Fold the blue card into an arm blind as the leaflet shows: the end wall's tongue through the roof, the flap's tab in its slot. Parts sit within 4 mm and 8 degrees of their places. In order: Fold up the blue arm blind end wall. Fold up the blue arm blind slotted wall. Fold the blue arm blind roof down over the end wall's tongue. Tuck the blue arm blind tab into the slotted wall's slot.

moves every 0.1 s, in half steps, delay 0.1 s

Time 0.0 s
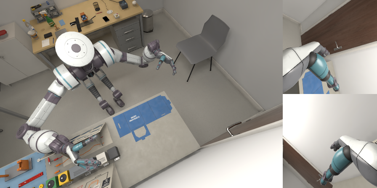C562 R419686266595500530529476407119t521486652i530630654m506630655e260741303 L527715413489505401407465509119t521513652i530370654m506370654e476807513

hold
R500496500 L500498500
R498488501e504502499 L500490500e500488507
R498478501e507498500 L498478501e501474512
R498466501e508490501 L500466503e499462513
R498458501e510480500 L500458503e498456511
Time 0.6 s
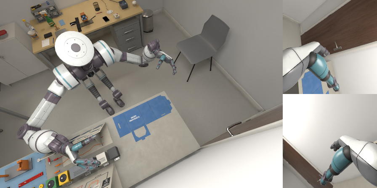C562 R418682267595500530529476407119t521486652i530630654m506630655e261740303 L526712413489505401407465509119t521513652i530370654m506370654e476802514

R498448501e511474502 L500450500e501448509
R500444500e513470501 L500442500e507442510
R501438502499500498500e515466497 L500438500499500498500e509440509
R500446500e512466499 L500444500e505446507
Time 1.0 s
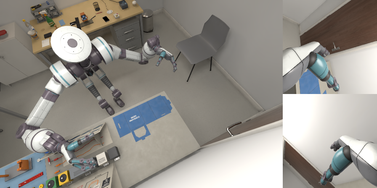C562 R418672267595500530530476407119t521486652i530630654m506630655e263734303 L526701413489505401407465509119t521513652i530370654m506370654e477791516

R500450500e508466501 L500452500e501452504
R500452500e507464503 L500454500e500454503
R500452500e507462503 L498452501e501452502
R500454500e504462502 L500454500e498454501
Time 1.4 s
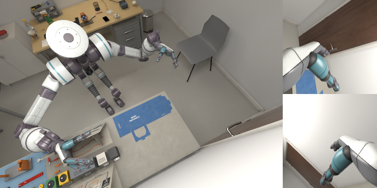C562 R418661267595500530529476408119t521486652i530630654m506630655e265727303 L526691413489504401407465509119t521513652i530370654m506370654e477781517

R498452501e505462504 L500454500e498454501
R498450501e505460504 L500452500e500452500
R498452501e505460504 L498452501e498452501
R500452500e505458504 L498452501e497452500
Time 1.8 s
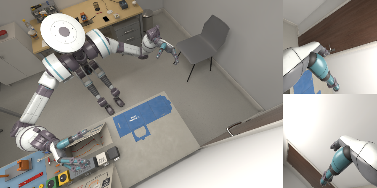C562 R418651267595500530529476408119t521486652i530630654m506630655e266719304 L526681413489504401407465509119t521513652i530370654m506370654e477771517

R500450500e503456505 L500450500e497452500
R498448501e503454505 L500448500e497450500
R498450501e502454506 L500452500e493452500
R498452501497500500500e503454508 L498452501500500500500e492452499
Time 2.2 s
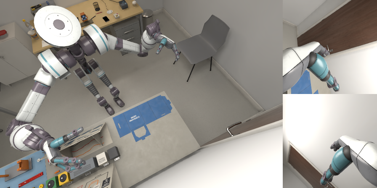C562 R418641267595500530529476408119t521486652i530630654m506630655e267710305 L526671413489504401407465509119t521513652i530370654m506370654e477761516

R501450502e503452508 L498450501e492452499
R501452502e503452508 L498450501e492452499
R500452500e504454509 L500454500500500500500e490452500
R499458498e501456512 L499458498e487454499
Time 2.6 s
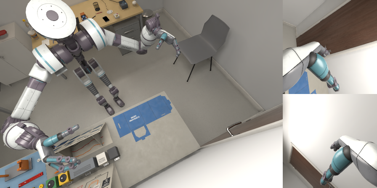C562 R418631268595500531529474408119t521486652i530630654m506630655e267701306 L526661414489504401407466509119t521513652i530370654m506370654e475752516

R500460500e502456513 L499460498e486456498
R502470499501500502500e503458515 L500466497e483460497
R502482496e500462517 L502478496e477464499
R505494494504502502500e503476515 L502490496503500500500e480476499
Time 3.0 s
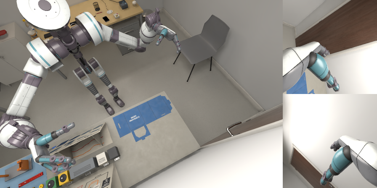C562 R418624268595500531530475408119t521486652i530630654m506630655e268692309 L526654413488504401407466510119t521514652i530370654m506370654e471744515

R505506494e506494508 L502502496504500502500
R505512497e506508501 L503508498
Re503506498
hold
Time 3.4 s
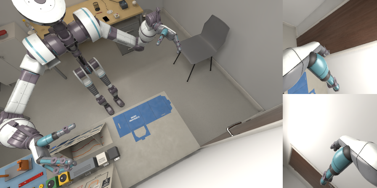C562 R419626266595500530529477407119t521486652i530630654m506630655e268692310 L527655413488505401407464509119t521514652i530370654m506370654e470743515

R497488502
hold
L498498501
B500502499
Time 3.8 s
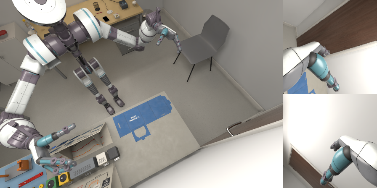C562 R418625266595500530529476407119t521486652i530630654m506630655e268692310 L527654413488505401407465509119t521514652i530370654m506370654e470742515

B500506499
B499510498
R503496505 B499513498
B499516496
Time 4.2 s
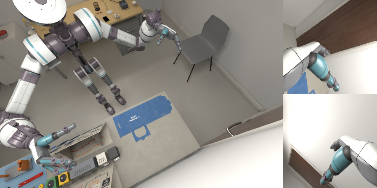C562 R419625267596500529529476407119t521486652i530630654m506630655e270692313 L528654413488505401407465509119t521514652i530370654m506370654e473742517

B499519496
B498522495
B498525495
B498528494
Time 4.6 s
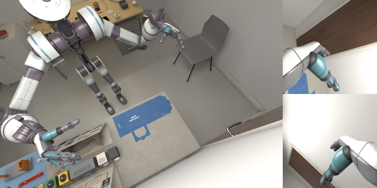C562 R423625272596500528528476407119t521486652i530630654m506630655e274692320 L533654417487505401407465510119t521514652i530370654m506370654e479742521

B498531493
B498533492
B498535492
B498537492
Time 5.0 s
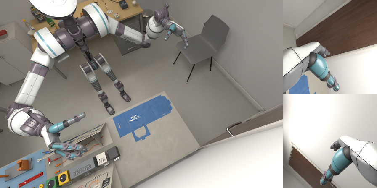C562 R428625280596500526526476406119t521486652i530630654m506630655e281692330 L541654422485505401407465512119t521514652i530370654m506370654e490742528

B498538492
B498540491
B498541491
B497542491
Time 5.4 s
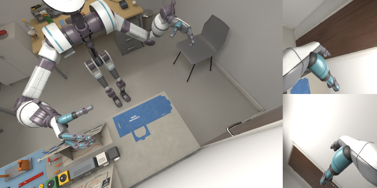C562 R435625288597500524523476406119t521486652i530630654m506630655e289692343 L552654428483505402408465514119t521514652i530370654m506370654e503742535

B497542491
B497543490
B498543490
B498543491
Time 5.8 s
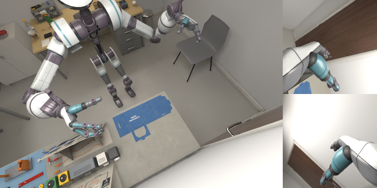C562 R443624298598500522521476405119t521486652i530630654m506630655e298692356 L563654435480505402408465517119t521514652i530370654m506370654e518742542

B497542491
B497541491
B497539491
B498538492
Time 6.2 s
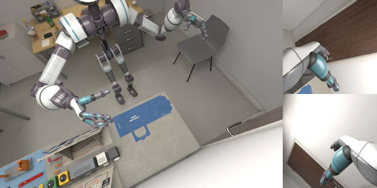C562 R451625307598500519519476405119t521486652i530630654m506630655e308692369 L575654441477505403409465519119t521514652i530370654m506370654e532742550

B498537492
B498535492
B498532493
B498530493
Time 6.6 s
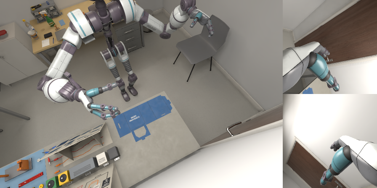C562 R458625315599500517516476404119t521486652i530630654m506630655e316692379 L585654445475505403409464521119t521514652i530370654m506370654e544742555

B498527494
B498525494
B499522496
B499519496
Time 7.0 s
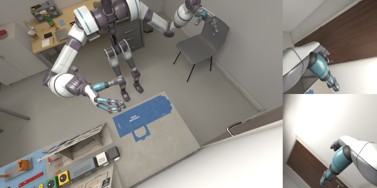C562 R463624320599500515515476404119t521486652i530630654m506630655e322692387 L592654449474505404409465523119t521514652i530370654m506370654e553742559

B499515497
B499512497
B500508498
B500505499
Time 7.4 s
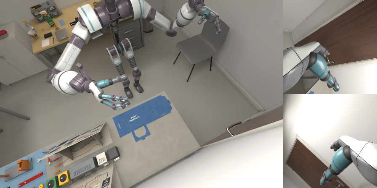C562 R467624323599500514514476404119t521486652i530630654m506630655e325692391 L596654451473505404410465524119t521514652i530370654m506370654e557742561

hold
hold
hold
hold
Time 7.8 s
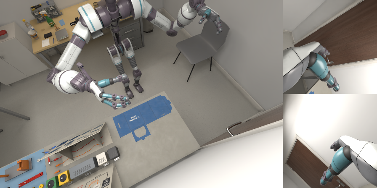C562 R467625324599500514514476404119t521486652i530630654m506630655e326692391 L597654451473505404410465524119t521514652i530370654m506370654e557742561

L500500500
hold
hold
hold
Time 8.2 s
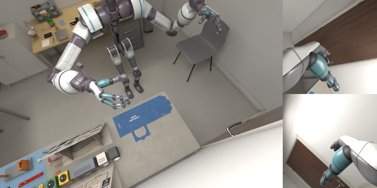C562 R467624324599500514514476404119t521486652i530630654m506630655e326692391 L597654451473505404410465524119t521514652i530370654m506370654e557742561

hold
E495499
E474493
E441485
E407476
E383470
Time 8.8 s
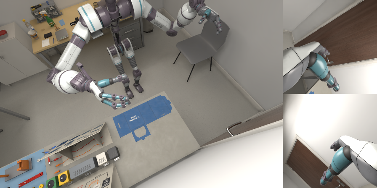C562 R467624324599500514514476404119t521486652i530630654m506630655e326692391 L597654451473505404410465524119t521514652i530370654m506370654e557742561

E378469
E393473
E425481
hold
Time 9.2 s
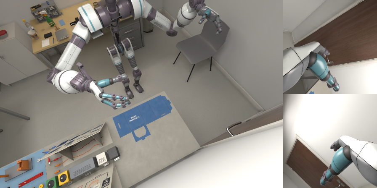C562 R467624324599500514514476404119t521486652i530630654m506630655e326692391 L597654451473505404410465524119t521514652i530370654m506370654e557742561

hold
hold
hold
hold
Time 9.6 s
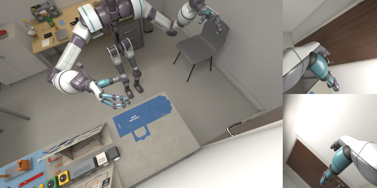C562 R467624324599500514514476404119t521486652i530630654m506630655e326692391 L597654451473505404410465524119t521514652i530370654m506370654e557742561

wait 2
Lt511494502i500495498m500498500
Lt549464500i502486494m500486498
Lt572427482i505468481m500467491
Lt557400456i507459470m500458483
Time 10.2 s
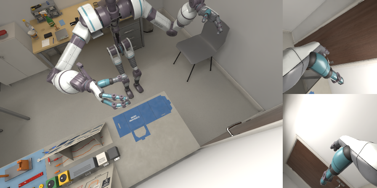C562 R467624324599500514514476404119t521486652i530630654m506630655e326692391 L597654451473505404410465524104t574478651i532355647m506352652e557742561

Lt505397443m501464480
Lt479432459i503485485m501475481
Lt481472483i501494493
Lt489494499i498503503m500498498
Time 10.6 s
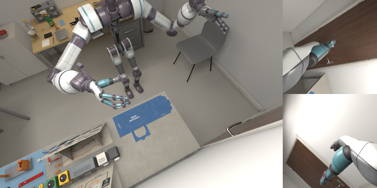C562 R467624324599500514514476404119t521486652i530630654m506630655e326692391 L597654451473505404410465524036t581378594i537329628m506312628e557742561

Lt495510509i491532522m499531520
Lt487527515i488573530m499596521
Lt476543512i493593518m502622474
Lt462552497i499570502m503587445
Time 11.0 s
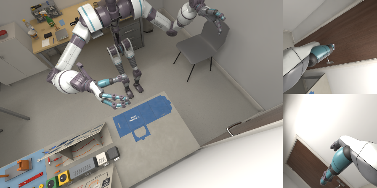C562 R467624324599500514514476404119t521486652i530630654m506630655e326692391 L597654451473505404410465524000t564403610i525406659m505413644e557742561

Lt469540491i501533495m503533453
Lt480524491
Lt489508495i500499500m500502492
Lt493502496
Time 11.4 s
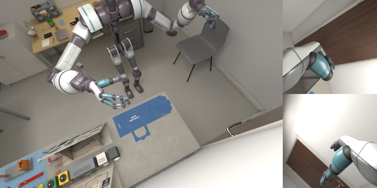C562 R467624324599500514514476404119t521486652i530630654m506630655e326692391 L597654451473505404409465524000t533445603i525438654m508446596e557742561

Ri499500500m500497500 Lt498501498
Ri497500500m500476497 Lt498501498i500503499
Ri494500500m501442479 Lt498500498
Ri493500499m502434450
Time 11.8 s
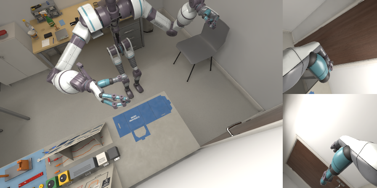C562 R467624324599500514514476404107t521486652i527630653m506598649e326692391 L597654451473505404410465524000t531445600i526442653m508446593e557742561

Rm502456446 Li500500501
Rm502484464 Li500502499
Li500501500
Rm500499496 Li500499500
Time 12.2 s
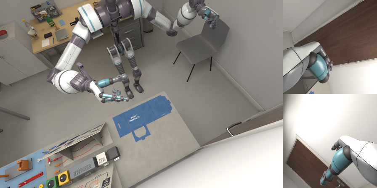C562 R467624324599500514514476404083t521486652i522626654m509554594e326692391 L597654451473505404410465524000t530446600i526441653m508446593e557742561

Ri500499500 Li500499500
R502514498497500506500t500504501i500495500 L489506493501502494500
R504534496497502512500t500507501i500494500 L472514485502504486500i500499500
R507560495494502521500t500510501i500494499 L451526472501506476500
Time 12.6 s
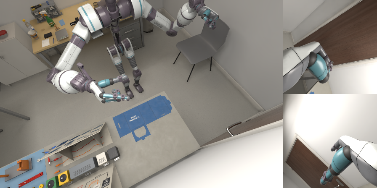C562 R467627323599504514514475404075t522490653i522618656m508554593e325691391 L595655450472507404408468525000t530446600i526440654m508446593e557743562

R511580493490504531500t500510500i500494498 L434534462502508468500
R511590491488504535500t500510500i500493499 L422540457502508464500
R513596491488504537500t500510500i500492500 L420540457502508462500
R513598491488504537500t500510500i500490496 L422542457502510462500
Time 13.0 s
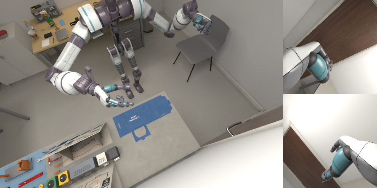C562 R469646322596526510518472406057t522504653i522609655m508554593e323690392 L580663442469516406405490529000t530446600i526440654m508446593e551749563

R515596492488504539500t500509498i500490490 L422540455502510462500
R517596492488504539500t501510492i502490485 L422540455502510462500
R517596492488504537500t502511484i502492485 L421540455502510462500
R515598492490504537500t502510483i501497492 L420542457502510462500
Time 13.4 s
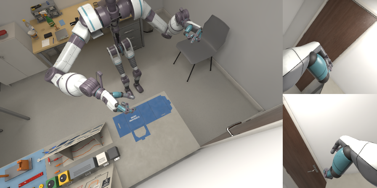C562 R472666320586550504523469408035t523518645i524593639m508554593e324691391 L565672433469527409408515536000t530446600i526440654m508446593e546753564

R515596492490504537500t501505490i501497497 L420540457502510464500
R517594492488504537500t500503496i500501500 L420538457500512464500
R519598492488504539500t500505500i501495499m500500498 L421540455502512462500
R519600492488504539500t500500498i500499499m500501500 L421542455502510462500
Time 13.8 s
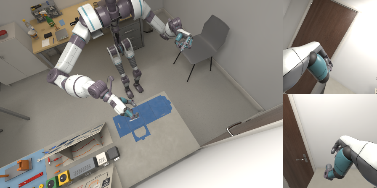C562 R475687318571571497528468409027t524525635i525591636m508554593e329693389 L549681424470536412418537543000t530446600i526440654m508446593e542756563

R519598492488504537500t500501500i500498499 L421540455502510462500
R517600492488504537500t500499499i500502500m500500501 L421542455502510462500
R517598492488504537500i500501500 L418540457502512462500e496504483
R519598494488504539500t500500499 L418540457502512464500e496504479
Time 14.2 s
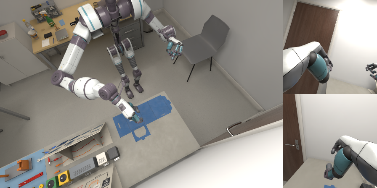C562 R477708316551586489534469411027t524525634i525591635m508554593e336696387 L533690415476546414433556549000t530446600i526440654m508446593e539758559

R519600494488506539500 L420540457502510464500e497504475
R521602492488506537500 L421542455502510462500e493506471
R521604490490504537500 L419542455502510462500e494506467
R522606484496502536500 L419540455502512462500e494506463
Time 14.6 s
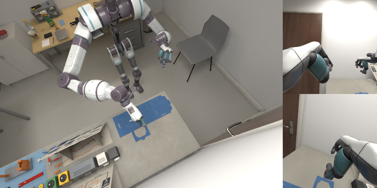C562 R480728313527594481539471413027t524526633i525591635m508554593e346700385 L517698406483553417454571554000t530446600i526440654m508446593e538760553

R521606478502502532500 L418542457504512462500e496504461
R521602472509502527500 L419542455504510462500e495502457
R522598466518500522500 L419542455502510464500e495502455
R523598460524500519500 L416542456502512464500
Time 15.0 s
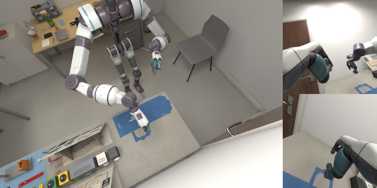C562 R484749308508599487543485411027t524526633i525591635m508554593e361703383 L501707397492558419477578558000t530446600i526440654m508446593e536761544

R521596456528500517500 L418544457504512462500
R520578462525500513500 L419540455502512462500
R515558472519500508500 L419544455502510462500
R508536485509500505500 L416544456502510464500
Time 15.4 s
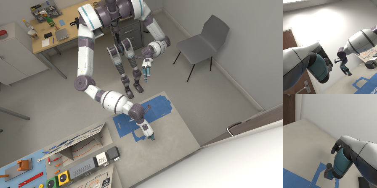C562 R487766302498600505544505410027t524526633i525591635m508554593e377704381 L486716388502560420503580560000t530446600i526440654m508446593e533762533

L416542458504510462500
L416542458504512462500e497486435
L418542457504512462500e495484433
L418546457504510464500e489486434
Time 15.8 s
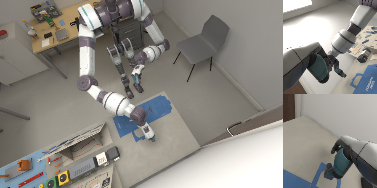C562 R487767301497600506544507410027t524526633i525591635m508554593e379704382 L469725379513560421528574561000t530446600i526440654m508446593e531761521

L419546455504510464500e483488432
L423556453502510464500e481490437
L431568450502510466500
L451582450503508474500
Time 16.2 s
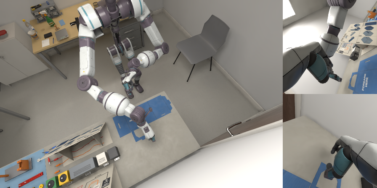C562 R487768301497600506544507410027t524526633i525591635m508554593e379705382 L455737370523557421549563560000t530446600i526440654m508446593e526759508

L473588451502506484500
L495596453
L505600456e473518507
L510584463e477514508
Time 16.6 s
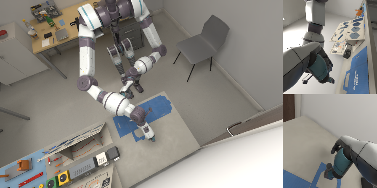C562 R487768301497600506544507410027t524526633i525591635m508554593e379705381 L452755360526556421555559559000t530446600i526440654m508446593e519762507

L511566473e481512506
L508538485e485508506
R500502502502500500500 Le494504501
L500500498500500500500
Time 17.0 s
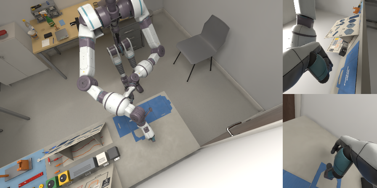C562 R487768301497600506544507410027t524526633i525591635m508554593e379704381 L453764356525556421555559559000t530446600i526440654m508446593e517764508

R500500500
hold
hold
L505518511
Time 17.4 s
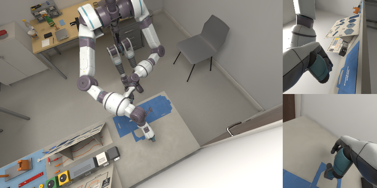C562 R487768301497600506544507410027t524526633i525591635m508554593e379704381 L453764356525556421555559559000t530446600i526440654m508446593e517764507

L508542521500502500500
L512568534
L512578534500502500500
L509574525
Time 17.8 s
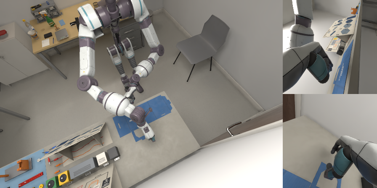C562 R487768301497600506544507410027t524526633i525591635m508554593e379705381 L455775362524556421556559559000t530446600i526440654m508446593e515768517

L503556512
L500530502
L500514500
hold
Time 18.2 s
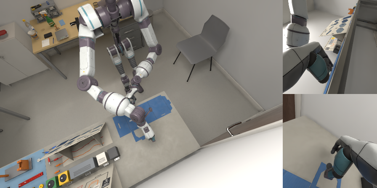C562 R487768301497600506544507410027t524526633i525591635m508554593e379704381 L456783363524556421556559559000t530446600i526440654m508446593e510771521

hold
L500500500
L500502500
L500508500
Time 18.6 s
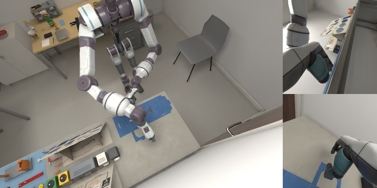C562 R487768301497600506544507410027t524526633i525591635m508554593e379704381 L456783363524556421556559559000t530446600i526440654m508446593e510771521

L500514500
L500516500
L500510500
L500506500
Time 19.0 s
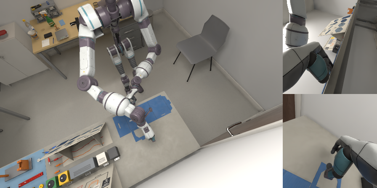C562 R487767301497600506544507410027t524526633i525591635m508554593e379704381 L456785364524556421556559559000t530446600i526440654m508446593e509771522

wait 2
Li499499500
hold
L498510498
L498516498
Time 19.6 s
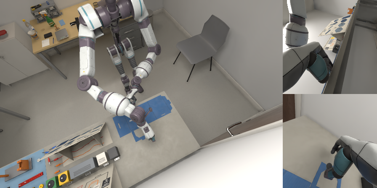C562 R487768301497600506544507410027t524526633i525591635m508554593e379705381 L456786364524556421556559559000t530446600i526440654m508446593e508772522

L500520500
L502522500
L514524504
L529524509i500501500
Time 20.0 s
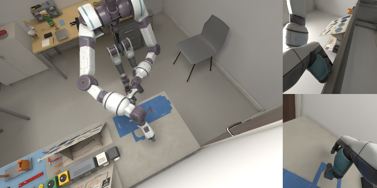C562 R487767302497600506544507410027t524526633i525591635m508554593e379705382 L456786364524555420556559558000t530445600i525436655m508446593e507772524

L543524513i500503499
L553522514
L557522516i502512497
L559524517t499502501i502514496
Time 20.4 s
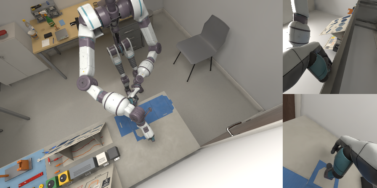C562 R487767301497600506544507410027t524526633i525591635m508554593e379705382 L463787368523556420556560558000t530443599i524431656m508446593e512771528

L559526517i502515496
L557526514t499503501i503517494
L559528515i503519494
L559528515t500504502i503520493
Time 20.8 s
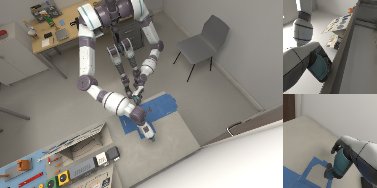C562 R487767302497600506544507410027t524526633i525591635m508554593e379705382 L471787372523556420556560558000t529443599i524430656m508446593e518770533

L559528515i504521493
L551528512i504523492
L534528504t500504502i504523492
L515528496t500504502i504524491
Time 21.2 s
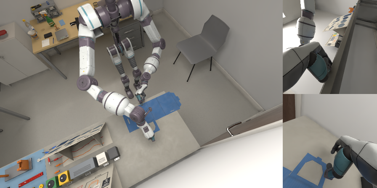C562 R487767302497600506544507410027t524526633i525591635m508554593e379705382 L478787375523556420556560558000t530444599i524431656m508446593e522768537

Lt500504502i504525491
L511530493i505525490
hold
hold
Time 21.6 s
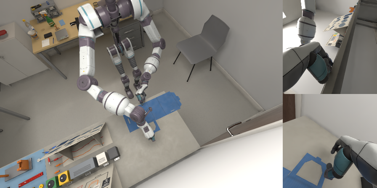C562 R487768302497600506544507410027t524526633i525591635m508554593e379705382 L478786375523555420556560558000t529447600i525435655m508446593e522768537

hold
R498518498500502500500
R496540504 L510530497t502501501i504522491
R489568511500504500500 L508528497i504523491
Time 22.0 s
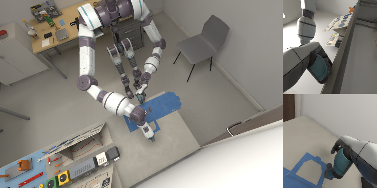C562 R486771302497600506543507410027t524526633i525591635m508554593e379706382 L478786375523556420556560558000t529447600i525436655m508446593e523768537

R489576511500504500500 Lt502500500
R491570509500504500500 L508528497i505526489
R498552504
R500528498 L510528499
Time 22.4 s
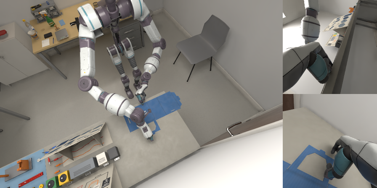C562 R484784305497600506541507409027t524526633i525591635m508554593e378711384 L478786374523555420556560558000t530447600i525439654m508446593e523768536

L510528499t501499500
hold
Lt500499500i505523489
Lt500499500i505523489
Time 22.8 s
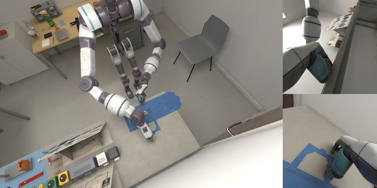C562 R484785304497600506541507409027t524526633i525591635m508554593e378712385 L478786374523555420556560557000t530446600i526439654m508446593e523768536

Li505524489
hold
R504506496 Li505525488
Lt499499500
R504506496
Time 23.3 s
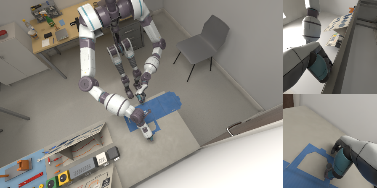C562 R484785304497600506541507409027t524526633i525591635m508554593e378712385 L478786374523555420556560557000t530445600i526439654m508446593e522768536

L510530501
Li505525488
hold
hold
R502508496
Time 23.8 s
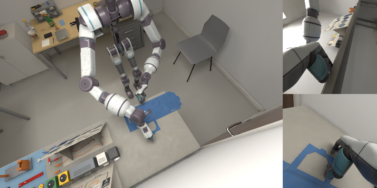C562 R485785304497600506541507409027t524526633i525591635m508554593e378712385 L478786374523555420556560557000t529445600i526439654m508446593e522768537

R502512496 Li506526487
R502514498
R502512498
R502512498
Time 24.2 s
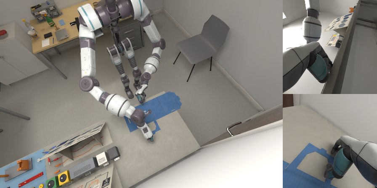C562 R485787304497600506541507409026t524526633i525591635m508554593e379712385 L478786374523555420556560557000t529445600i526439654m508446593e522768537

R502516498 Li506526487
R502502498i500500501
Li506527487
R502502498i499500502
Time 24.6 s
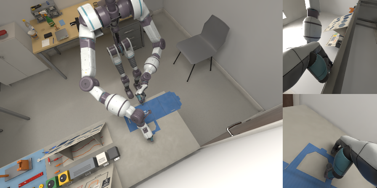C562 R485787304497600506541507409026t524526633i525591635m508554593e379712385 L478786374523555420556560557000t529445600i526439654m508446593e522768537

Ri500500501
hold
hold
R500508502 Li506528486
R500510504
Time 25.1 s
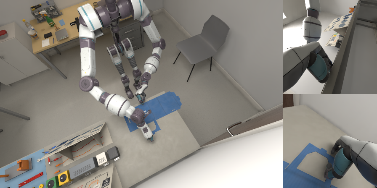C562 R485786304497600506541507409026t524526633i525590635m508554593e378712385 L478786374523555420556560557000t529445600i526440654m508446593e522768537

R497510506
R497510508
R497510508
R497510508i499501501
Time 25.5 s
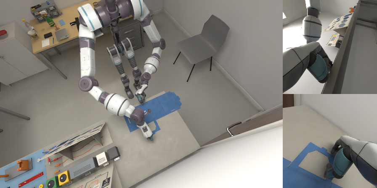C562 R484787306498600506541506409026t524526633i525590635m508554593e377713385 L478786374523555420556560557000t529445600i526440654m508446593e522768537

R497510508
R497510508
R498510504
Ri500498500
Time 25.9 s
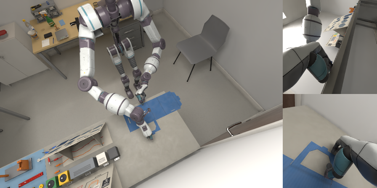C562 R483786307498600505541506409028t524526633i524594635m508554593e375713385 L478786374523555420556560557000t529445600i526440654m508446593e522768537

Ri500497500
Ri500496500 Li506528485
hold
R500506502504500502500i500495500
R500498502506500503500 Li506529485
R502486504509500505500i500495500
R502474504511500505500i501493499
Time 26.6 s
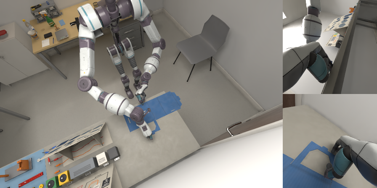C562 R483786308497600507541508409028t524526633i524594636m508554593e376712385 L478785374523555420556560557000t529445600i526441653m508446593e522768537

R501460508511500505500 L510530501i506528486
R496454514509500505500i501492498 L510530501
R494450521511500505500i501491497 L510530501
R491452527513500506500 Lt500499500i506526487
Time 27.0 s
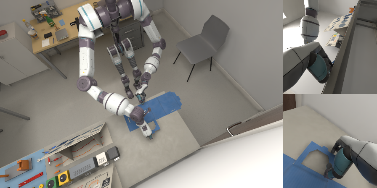C562 R482777309494599514540515410028t524526633i524594637m508554593e375707382 L478785374523555420556560557000t529446600i526442653m508446593e523768537

R490458533517500508500i501490497
R488462537521498508500i501490497
R485468543527498511500
R483476546529498513500 Li505524487
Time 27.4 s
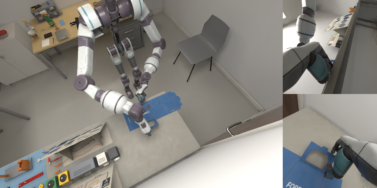C562 R479766316490597524539526412026t524526633i525589633m508554593e374702381 L478785374523555420556560557000t529447600i526443653m508446593e523768537

R483486548528498515500i500496501
R482496552527498513500i499500503 Li505523488
R479506558521498510500i499504504 Li505522488
R473510565515500508500i498505503
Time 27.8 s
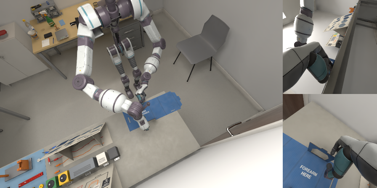C562 R475762327482590540537543418023t524526633i526584633m508554593e372701380 L478785374523555420556560557000t529446600i526443653m508446593e523768537

R468510569509500505500i499504502e454516511 L508530499
R466526575508500503500i499503501 L508528499i505524487
R468544571i499503501
R473556563 L510530501i505523488
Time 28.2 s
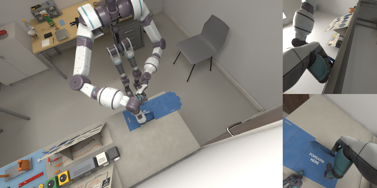C562 R468765341480588544536548420026t524526633i525589636m508554593e362704383 L478785374523555420556560557000t529445600i526443652m508446593e523768536

R478562552498500498500
R483564540492500495500
R489556527491500495500i500500499 L508530499i505521489
R494546517490500497500 Li504521490
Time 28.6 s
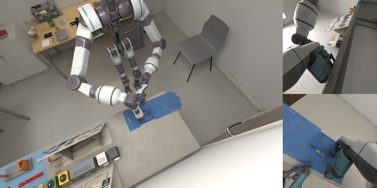C562 R464776351482590541537544418027t524526633i524591636m508554593e354709386 L478785374523555420556560557000t529445600i526443653m508446593e523768536

R497530506494500497500 Li504519491
R500518502
L508532499i504519491
hold
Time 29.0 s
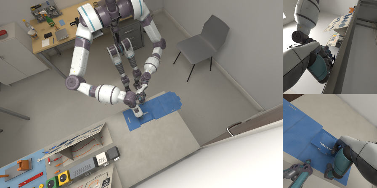C562 R463780353484592537538540417026t524526633i525590635m508554593e352710387 L478785374523555420556560557000t529446600i526443653m508446593e523768537

Li504518491
Li504518492
hold
L508530497
Li504518492
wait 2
R504490496506502503500
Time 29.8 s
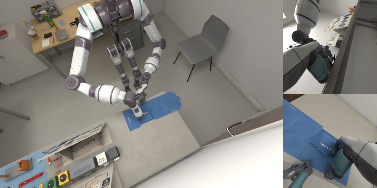C562 R463780353484592537538540416026t524526633i525590635m508554593e352710387 L478785375523555420556560557000t529446600i526442653m508446593e523768537

R507472491511504505500 Li503517492
R509450473511504505500
R507440456508502505500
R502442442502500502500 Li503516493
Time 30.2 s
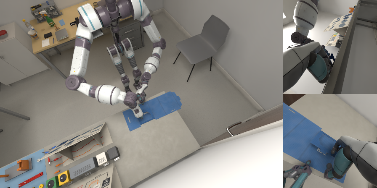C562 R464771349482589542535546418027t524526633i525591635m508554593e355706385 L478785375523555420556560557000t529446600i527442653m508446593e523768537

R501450434496500500500
R504466432490500497500 Li503516493
R511478435485500494500
R514494443481500492500
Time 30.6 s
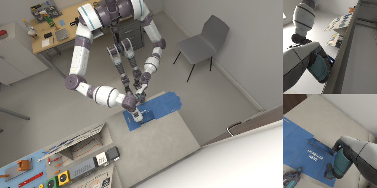C562 R465763337484592537536540416027t524526633i525591635m508554593e358702383 L478785375523555420556560557000t529446600i526441653m508446593e523768537

R516508447477500489500 Li503516493
R517520454475500489500
R519526458475500489500
R518524462481500492500
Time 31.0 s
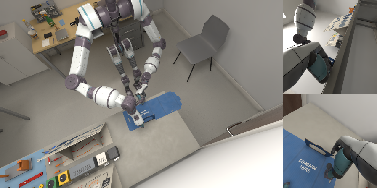C562 R468764327491597522538524411027t524526633i525591635m508554593e357703383 L478785375523555420556560557000t529446600i526441653m508446593e523768537

R516518464487500494500
R516510466 Li503515493
R513508469
R508506481
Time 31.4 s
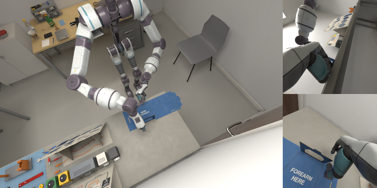C562 R471766320493598517538518409027t524526633i525591635m508554593e360704383 L478785375523555420556560557000t529445600i526441653m508446593e523768537

R503506490
Li503515494
hold
hold
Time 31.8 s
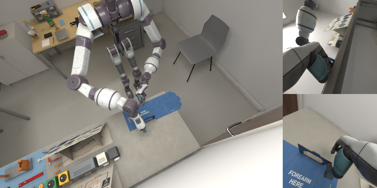C562 R472766319493598516538518409027t524526633i525591635m508554593e361704383 L478785375523555420556560557000t529446600i526441654m508446593e523768537

R502506496500500500500
L507530495
hold
R503506494
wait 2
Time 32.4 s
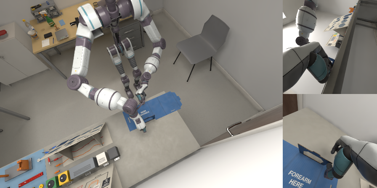C562 R472766319493598516538517409027t524526633i525591635m508554593e361704383 L478785375523555420556560557000t529446600i526441653m508446593e523768537

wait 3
R501504494
R501506494
R501506494
Li503514494
hold
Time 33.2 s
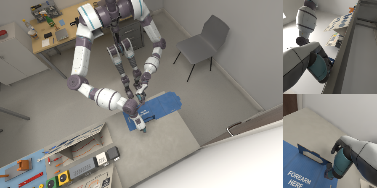C562 R472766319493598516538517409027t524526633i525591635m508554593e361704383 L478785375523555420556560557000t529446600i526441653m508446593e523768537

hold
R495504506 Li502513495
R488500515500504500500 L506532497
R480480514498514500500
R477458504496524498500 L506532497i501513494
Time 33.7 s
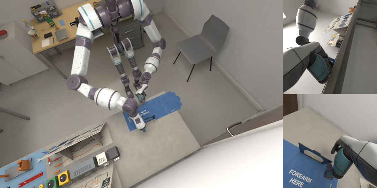C562 R470766321494599516537517408027t524526633i525591635m508554593e357703383 L478785375523555420556560557000t529446600i528441654m508446593e523768537

R476452497494532497500 L506530497
R474466499494536497500e481500504
R475488505494538497500
R475504507494538497500
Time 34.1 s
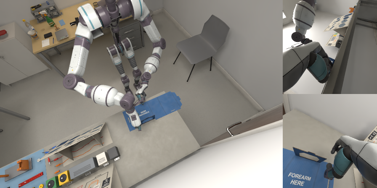C562 R465757322500599512516512402027t524526633i525591635m508554593e353703384 L478785375523555420556560557000t529445600i526440654m508446593e523768537

R475512507494538497500 Li502514494
R475514507494538495500
R475512509492538495500
R475512509492538497500 L507530495
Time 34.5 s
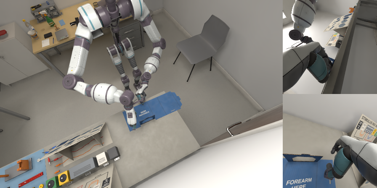C562 R460758324506600507489507401027t524526633i525591635m508554593e350705386 L478785375523555420556560557000t529445600i526440654m508446593e523768537

R475514509494538497500
R477512509494536497500
R475514509494536497500
R475514509494538495500e500504502
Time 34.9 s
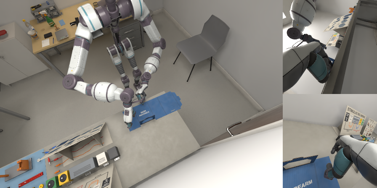C562 R455759326510599499464503407027t524526633i525591635m508554593e349708387 L478785375523555420556560557000t529445600i526440654m508446593e523768537

R475516507494538495500e500492496
R477516508496538498500e505482491 Li502515494
R477524509500538500500e511482489
R477528509506538503500e517484490 Li503516493
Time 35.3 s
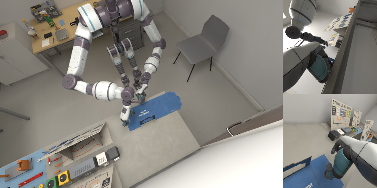C562 R449762329513599492441501419027t524526633i525591635m508554593e349706386 L478786375523555420556560557000t529445600i526440654m508446593e523768537

R477536509510538503500e521486488 L507530495
R479540510514538504500e525488489
R481544512513538506500e525490489
R481542510513536506500e525488489 Li502516493
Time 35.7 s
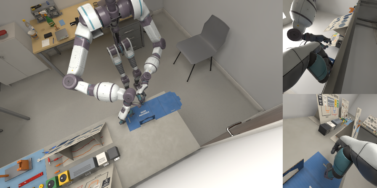C562 R444768332510599495422505438027t524526633i525591635m508554593e353703384 L478785375523555420556560557000t529445600i527440654m508446593e523768537

R479546510513534506500e523490491 Li502517493
R481548508514532504500e521490492 L506530497
R487554505510522503500e519494494 Li502516493
R494558499506512501500e516504498
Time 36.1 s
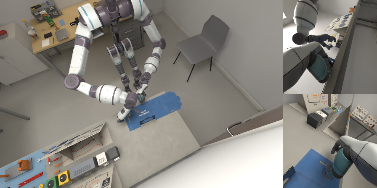C562 R440777335507600501409507458027t524526633i525591635m508554593e357701383 L478785375523555420556560557000t529445600i527440654m508446593e523768537

R500554498
R500544498
R502532498
R500524496
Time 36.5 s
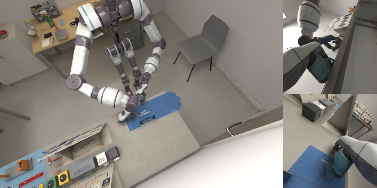C562 R439786335507600502408507461027t524526633i525591635m508554593e358704383 L478785375523555420556560557000t529445600i526441654m508446593e523768537

hold
R502514498
L507530495
hold
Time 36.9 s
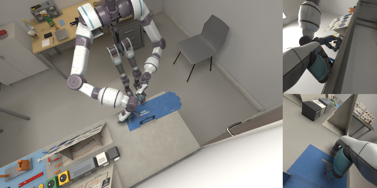C562 R439787335507600501408507461026t524526633i525590634m508554593e359704383 L478785375523555420556560557000t529445600i526440654m508446593e522768537

hold
R508510499i499502502
R512510501i499502503 L507530495
R514510502
R514510504
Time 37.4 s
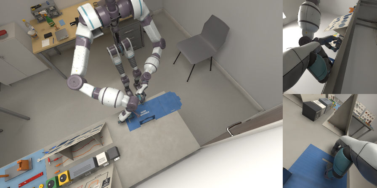C562 R440787335506600501408506461027t524526633i525592635m508554593e360704383 L478785375523555420556560557000t529445600i526440654m508446593e522768537

R514512504
R516512504i500499502
R514512502
R514512502
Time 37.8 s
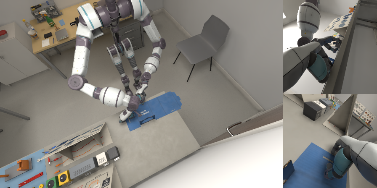C562 R442786336506600501408506461027t524526633i525591635m508554593e361704383 L478785375523555420556560557000t529445600i526440654m508446593e522768537

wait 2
R508514499i500498501
Ri500497501
hold
R508510499i500496501
R508502501505500494500
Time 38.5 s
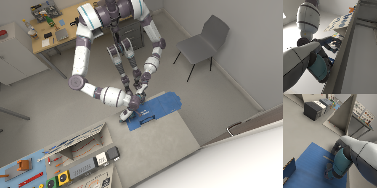C562 R443786336506600501408506462027t524526633i524593636m508554593e362704383 L478785375523555420556560557000t529445600i526440654m508446593e522768537

R508492501507500493500
R508484501507498491500i501494499
R510470499505498489500
R514460502503500490500i501492497
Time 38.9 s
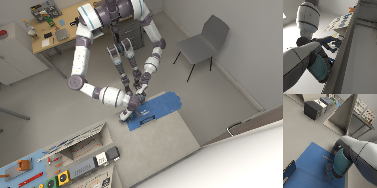C562 R443784336510599504408511461028t524526633i524594637m508554593e359703383 L478785375523555420556560557000t529445600i526441654m508446593e523768537

R521454506505500491500i501492497
R527456509505500491500i501491497
R533458512508500487500
R539462514508500485500i501490497
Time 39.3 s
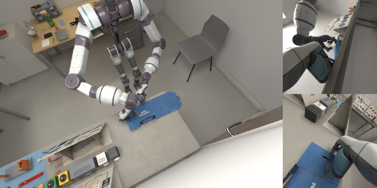C562 R446773337517598506409518462028t524526633i524594636m508554593e357699382 L478785375524555420556560557000t529445600i526441653m508446593e523768537

R543466515510498481500
R546472517511498477500i501491498
R548480517513498475500i501492500
R549486515513500475500i500496502
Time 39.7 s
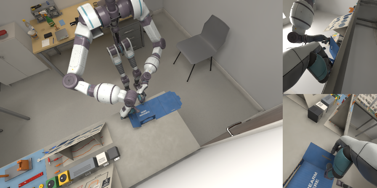C562 R453764341529595511412531463024t524526633i526586631m508554593e355698382 L479785375524555420556560557000t529445600i526441653m508446593e523768537

R543488511510500479500i499499502 Li503515493
R535486510508500483500i499501502
R525494507i499502501 Li503516493
Ri499503501 Li504517492
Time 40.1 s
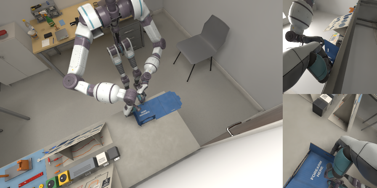C562 R462762344541590517417545465024t524526633i525585635m508554593e356699382 L479785375524555420556560557000t529445600i526441653m508446593e523768537

Ri499503500
Ri499503500 Li504518492
R500504498i499503500
hold
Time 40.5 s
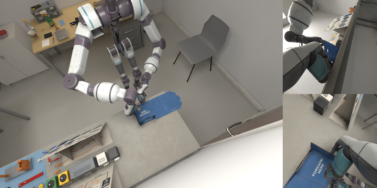C562 R463761344542589517418545465026t524526633i525589635m508554593e356699382 L479785375523555420556560557000t529445600i526441653m508446593e523768537

Li504516492
hold
R499492494500498502500 Li503515493
R495472493497498506500i500500499 Li502513494
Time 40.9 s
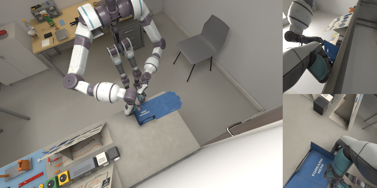C562 R462761345541589517418545465027t524526633i524591636m508554593e356699382 L479785375523555420556560557000t529445600i526441653m508446593e523768537

R503460494491492507500
R516464500485484510500
R532474506479476510500 Li502513494
R539482508475472509500
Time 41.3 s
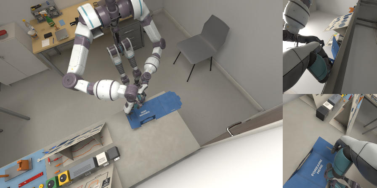C562 R464753345535593512419536453027t524526633i525591635m508554593e358695380 L479785375524555420556560557000t529445600i526440653m508446593e522768537

R543488509473472507500 Li502513495
R543490509473472507500 Li502512495
R545490511473470507500 Li502513494
R545494513475468509500 Li503515494
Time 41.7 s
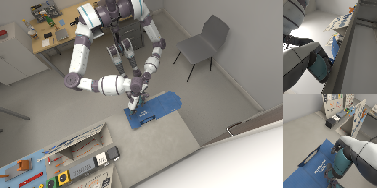C562 R473749347528596500430521432027t524526633i525591635m508554593e364693379 L479786375524555420556560557000t529445600i526439654m508446593e522768537

R547500515477468509500 Li502513495
R550504520479466508500 Li502513494
R552508522481466508500 Li503516493
R554510522483466510500 Li503515493
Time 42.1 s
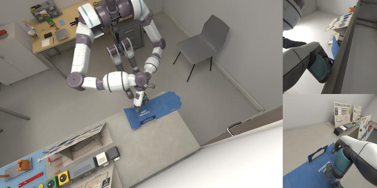C562 R482749351523597492447505415027t524526633i525591635m508554593e370691378 L479786375524555420556560557000t529445600i526440654m508446593e522768537

R554508522483466510500 Li502513494
R554510522483464510500 Li502514494
R554510524483464510500 Li502512495
R552510524483464510500
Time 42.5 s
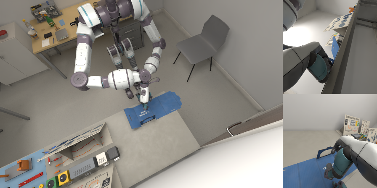C562 R492750356518597485469491405027t524526633i525591635m508554593e377690377 L479786375524555420556560557000t529445600i526439654m508446593e522768537

R552508524483464510500
R552510522483466510500
R552510522483466510500
R552510522483464510500
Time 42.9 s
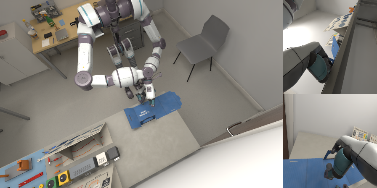C562 R502751361515596476494477403027t524526633i525591635m508554593e385688377 L479786375524555420556560557000t529445600i526439654m508446593e522768537

R552512524487464513500
R551512526492464515500
R549514526496466520500
R545514525502468522500
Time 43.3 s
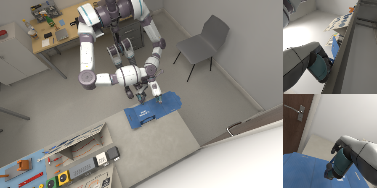C562 R512752367511596472521471407027t524526633i525591635m508554593e392685376 L479786375524555420556560557000t529445600i526439654m508446593e522768537

R541518527507470527500
R540514525511472527500
R537518526511474529500
R537518526511476529500
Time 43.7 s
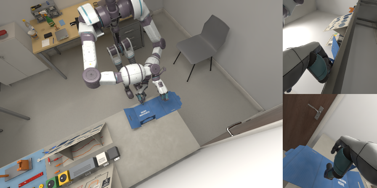C562 R519755373497597478544482412027t524526633i525591635m508554593e401680377 L479786375524555420556560557000t529445600i526439654m508446593e522768537

R539516527513474532500
R540516525513474532500
R540516525511474529500
R537518526511476529500
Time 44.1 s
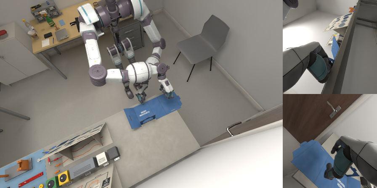C562 R526758379479596483561499421027t524526633i525591635m508554593e414676379 L479786375524555420556560557000t529445600i526439654m508446593e522768537

R537520526511476529500
R537520528511476531500
R539518529511474531500
R539518529513474530500e567504530
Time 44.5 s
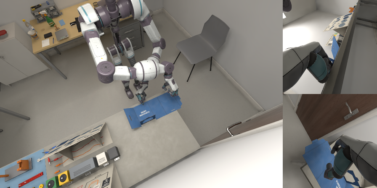C562 R533761386461591484571519433027t524526633i525591635m508554593e428675384 L479786375524555420556560557000t529445600i526439654m508446593e522768537

R539518527513474530500e567508532
R537520526511476529500
R539518527509476529500
R539518529511474529500
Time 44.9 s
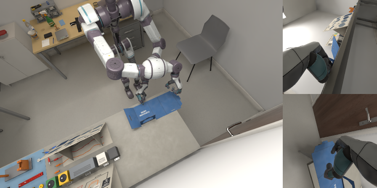C562 R539764392445582483576539448027t524526633i525591635m508554593e442676392 L479786375524555420556560557000t529445600i526439654m508446593e523768537

R537520530511474531500
R537522528511474531500e568538558
R535526528509478527500e560558559
R530536523507480523500e550566558
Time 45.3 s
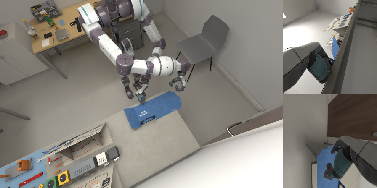C562 R546767398432570478573559464027t524526633i525591635m508554593e455683403 L479786375524555420556560557000t529445600i526439654m508446593e522768537

R519542514504486517500e533560546
R510548503e514558534
R500542498e500546516
R500522496
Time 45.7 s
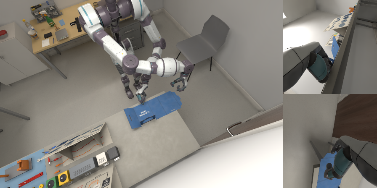C562 R548775401429565475570565470027t524526633i525591635m508554593e460694410 L479786375523555420556560557000t529445600i526439654m508446593e523768537

hold
hold
hold
R502522498502500500500
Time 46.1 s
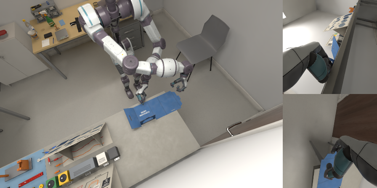C562 R548775401429566475570564470027t524526633i525591635m508554593e460694410 L479786375524555420556560557000t529445600i526439654m508446593e523768537

R502540498
R500558500
R498556498
R485542492
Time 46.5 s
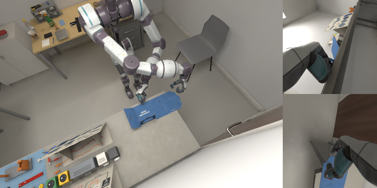C562 R548784401429566475570565470027t524526633i525591635m508554593e461699413 L479786375523555420556560557000t529445600i526439654m508446593e523768537

R471522487
R472492483
R479472486
R493458491 L504530496
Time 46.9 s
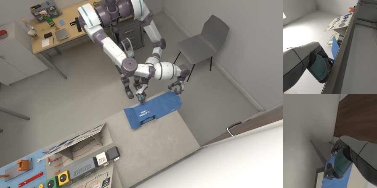C562 R543784399429566475571564470027t524526633i525591635m508554593e456698408 L479786375524555420556560557000t529445600i526439654m508446593e523768537

R497458494
R498456496e491482487
R495452493
R485442490498504502500
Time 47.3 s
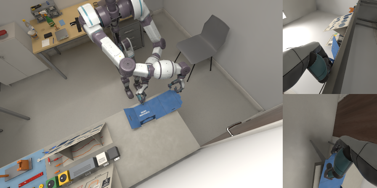C562 R542774399429566475570564470027t524526633i525591635m508554593e454694405 L479786375523555420556560557000t529445600i526438654m508446593e522768537

R479430488494506501500
R474418483490510501500
R468416482490512503500
R462416482486516500500i500499501e477430467
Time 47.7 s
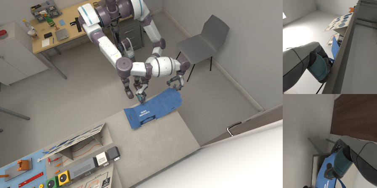C562 R537758397428565475569562462027t524526633i525591635m508554593e449685398 L479786375523555420556560557000t529445600i525438654m508446593e522768537

R454422479482518500500e474426467
R449424474478522500500e473416469
R445430474476524499500e475418473
R445436472474526497500m501500500e474418479
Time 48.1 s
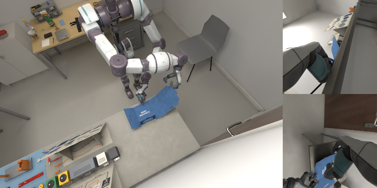C562 R527742393426562475564554444026t524526633i525591636m508554593e443668392 L479786375523555420556560557000t529445600i525438654m508446593e522768537

R445448474472526495500e475420485
R445462472472528495500e477436487
R445474472472526495500e483442492
R447482472472526495500e488434497
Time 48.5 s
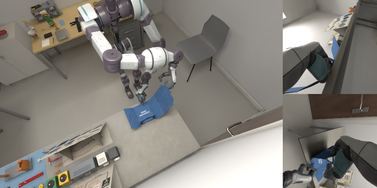C562 R515733389424561477554538425026t524526633i525590636m509554593e438655389 L479786375524555420556560557000t529445600i525438654m508446593e522768537

R447478470470526495500m499501500e493420505
R443496466470526495500e492450503
R444516462470524495500e488486497
R447546454474522495500
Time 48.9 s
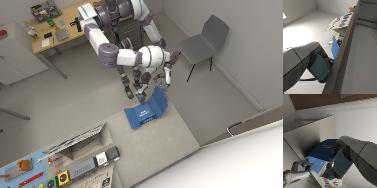C562 R504731383423560477541518410027t524526633i525590636m508555593e436644389 L479786375523555420556560557000t529445600i525438654m508446593e522768537

R453566453479518494500 L503530494
R463578450485516490500m500499500
R473582451490512485500i500500499
R479580451494512479500
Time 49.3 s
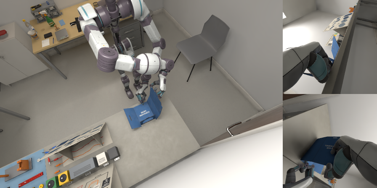C562 R496745374425563479530504405026t524526633i525590635m508554593e432652386 L479786375523555420556560557000t529445600i525438654m508446593e522768537

R483574454497512472500
R481556452500516468500i500501500
R479536453502518464500
R479518453504520464500
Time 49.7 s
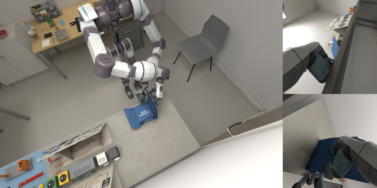C562 R493757366437577485520498402026t524526633i525591635m508554593e423659381 L479786375523555420556560557000t529445600i525438654m508446593e522768537

R481512458506520464500
R488508464508522467500
R493506469510524469500
R497506470512526469500i499503502
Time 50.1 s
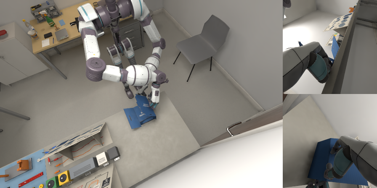C562 R491758360455589497505499400025t524526633i525588634m508554593e410661377 L479786375523555420556560557000t529445600i525438654m508446593e522768537

R497506470512526469500i499504502
R493506469510526469500i499504502
R487506468509524471500
R487508472509522477500i499504502
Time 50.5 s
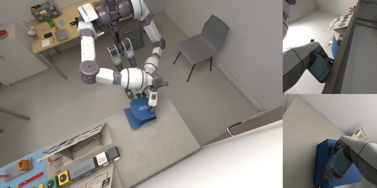C562 R491758355476597508488506401026t524526633i525589635m508554593e399664375 L479786375523555420556560557000t529445600i525438654m508446593e522768537

R490506479506516483500i499504502
R497506488503508490500
hold
hold
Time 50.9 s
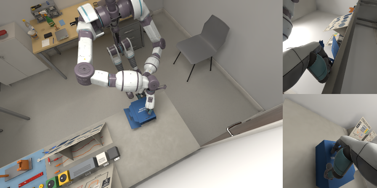C562 R490758353485598512482509402027t524526633i524591636m508554593e394665374 L479786375524555420556560557000t529445600i525438654m508446593e522768537

R502506496502500500500
Ri500501500
R499508492502502498500
R497512490503504494500
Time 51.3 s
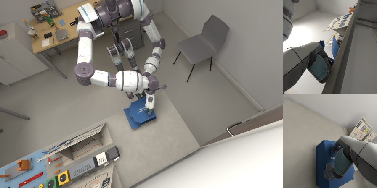C562 R490758353485598513481510402027t524526633i524592636m508554593e394665374 L479786375524555420556560557000t529445600i525438654m508446593e522768537

R496514485503506490500i500501500
R494514485505508491500
R488514485
R480514484502504496500
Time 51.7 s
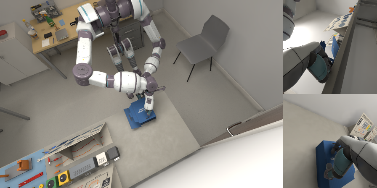C562 R489759351491599515478512403026t524526633i525589634m508554593e390667374 L479786375524555420556560557000t529445600i525438654m508446593e522768537

R476514483
R472514483i499504502
R472514483 Li502513495
R474514483i498505503
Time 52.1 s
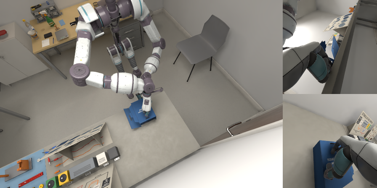C562 R484760349493599514477512403025t524526633i525589633m508554593e385667374 L479786375524555420556560557000t529445600i525437654m508446593e522768537

R479514488i498506503
R487514490i498506504 L503528494i502514494
Ri498507504
hold
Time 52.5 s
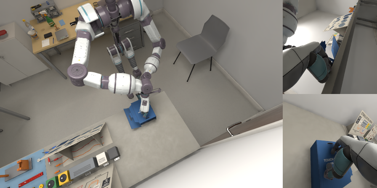C562 R482760348493599514477512403025t524526633i525588634m508554593e383667374 L479786375524555420556560557000t529445600i525437654m508446593e522768537

Ri498508504 Li504519492
L503524494
Ri498509504 L503516492504500498500t501500500
L503506492506502499500
Ri498510504 L501498494506502497500i502513495
R496512496t500502500i499502503 L500492504506502497500i502513495
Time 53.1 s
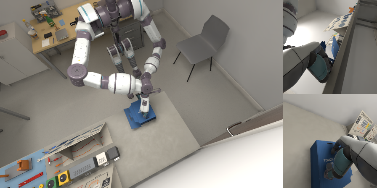C562 R482760348493599514477512403025t524526633i525588634m508554593e383666374 L479785374523556420557559558000t530445600i526442653m508446593e526766535

R496498496t500505500i500496502 L489488527i503512494
R492484495504504500500t500509500i501493501 L481480546502502502500
R481482492504516500500t500510500i501490500 L482462552505500509500i499500500
R471484489504528498500t500509500i501494499 L487440543508500515500i498490505
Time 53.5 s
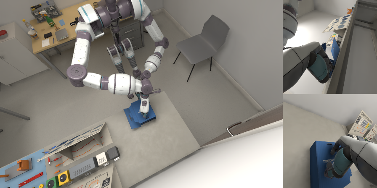C562 R481758347493599515475513404016t524532633i526583636m508554593e381665373 L476782380523558421557558558000t530446600i528453648m508446593e531764539

R461496486504536496500t500506500i500495500 L493426523515498524500i498490505
R460502481504540496500t500498500i500499500 L498420504519498530500i499494502e565450459
R458502479504540496500t500498498i501494498m500500498 L499416490522498535500e563446445
R460500481504540496500t500496500i500498500m500501500 L502422484522496535500e553448441
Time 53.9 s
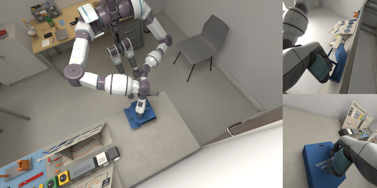C562 R474755344500598518453516413008t524537633i526577635m508554593e377666373 L475766384513568428546560565000t530446600i526441654m508446593e543755533

R456498483502540496500t500502501m500500501 L506442466527494531500i500499500e536454430
R457496485502540496500t500504501 L510466443529494529500e523458416
R456498483504540496500 L515486421529492527500e511460405
R454506483504540498500t501504498i501496498m500500499 L520500414530490523500
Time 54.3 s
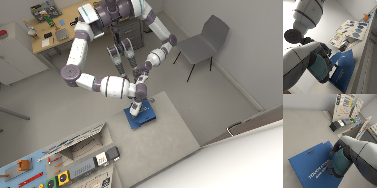C562 R466753340509598519431519430005t524539634i526575635m508554593e371667374 L476755376500581441530556577000t530446600i526441653m508446593e548746517

R449514484504540498500t501509496i502490496m500500496 L519508420526490519500
R445520486502540498500t500501500i500499500m500501500 L515514437521494514500
R445526490502536498500i499504502 L508522469513496510500
R454530497502530500500m500500502 L501526490
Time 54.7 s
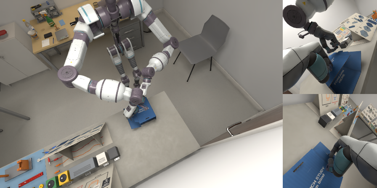C562 R456756337516597517415522452000t525544632i527571634m508554592e365670375 L479757362492589455518546587000t530446600i526441653m508446593e548741504

R474534499500518500500 L500526502
R496536502500508500500i500501500 L502524502
R504528500 Li500499501
hold
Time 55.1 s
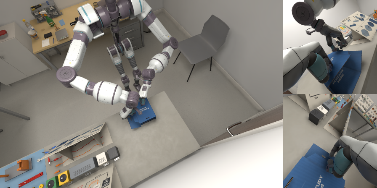C562 R451762337518597516410523462002t524542633i527575635m508554593e364673375 L479759362491589455517546587000t530446600i526439654m508446593e547742504

Li500501500
Rt500499501
hold
R504504500 Li500503499
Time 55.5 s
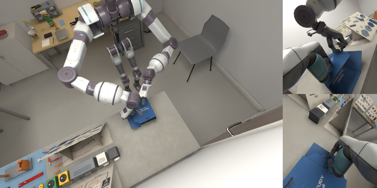C562 R452762337518597516410523462002t524542633i527575635m508554593e364673375 L479759362491589455517546587000t530445600i525437655m508446593e547742504

R510502503502500496500
R514502504505500491500 Li500503499
R512502501508502481500t500498501 Li500504499
R508502501513502473500t499498501
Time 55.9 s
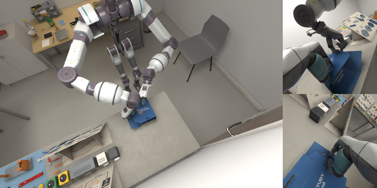C562 R453762338522596517411527463003t524542633i527577636m508554593e362674375 L479759362491589455517546587000t530445600i525438654m508446593e547742504

R508502501516502468500 Li501505498
R510500501516502464500i500496499
R510498501516504462500t500501500i500496498
R510498501516504462500t501504499i501494497m500500498 Li500502499
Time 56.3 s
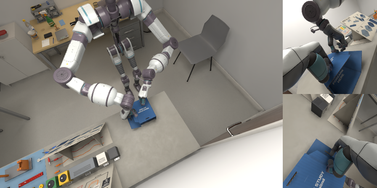C562 R455762339543587526419549468005t524541633i526579637m508554593e351677378 L479759362491589455517546587000t530446600i526440654m508446593e547742504

R508498501516502462500t501507498i501492496m500499496
R506498501514502465500t501508497i502490496
R504498498511502473500t501504498i501494497m500500496
R504498496508502483500t500503499i501495498m500500496
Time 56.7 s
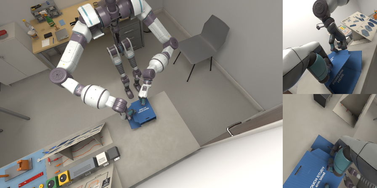C562 R458761340562571533433570476000t525547631i527574635m508553589e343681381 L479759362491589455517546587000t530446600i526440654m508446593e547742504

Rt500500501i500498499m500500496e492496503
Ri500498500m500500496
Rt500496502i500502501m500501507
R500504498t500500502m500501509
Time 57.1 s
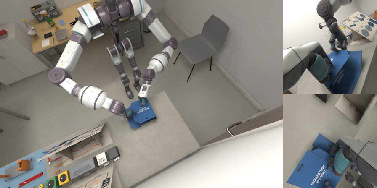C562 R458760340566566535437574478000t525548632i527573635m508554584e341680381 L479759362491589455517546587000t530446600i526440654m508446593e547742504

Rt500503501
hold
Rt500504500i500499500
Rt500502498i500495498m500500499
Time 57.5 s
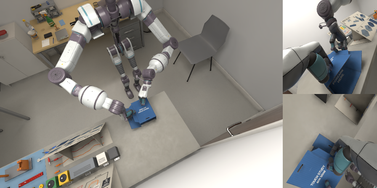C562 R458761340566566535437574478000t525549633i527576636m508555593e341680381 L479759362491589455517546587000t530446600i526440654m508446593e547742504

Rt501509494i502488494m500499496
Rt502515490i503482490
Ri503484491m500500496
R498506498t502516491m500500496
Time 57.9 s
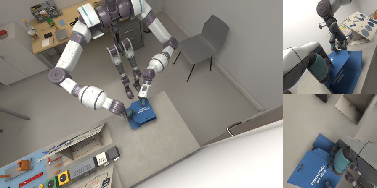C562 R458760340566566535437575478000t525550632i527572634m508554589e341680381 L479759362491589455517546587000t530446600i526440654m508446593e547742504

R496510496i503487493m500500496
Rm500500496
R496510496m500500496
hold
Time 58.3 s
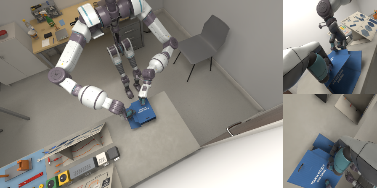C562 R458760340567566535437575478000t525550632i529571634m509554584e341680381 L479759362491589455517546587000t530446600i526439654m508446593e547742504

Rm500500496
hold
hold
R498508496t501512494i500490495m500501499 Li500502499
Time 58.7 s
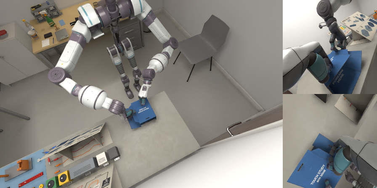C562 R458760340567566535437575478000t525550632i529571634m509554580e341680381 L479759362491589455517546587000t530446600i526439654m508446593e547742504

R498506496t500503499i500497499m500500501
R496504496t500499500i501500500 Li500501499
R493504493498500504500i501501500
R491500493497500506500t500499499
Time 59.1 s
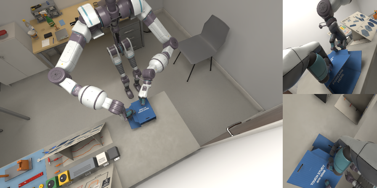C562 R458760340566566535437574478000t525549633i529572635m509554580e341680381 L479759362491589455517546587000t530446600i526439654m508446593e547742504

R489498491497498506500t500499499i500501499 Li500500499
R489496493497498508500t500497500i500503499
R487494491497498508500t500491501i499507500m500500504 Li500499500
R487490491496492504500t499487501i497510500m500500508
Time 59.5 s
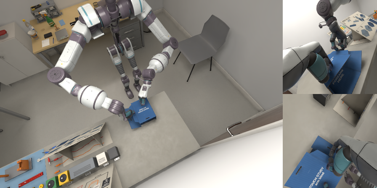C562 R455759339563570534434571476000t525546632i529575634m509554581e341679381 L479759362491589455517546587000t530446600i526439654m508446593e547742504

R481488486494486499500t499486501i497511500m500500508 Li500498500
R476482483491476493500t499489500i497511500m500500507
R472478479489470491500t500489502i497511504m500500505
R472478477487466490500t498488507i497510510 Li499498500
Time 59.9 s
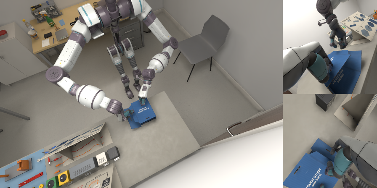C562 R451756336560571537439571465021t524530633i525589635m509554591e337677383 L479759362491589455517546587000t530446600i526439654m508446593e547742504

R477480475487466491500t496488513i497510514 Li499497500
R477482473487466490500t497489515i498509515
R479482473487466490500t499490512i499506508
R479482473485466490500t503490507i500509504
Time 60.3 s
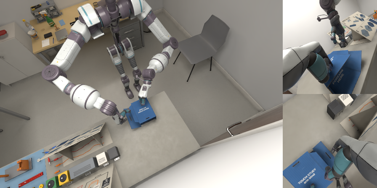C562 R446751332554571545454570445044t521515649i521604653m509554592e332676384 L479759362491589455517546587000t530446600i526439654m508446593e547742504

R479484475485466492500t503491503i500511501 Li499497500
R480488478487466492500t501492500i500510500
R482494480487466491500t499493500i500504500 Li499496501
R486506482487466490500t498496500
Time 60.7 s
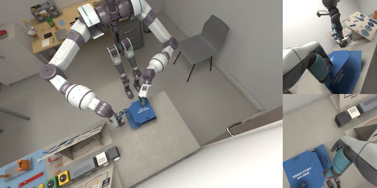C562 R441748328547573550473566429061t523503653i521616655m509554592e328675386 L479759362491589455517546587000t530446600i525438654m508446593e547742504

R489516487485466490500e487502507
R493522491487466491500 Li499497500
R493524493487466492500
R495526493487466492500
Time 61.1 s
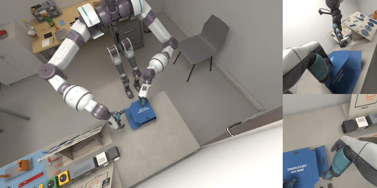C562 R439750326539575553496559420064t521501654i521616655m509554592e326676387 L479759362491589455517546587000t530446600i525438654m508446593e547742504

R495526493485466490500
R493524493485466490500
R493524493487466490500
R493526493487466491500
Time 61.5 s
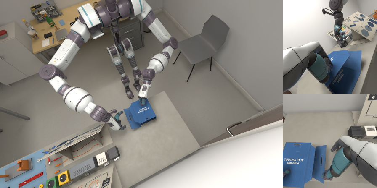C562 R437755326530579554519550416064t521501654i521616655m509554592e325679388 L479759362491589455517546587000t530446600i525438654m508446593e547742504

R493526493487468490500
R492526495487468492500 Li499496500
R495524493487468492500
R496532496491476493500
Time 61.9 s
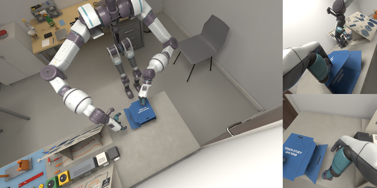C562 R435759325522582552542541419064t521501654i521616655m509554592e325682389 L479759362491589455517546587000t530446600i525438654m508446593e547742504

R496536496494486495500
R498528498
hold
hold
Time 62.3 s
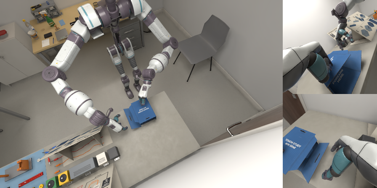C562 R434765325519584551550537422064t521501654i521616655m509554592e325685389 L479759362491589455517546587000t530446600i525438654m508446593e547742504

hold
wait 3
R500500498
hold
hold
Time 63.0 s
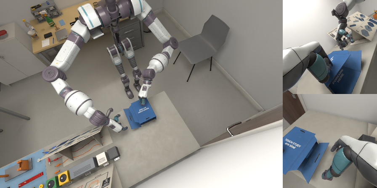C562 R434764325519584551550537421064t521501654i521616655m509554592e325684389 L479759362491589455517546587000t530446600i525438654m508446593e547742504

hold
R516506504497498506500e513490491 L502522498
R533506510492494513500
R549498513490492515500 L502524498
R551490514492494513500
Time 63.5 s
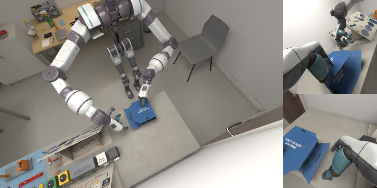C562 R438765326514586549550537421064t521501654i521616655m509554592e329682387 L479759362491589455517546587000t530446600i525438654m508446593e547742505

R549480508495496509500
R552476506497496508500
R554480502497496506500
R558486502499496506500
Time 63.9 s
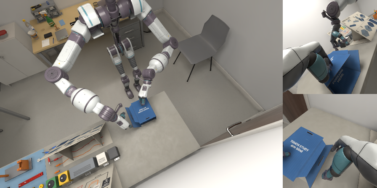C562 R448760328507588546550537422064t521501654i521616655m509554592e337681383 L479759362491589455517546587000t530446600i525437654m508446593e547742505

R554492500501498506500
R550500502501498506500
R540508502502498504500i501500499
R532512506
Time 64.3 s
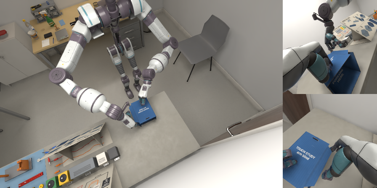C562 R458759329503589546549539422064t521501654i521615655m509554592e346681380 L479759362491589455517546587000t530446600i525437654m508446593e547742505

R517512506494498497500
R506512505487498494500i500501500
R497516508477498487500i501502500
R495520509470498483500
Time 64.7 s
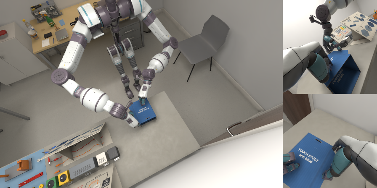C562 R461760330504591541551534421063t521501654i521615654m509554593e343682381 L479759362491589455517546587000t530446600i525437654m508446593e547742505

R496522514466504482500
R500522516468512482500
R504522517475522485500i501501501e464512516
R509516513481528490500t501500500i501500501
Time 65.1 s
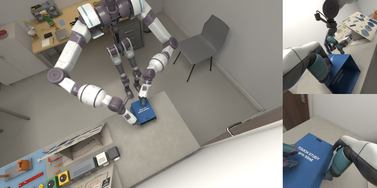C562 R460764332516597520549510413065t520500653i521616654m509554593e333684385 L479759362491589455517546587000t530446600i525437655m508446593e547742505

R513510508489528493500i500499501
R511508505492522497500
R508506501496514498500t504506501i500494501m500500499
R508506501t505513502i500488501m500500496 Li500498500
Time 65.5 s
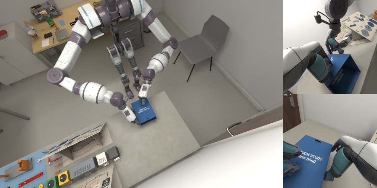C562 R462765333522597510534502406065t515499653i522616655m509554592e333686386 L479759362491589455517546587000t530446600i525437654m508446593e547742505

Rt507520502i501482501
Rt507517501m500500496
Rt508492499i499512498m500500504
R498504496t509485499i499520498 Li500499500
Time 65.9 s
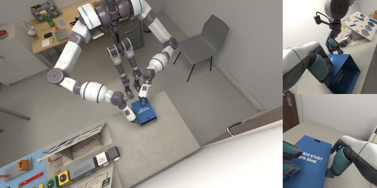C562 R462765333523597509533501406043t515513654i523599656m509554588e333687386 L479759362491589455517546587000t530446600i525437654m508446593e547742505

R485502490t510483499i499517498 Li500498500
R467498486t511486499i500504499 L500516500
R452490481t508491499i500498500 L500506500
R439474471t502498500 L500490504
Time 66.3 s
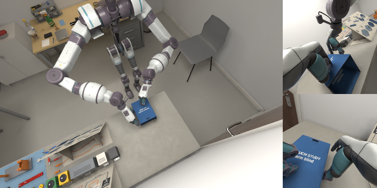C562 R458765331523597509533501406070t525495653i521617654m509554593e329686387 L479759362491589455517546587000t530446600i525437654m508446593e547742504

R427456466t496505500 L501474512
R429436468t495506501 L503450527
R442420475 L506430541i499500500e533472514
R462420484 L507420549i500501500e537468514
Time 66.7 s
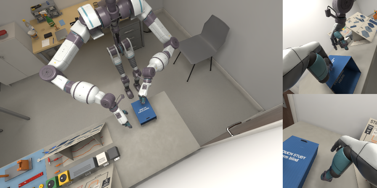C562 R445754325523597509533501405066t522499653i521616655m509554593e318679392 L480752365491589456517545588000t530446600i526439654m508446593e551739505

R475438489t499501500 L509422549i500501500e537468514
R487468494 L507436541
R494488495 L507452529
L502470518i500501500
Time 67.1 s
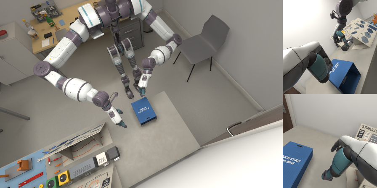C562 R440743323523597509533501405065t521500653i521616655m509554593e315675393 L481737374492589455517546587000t530446600i526440654m508446593e556733508

hold
hold
hold
hold
Li500501500
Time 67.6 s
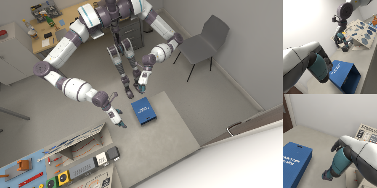C562 R440743323523597509533501405064t521500653i521616655m509554593e315675393 L481734376492589456517545588000t530445600i526440654m508446593e557733508

R498502502
L500504500i500501500
hold
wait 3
Lt499499507i499490503m500500505
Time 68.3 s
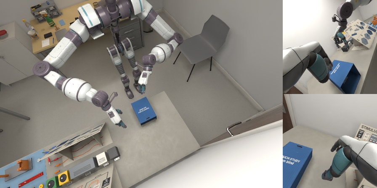C562 R440743323523597509533501405064t521500653i521616655m509554593e315675393 L481734376491589456517545588000t530445600i526441653m508446593e557733508

Lt497510535i498470505m499495525
Lt493539552i500448503m498467551
Lt493562540i504444497m498437552
Lt495553516i505460495m499439531
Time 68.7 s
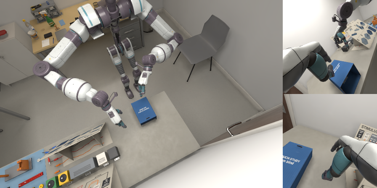C562 R440743323523597509533501405064t521500653i521616655m509554593e315675393 L481734376491589456517545588058t524481652i526392658m506414646e557733508

Lt498531500i504481496m500463508
Lt499513498i502490497m500482500
Lm500490500
Lm500494500
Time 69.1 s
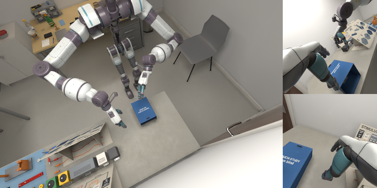C562 R440743323523597509533501405064t521500653i521616655m509554593e315675393 L481734376491589456517545588119t521513652i530373654m506372655e557733508

hold
hold
hold
hold
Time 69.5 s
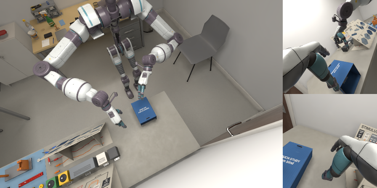C562 R440743323523597509533501405064t521500653i521616655m509554593e315675393 L481734376491589456517545588119t521513652i530373655m506370655e557733508

hold
hold
hold
hold
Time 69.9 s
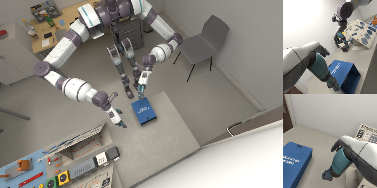C562 R440743323523597509533501405064t521500653i521616655m509554593e315675393 L481734376491589456517545588119t521513652i530373655m506370655e557733508

done
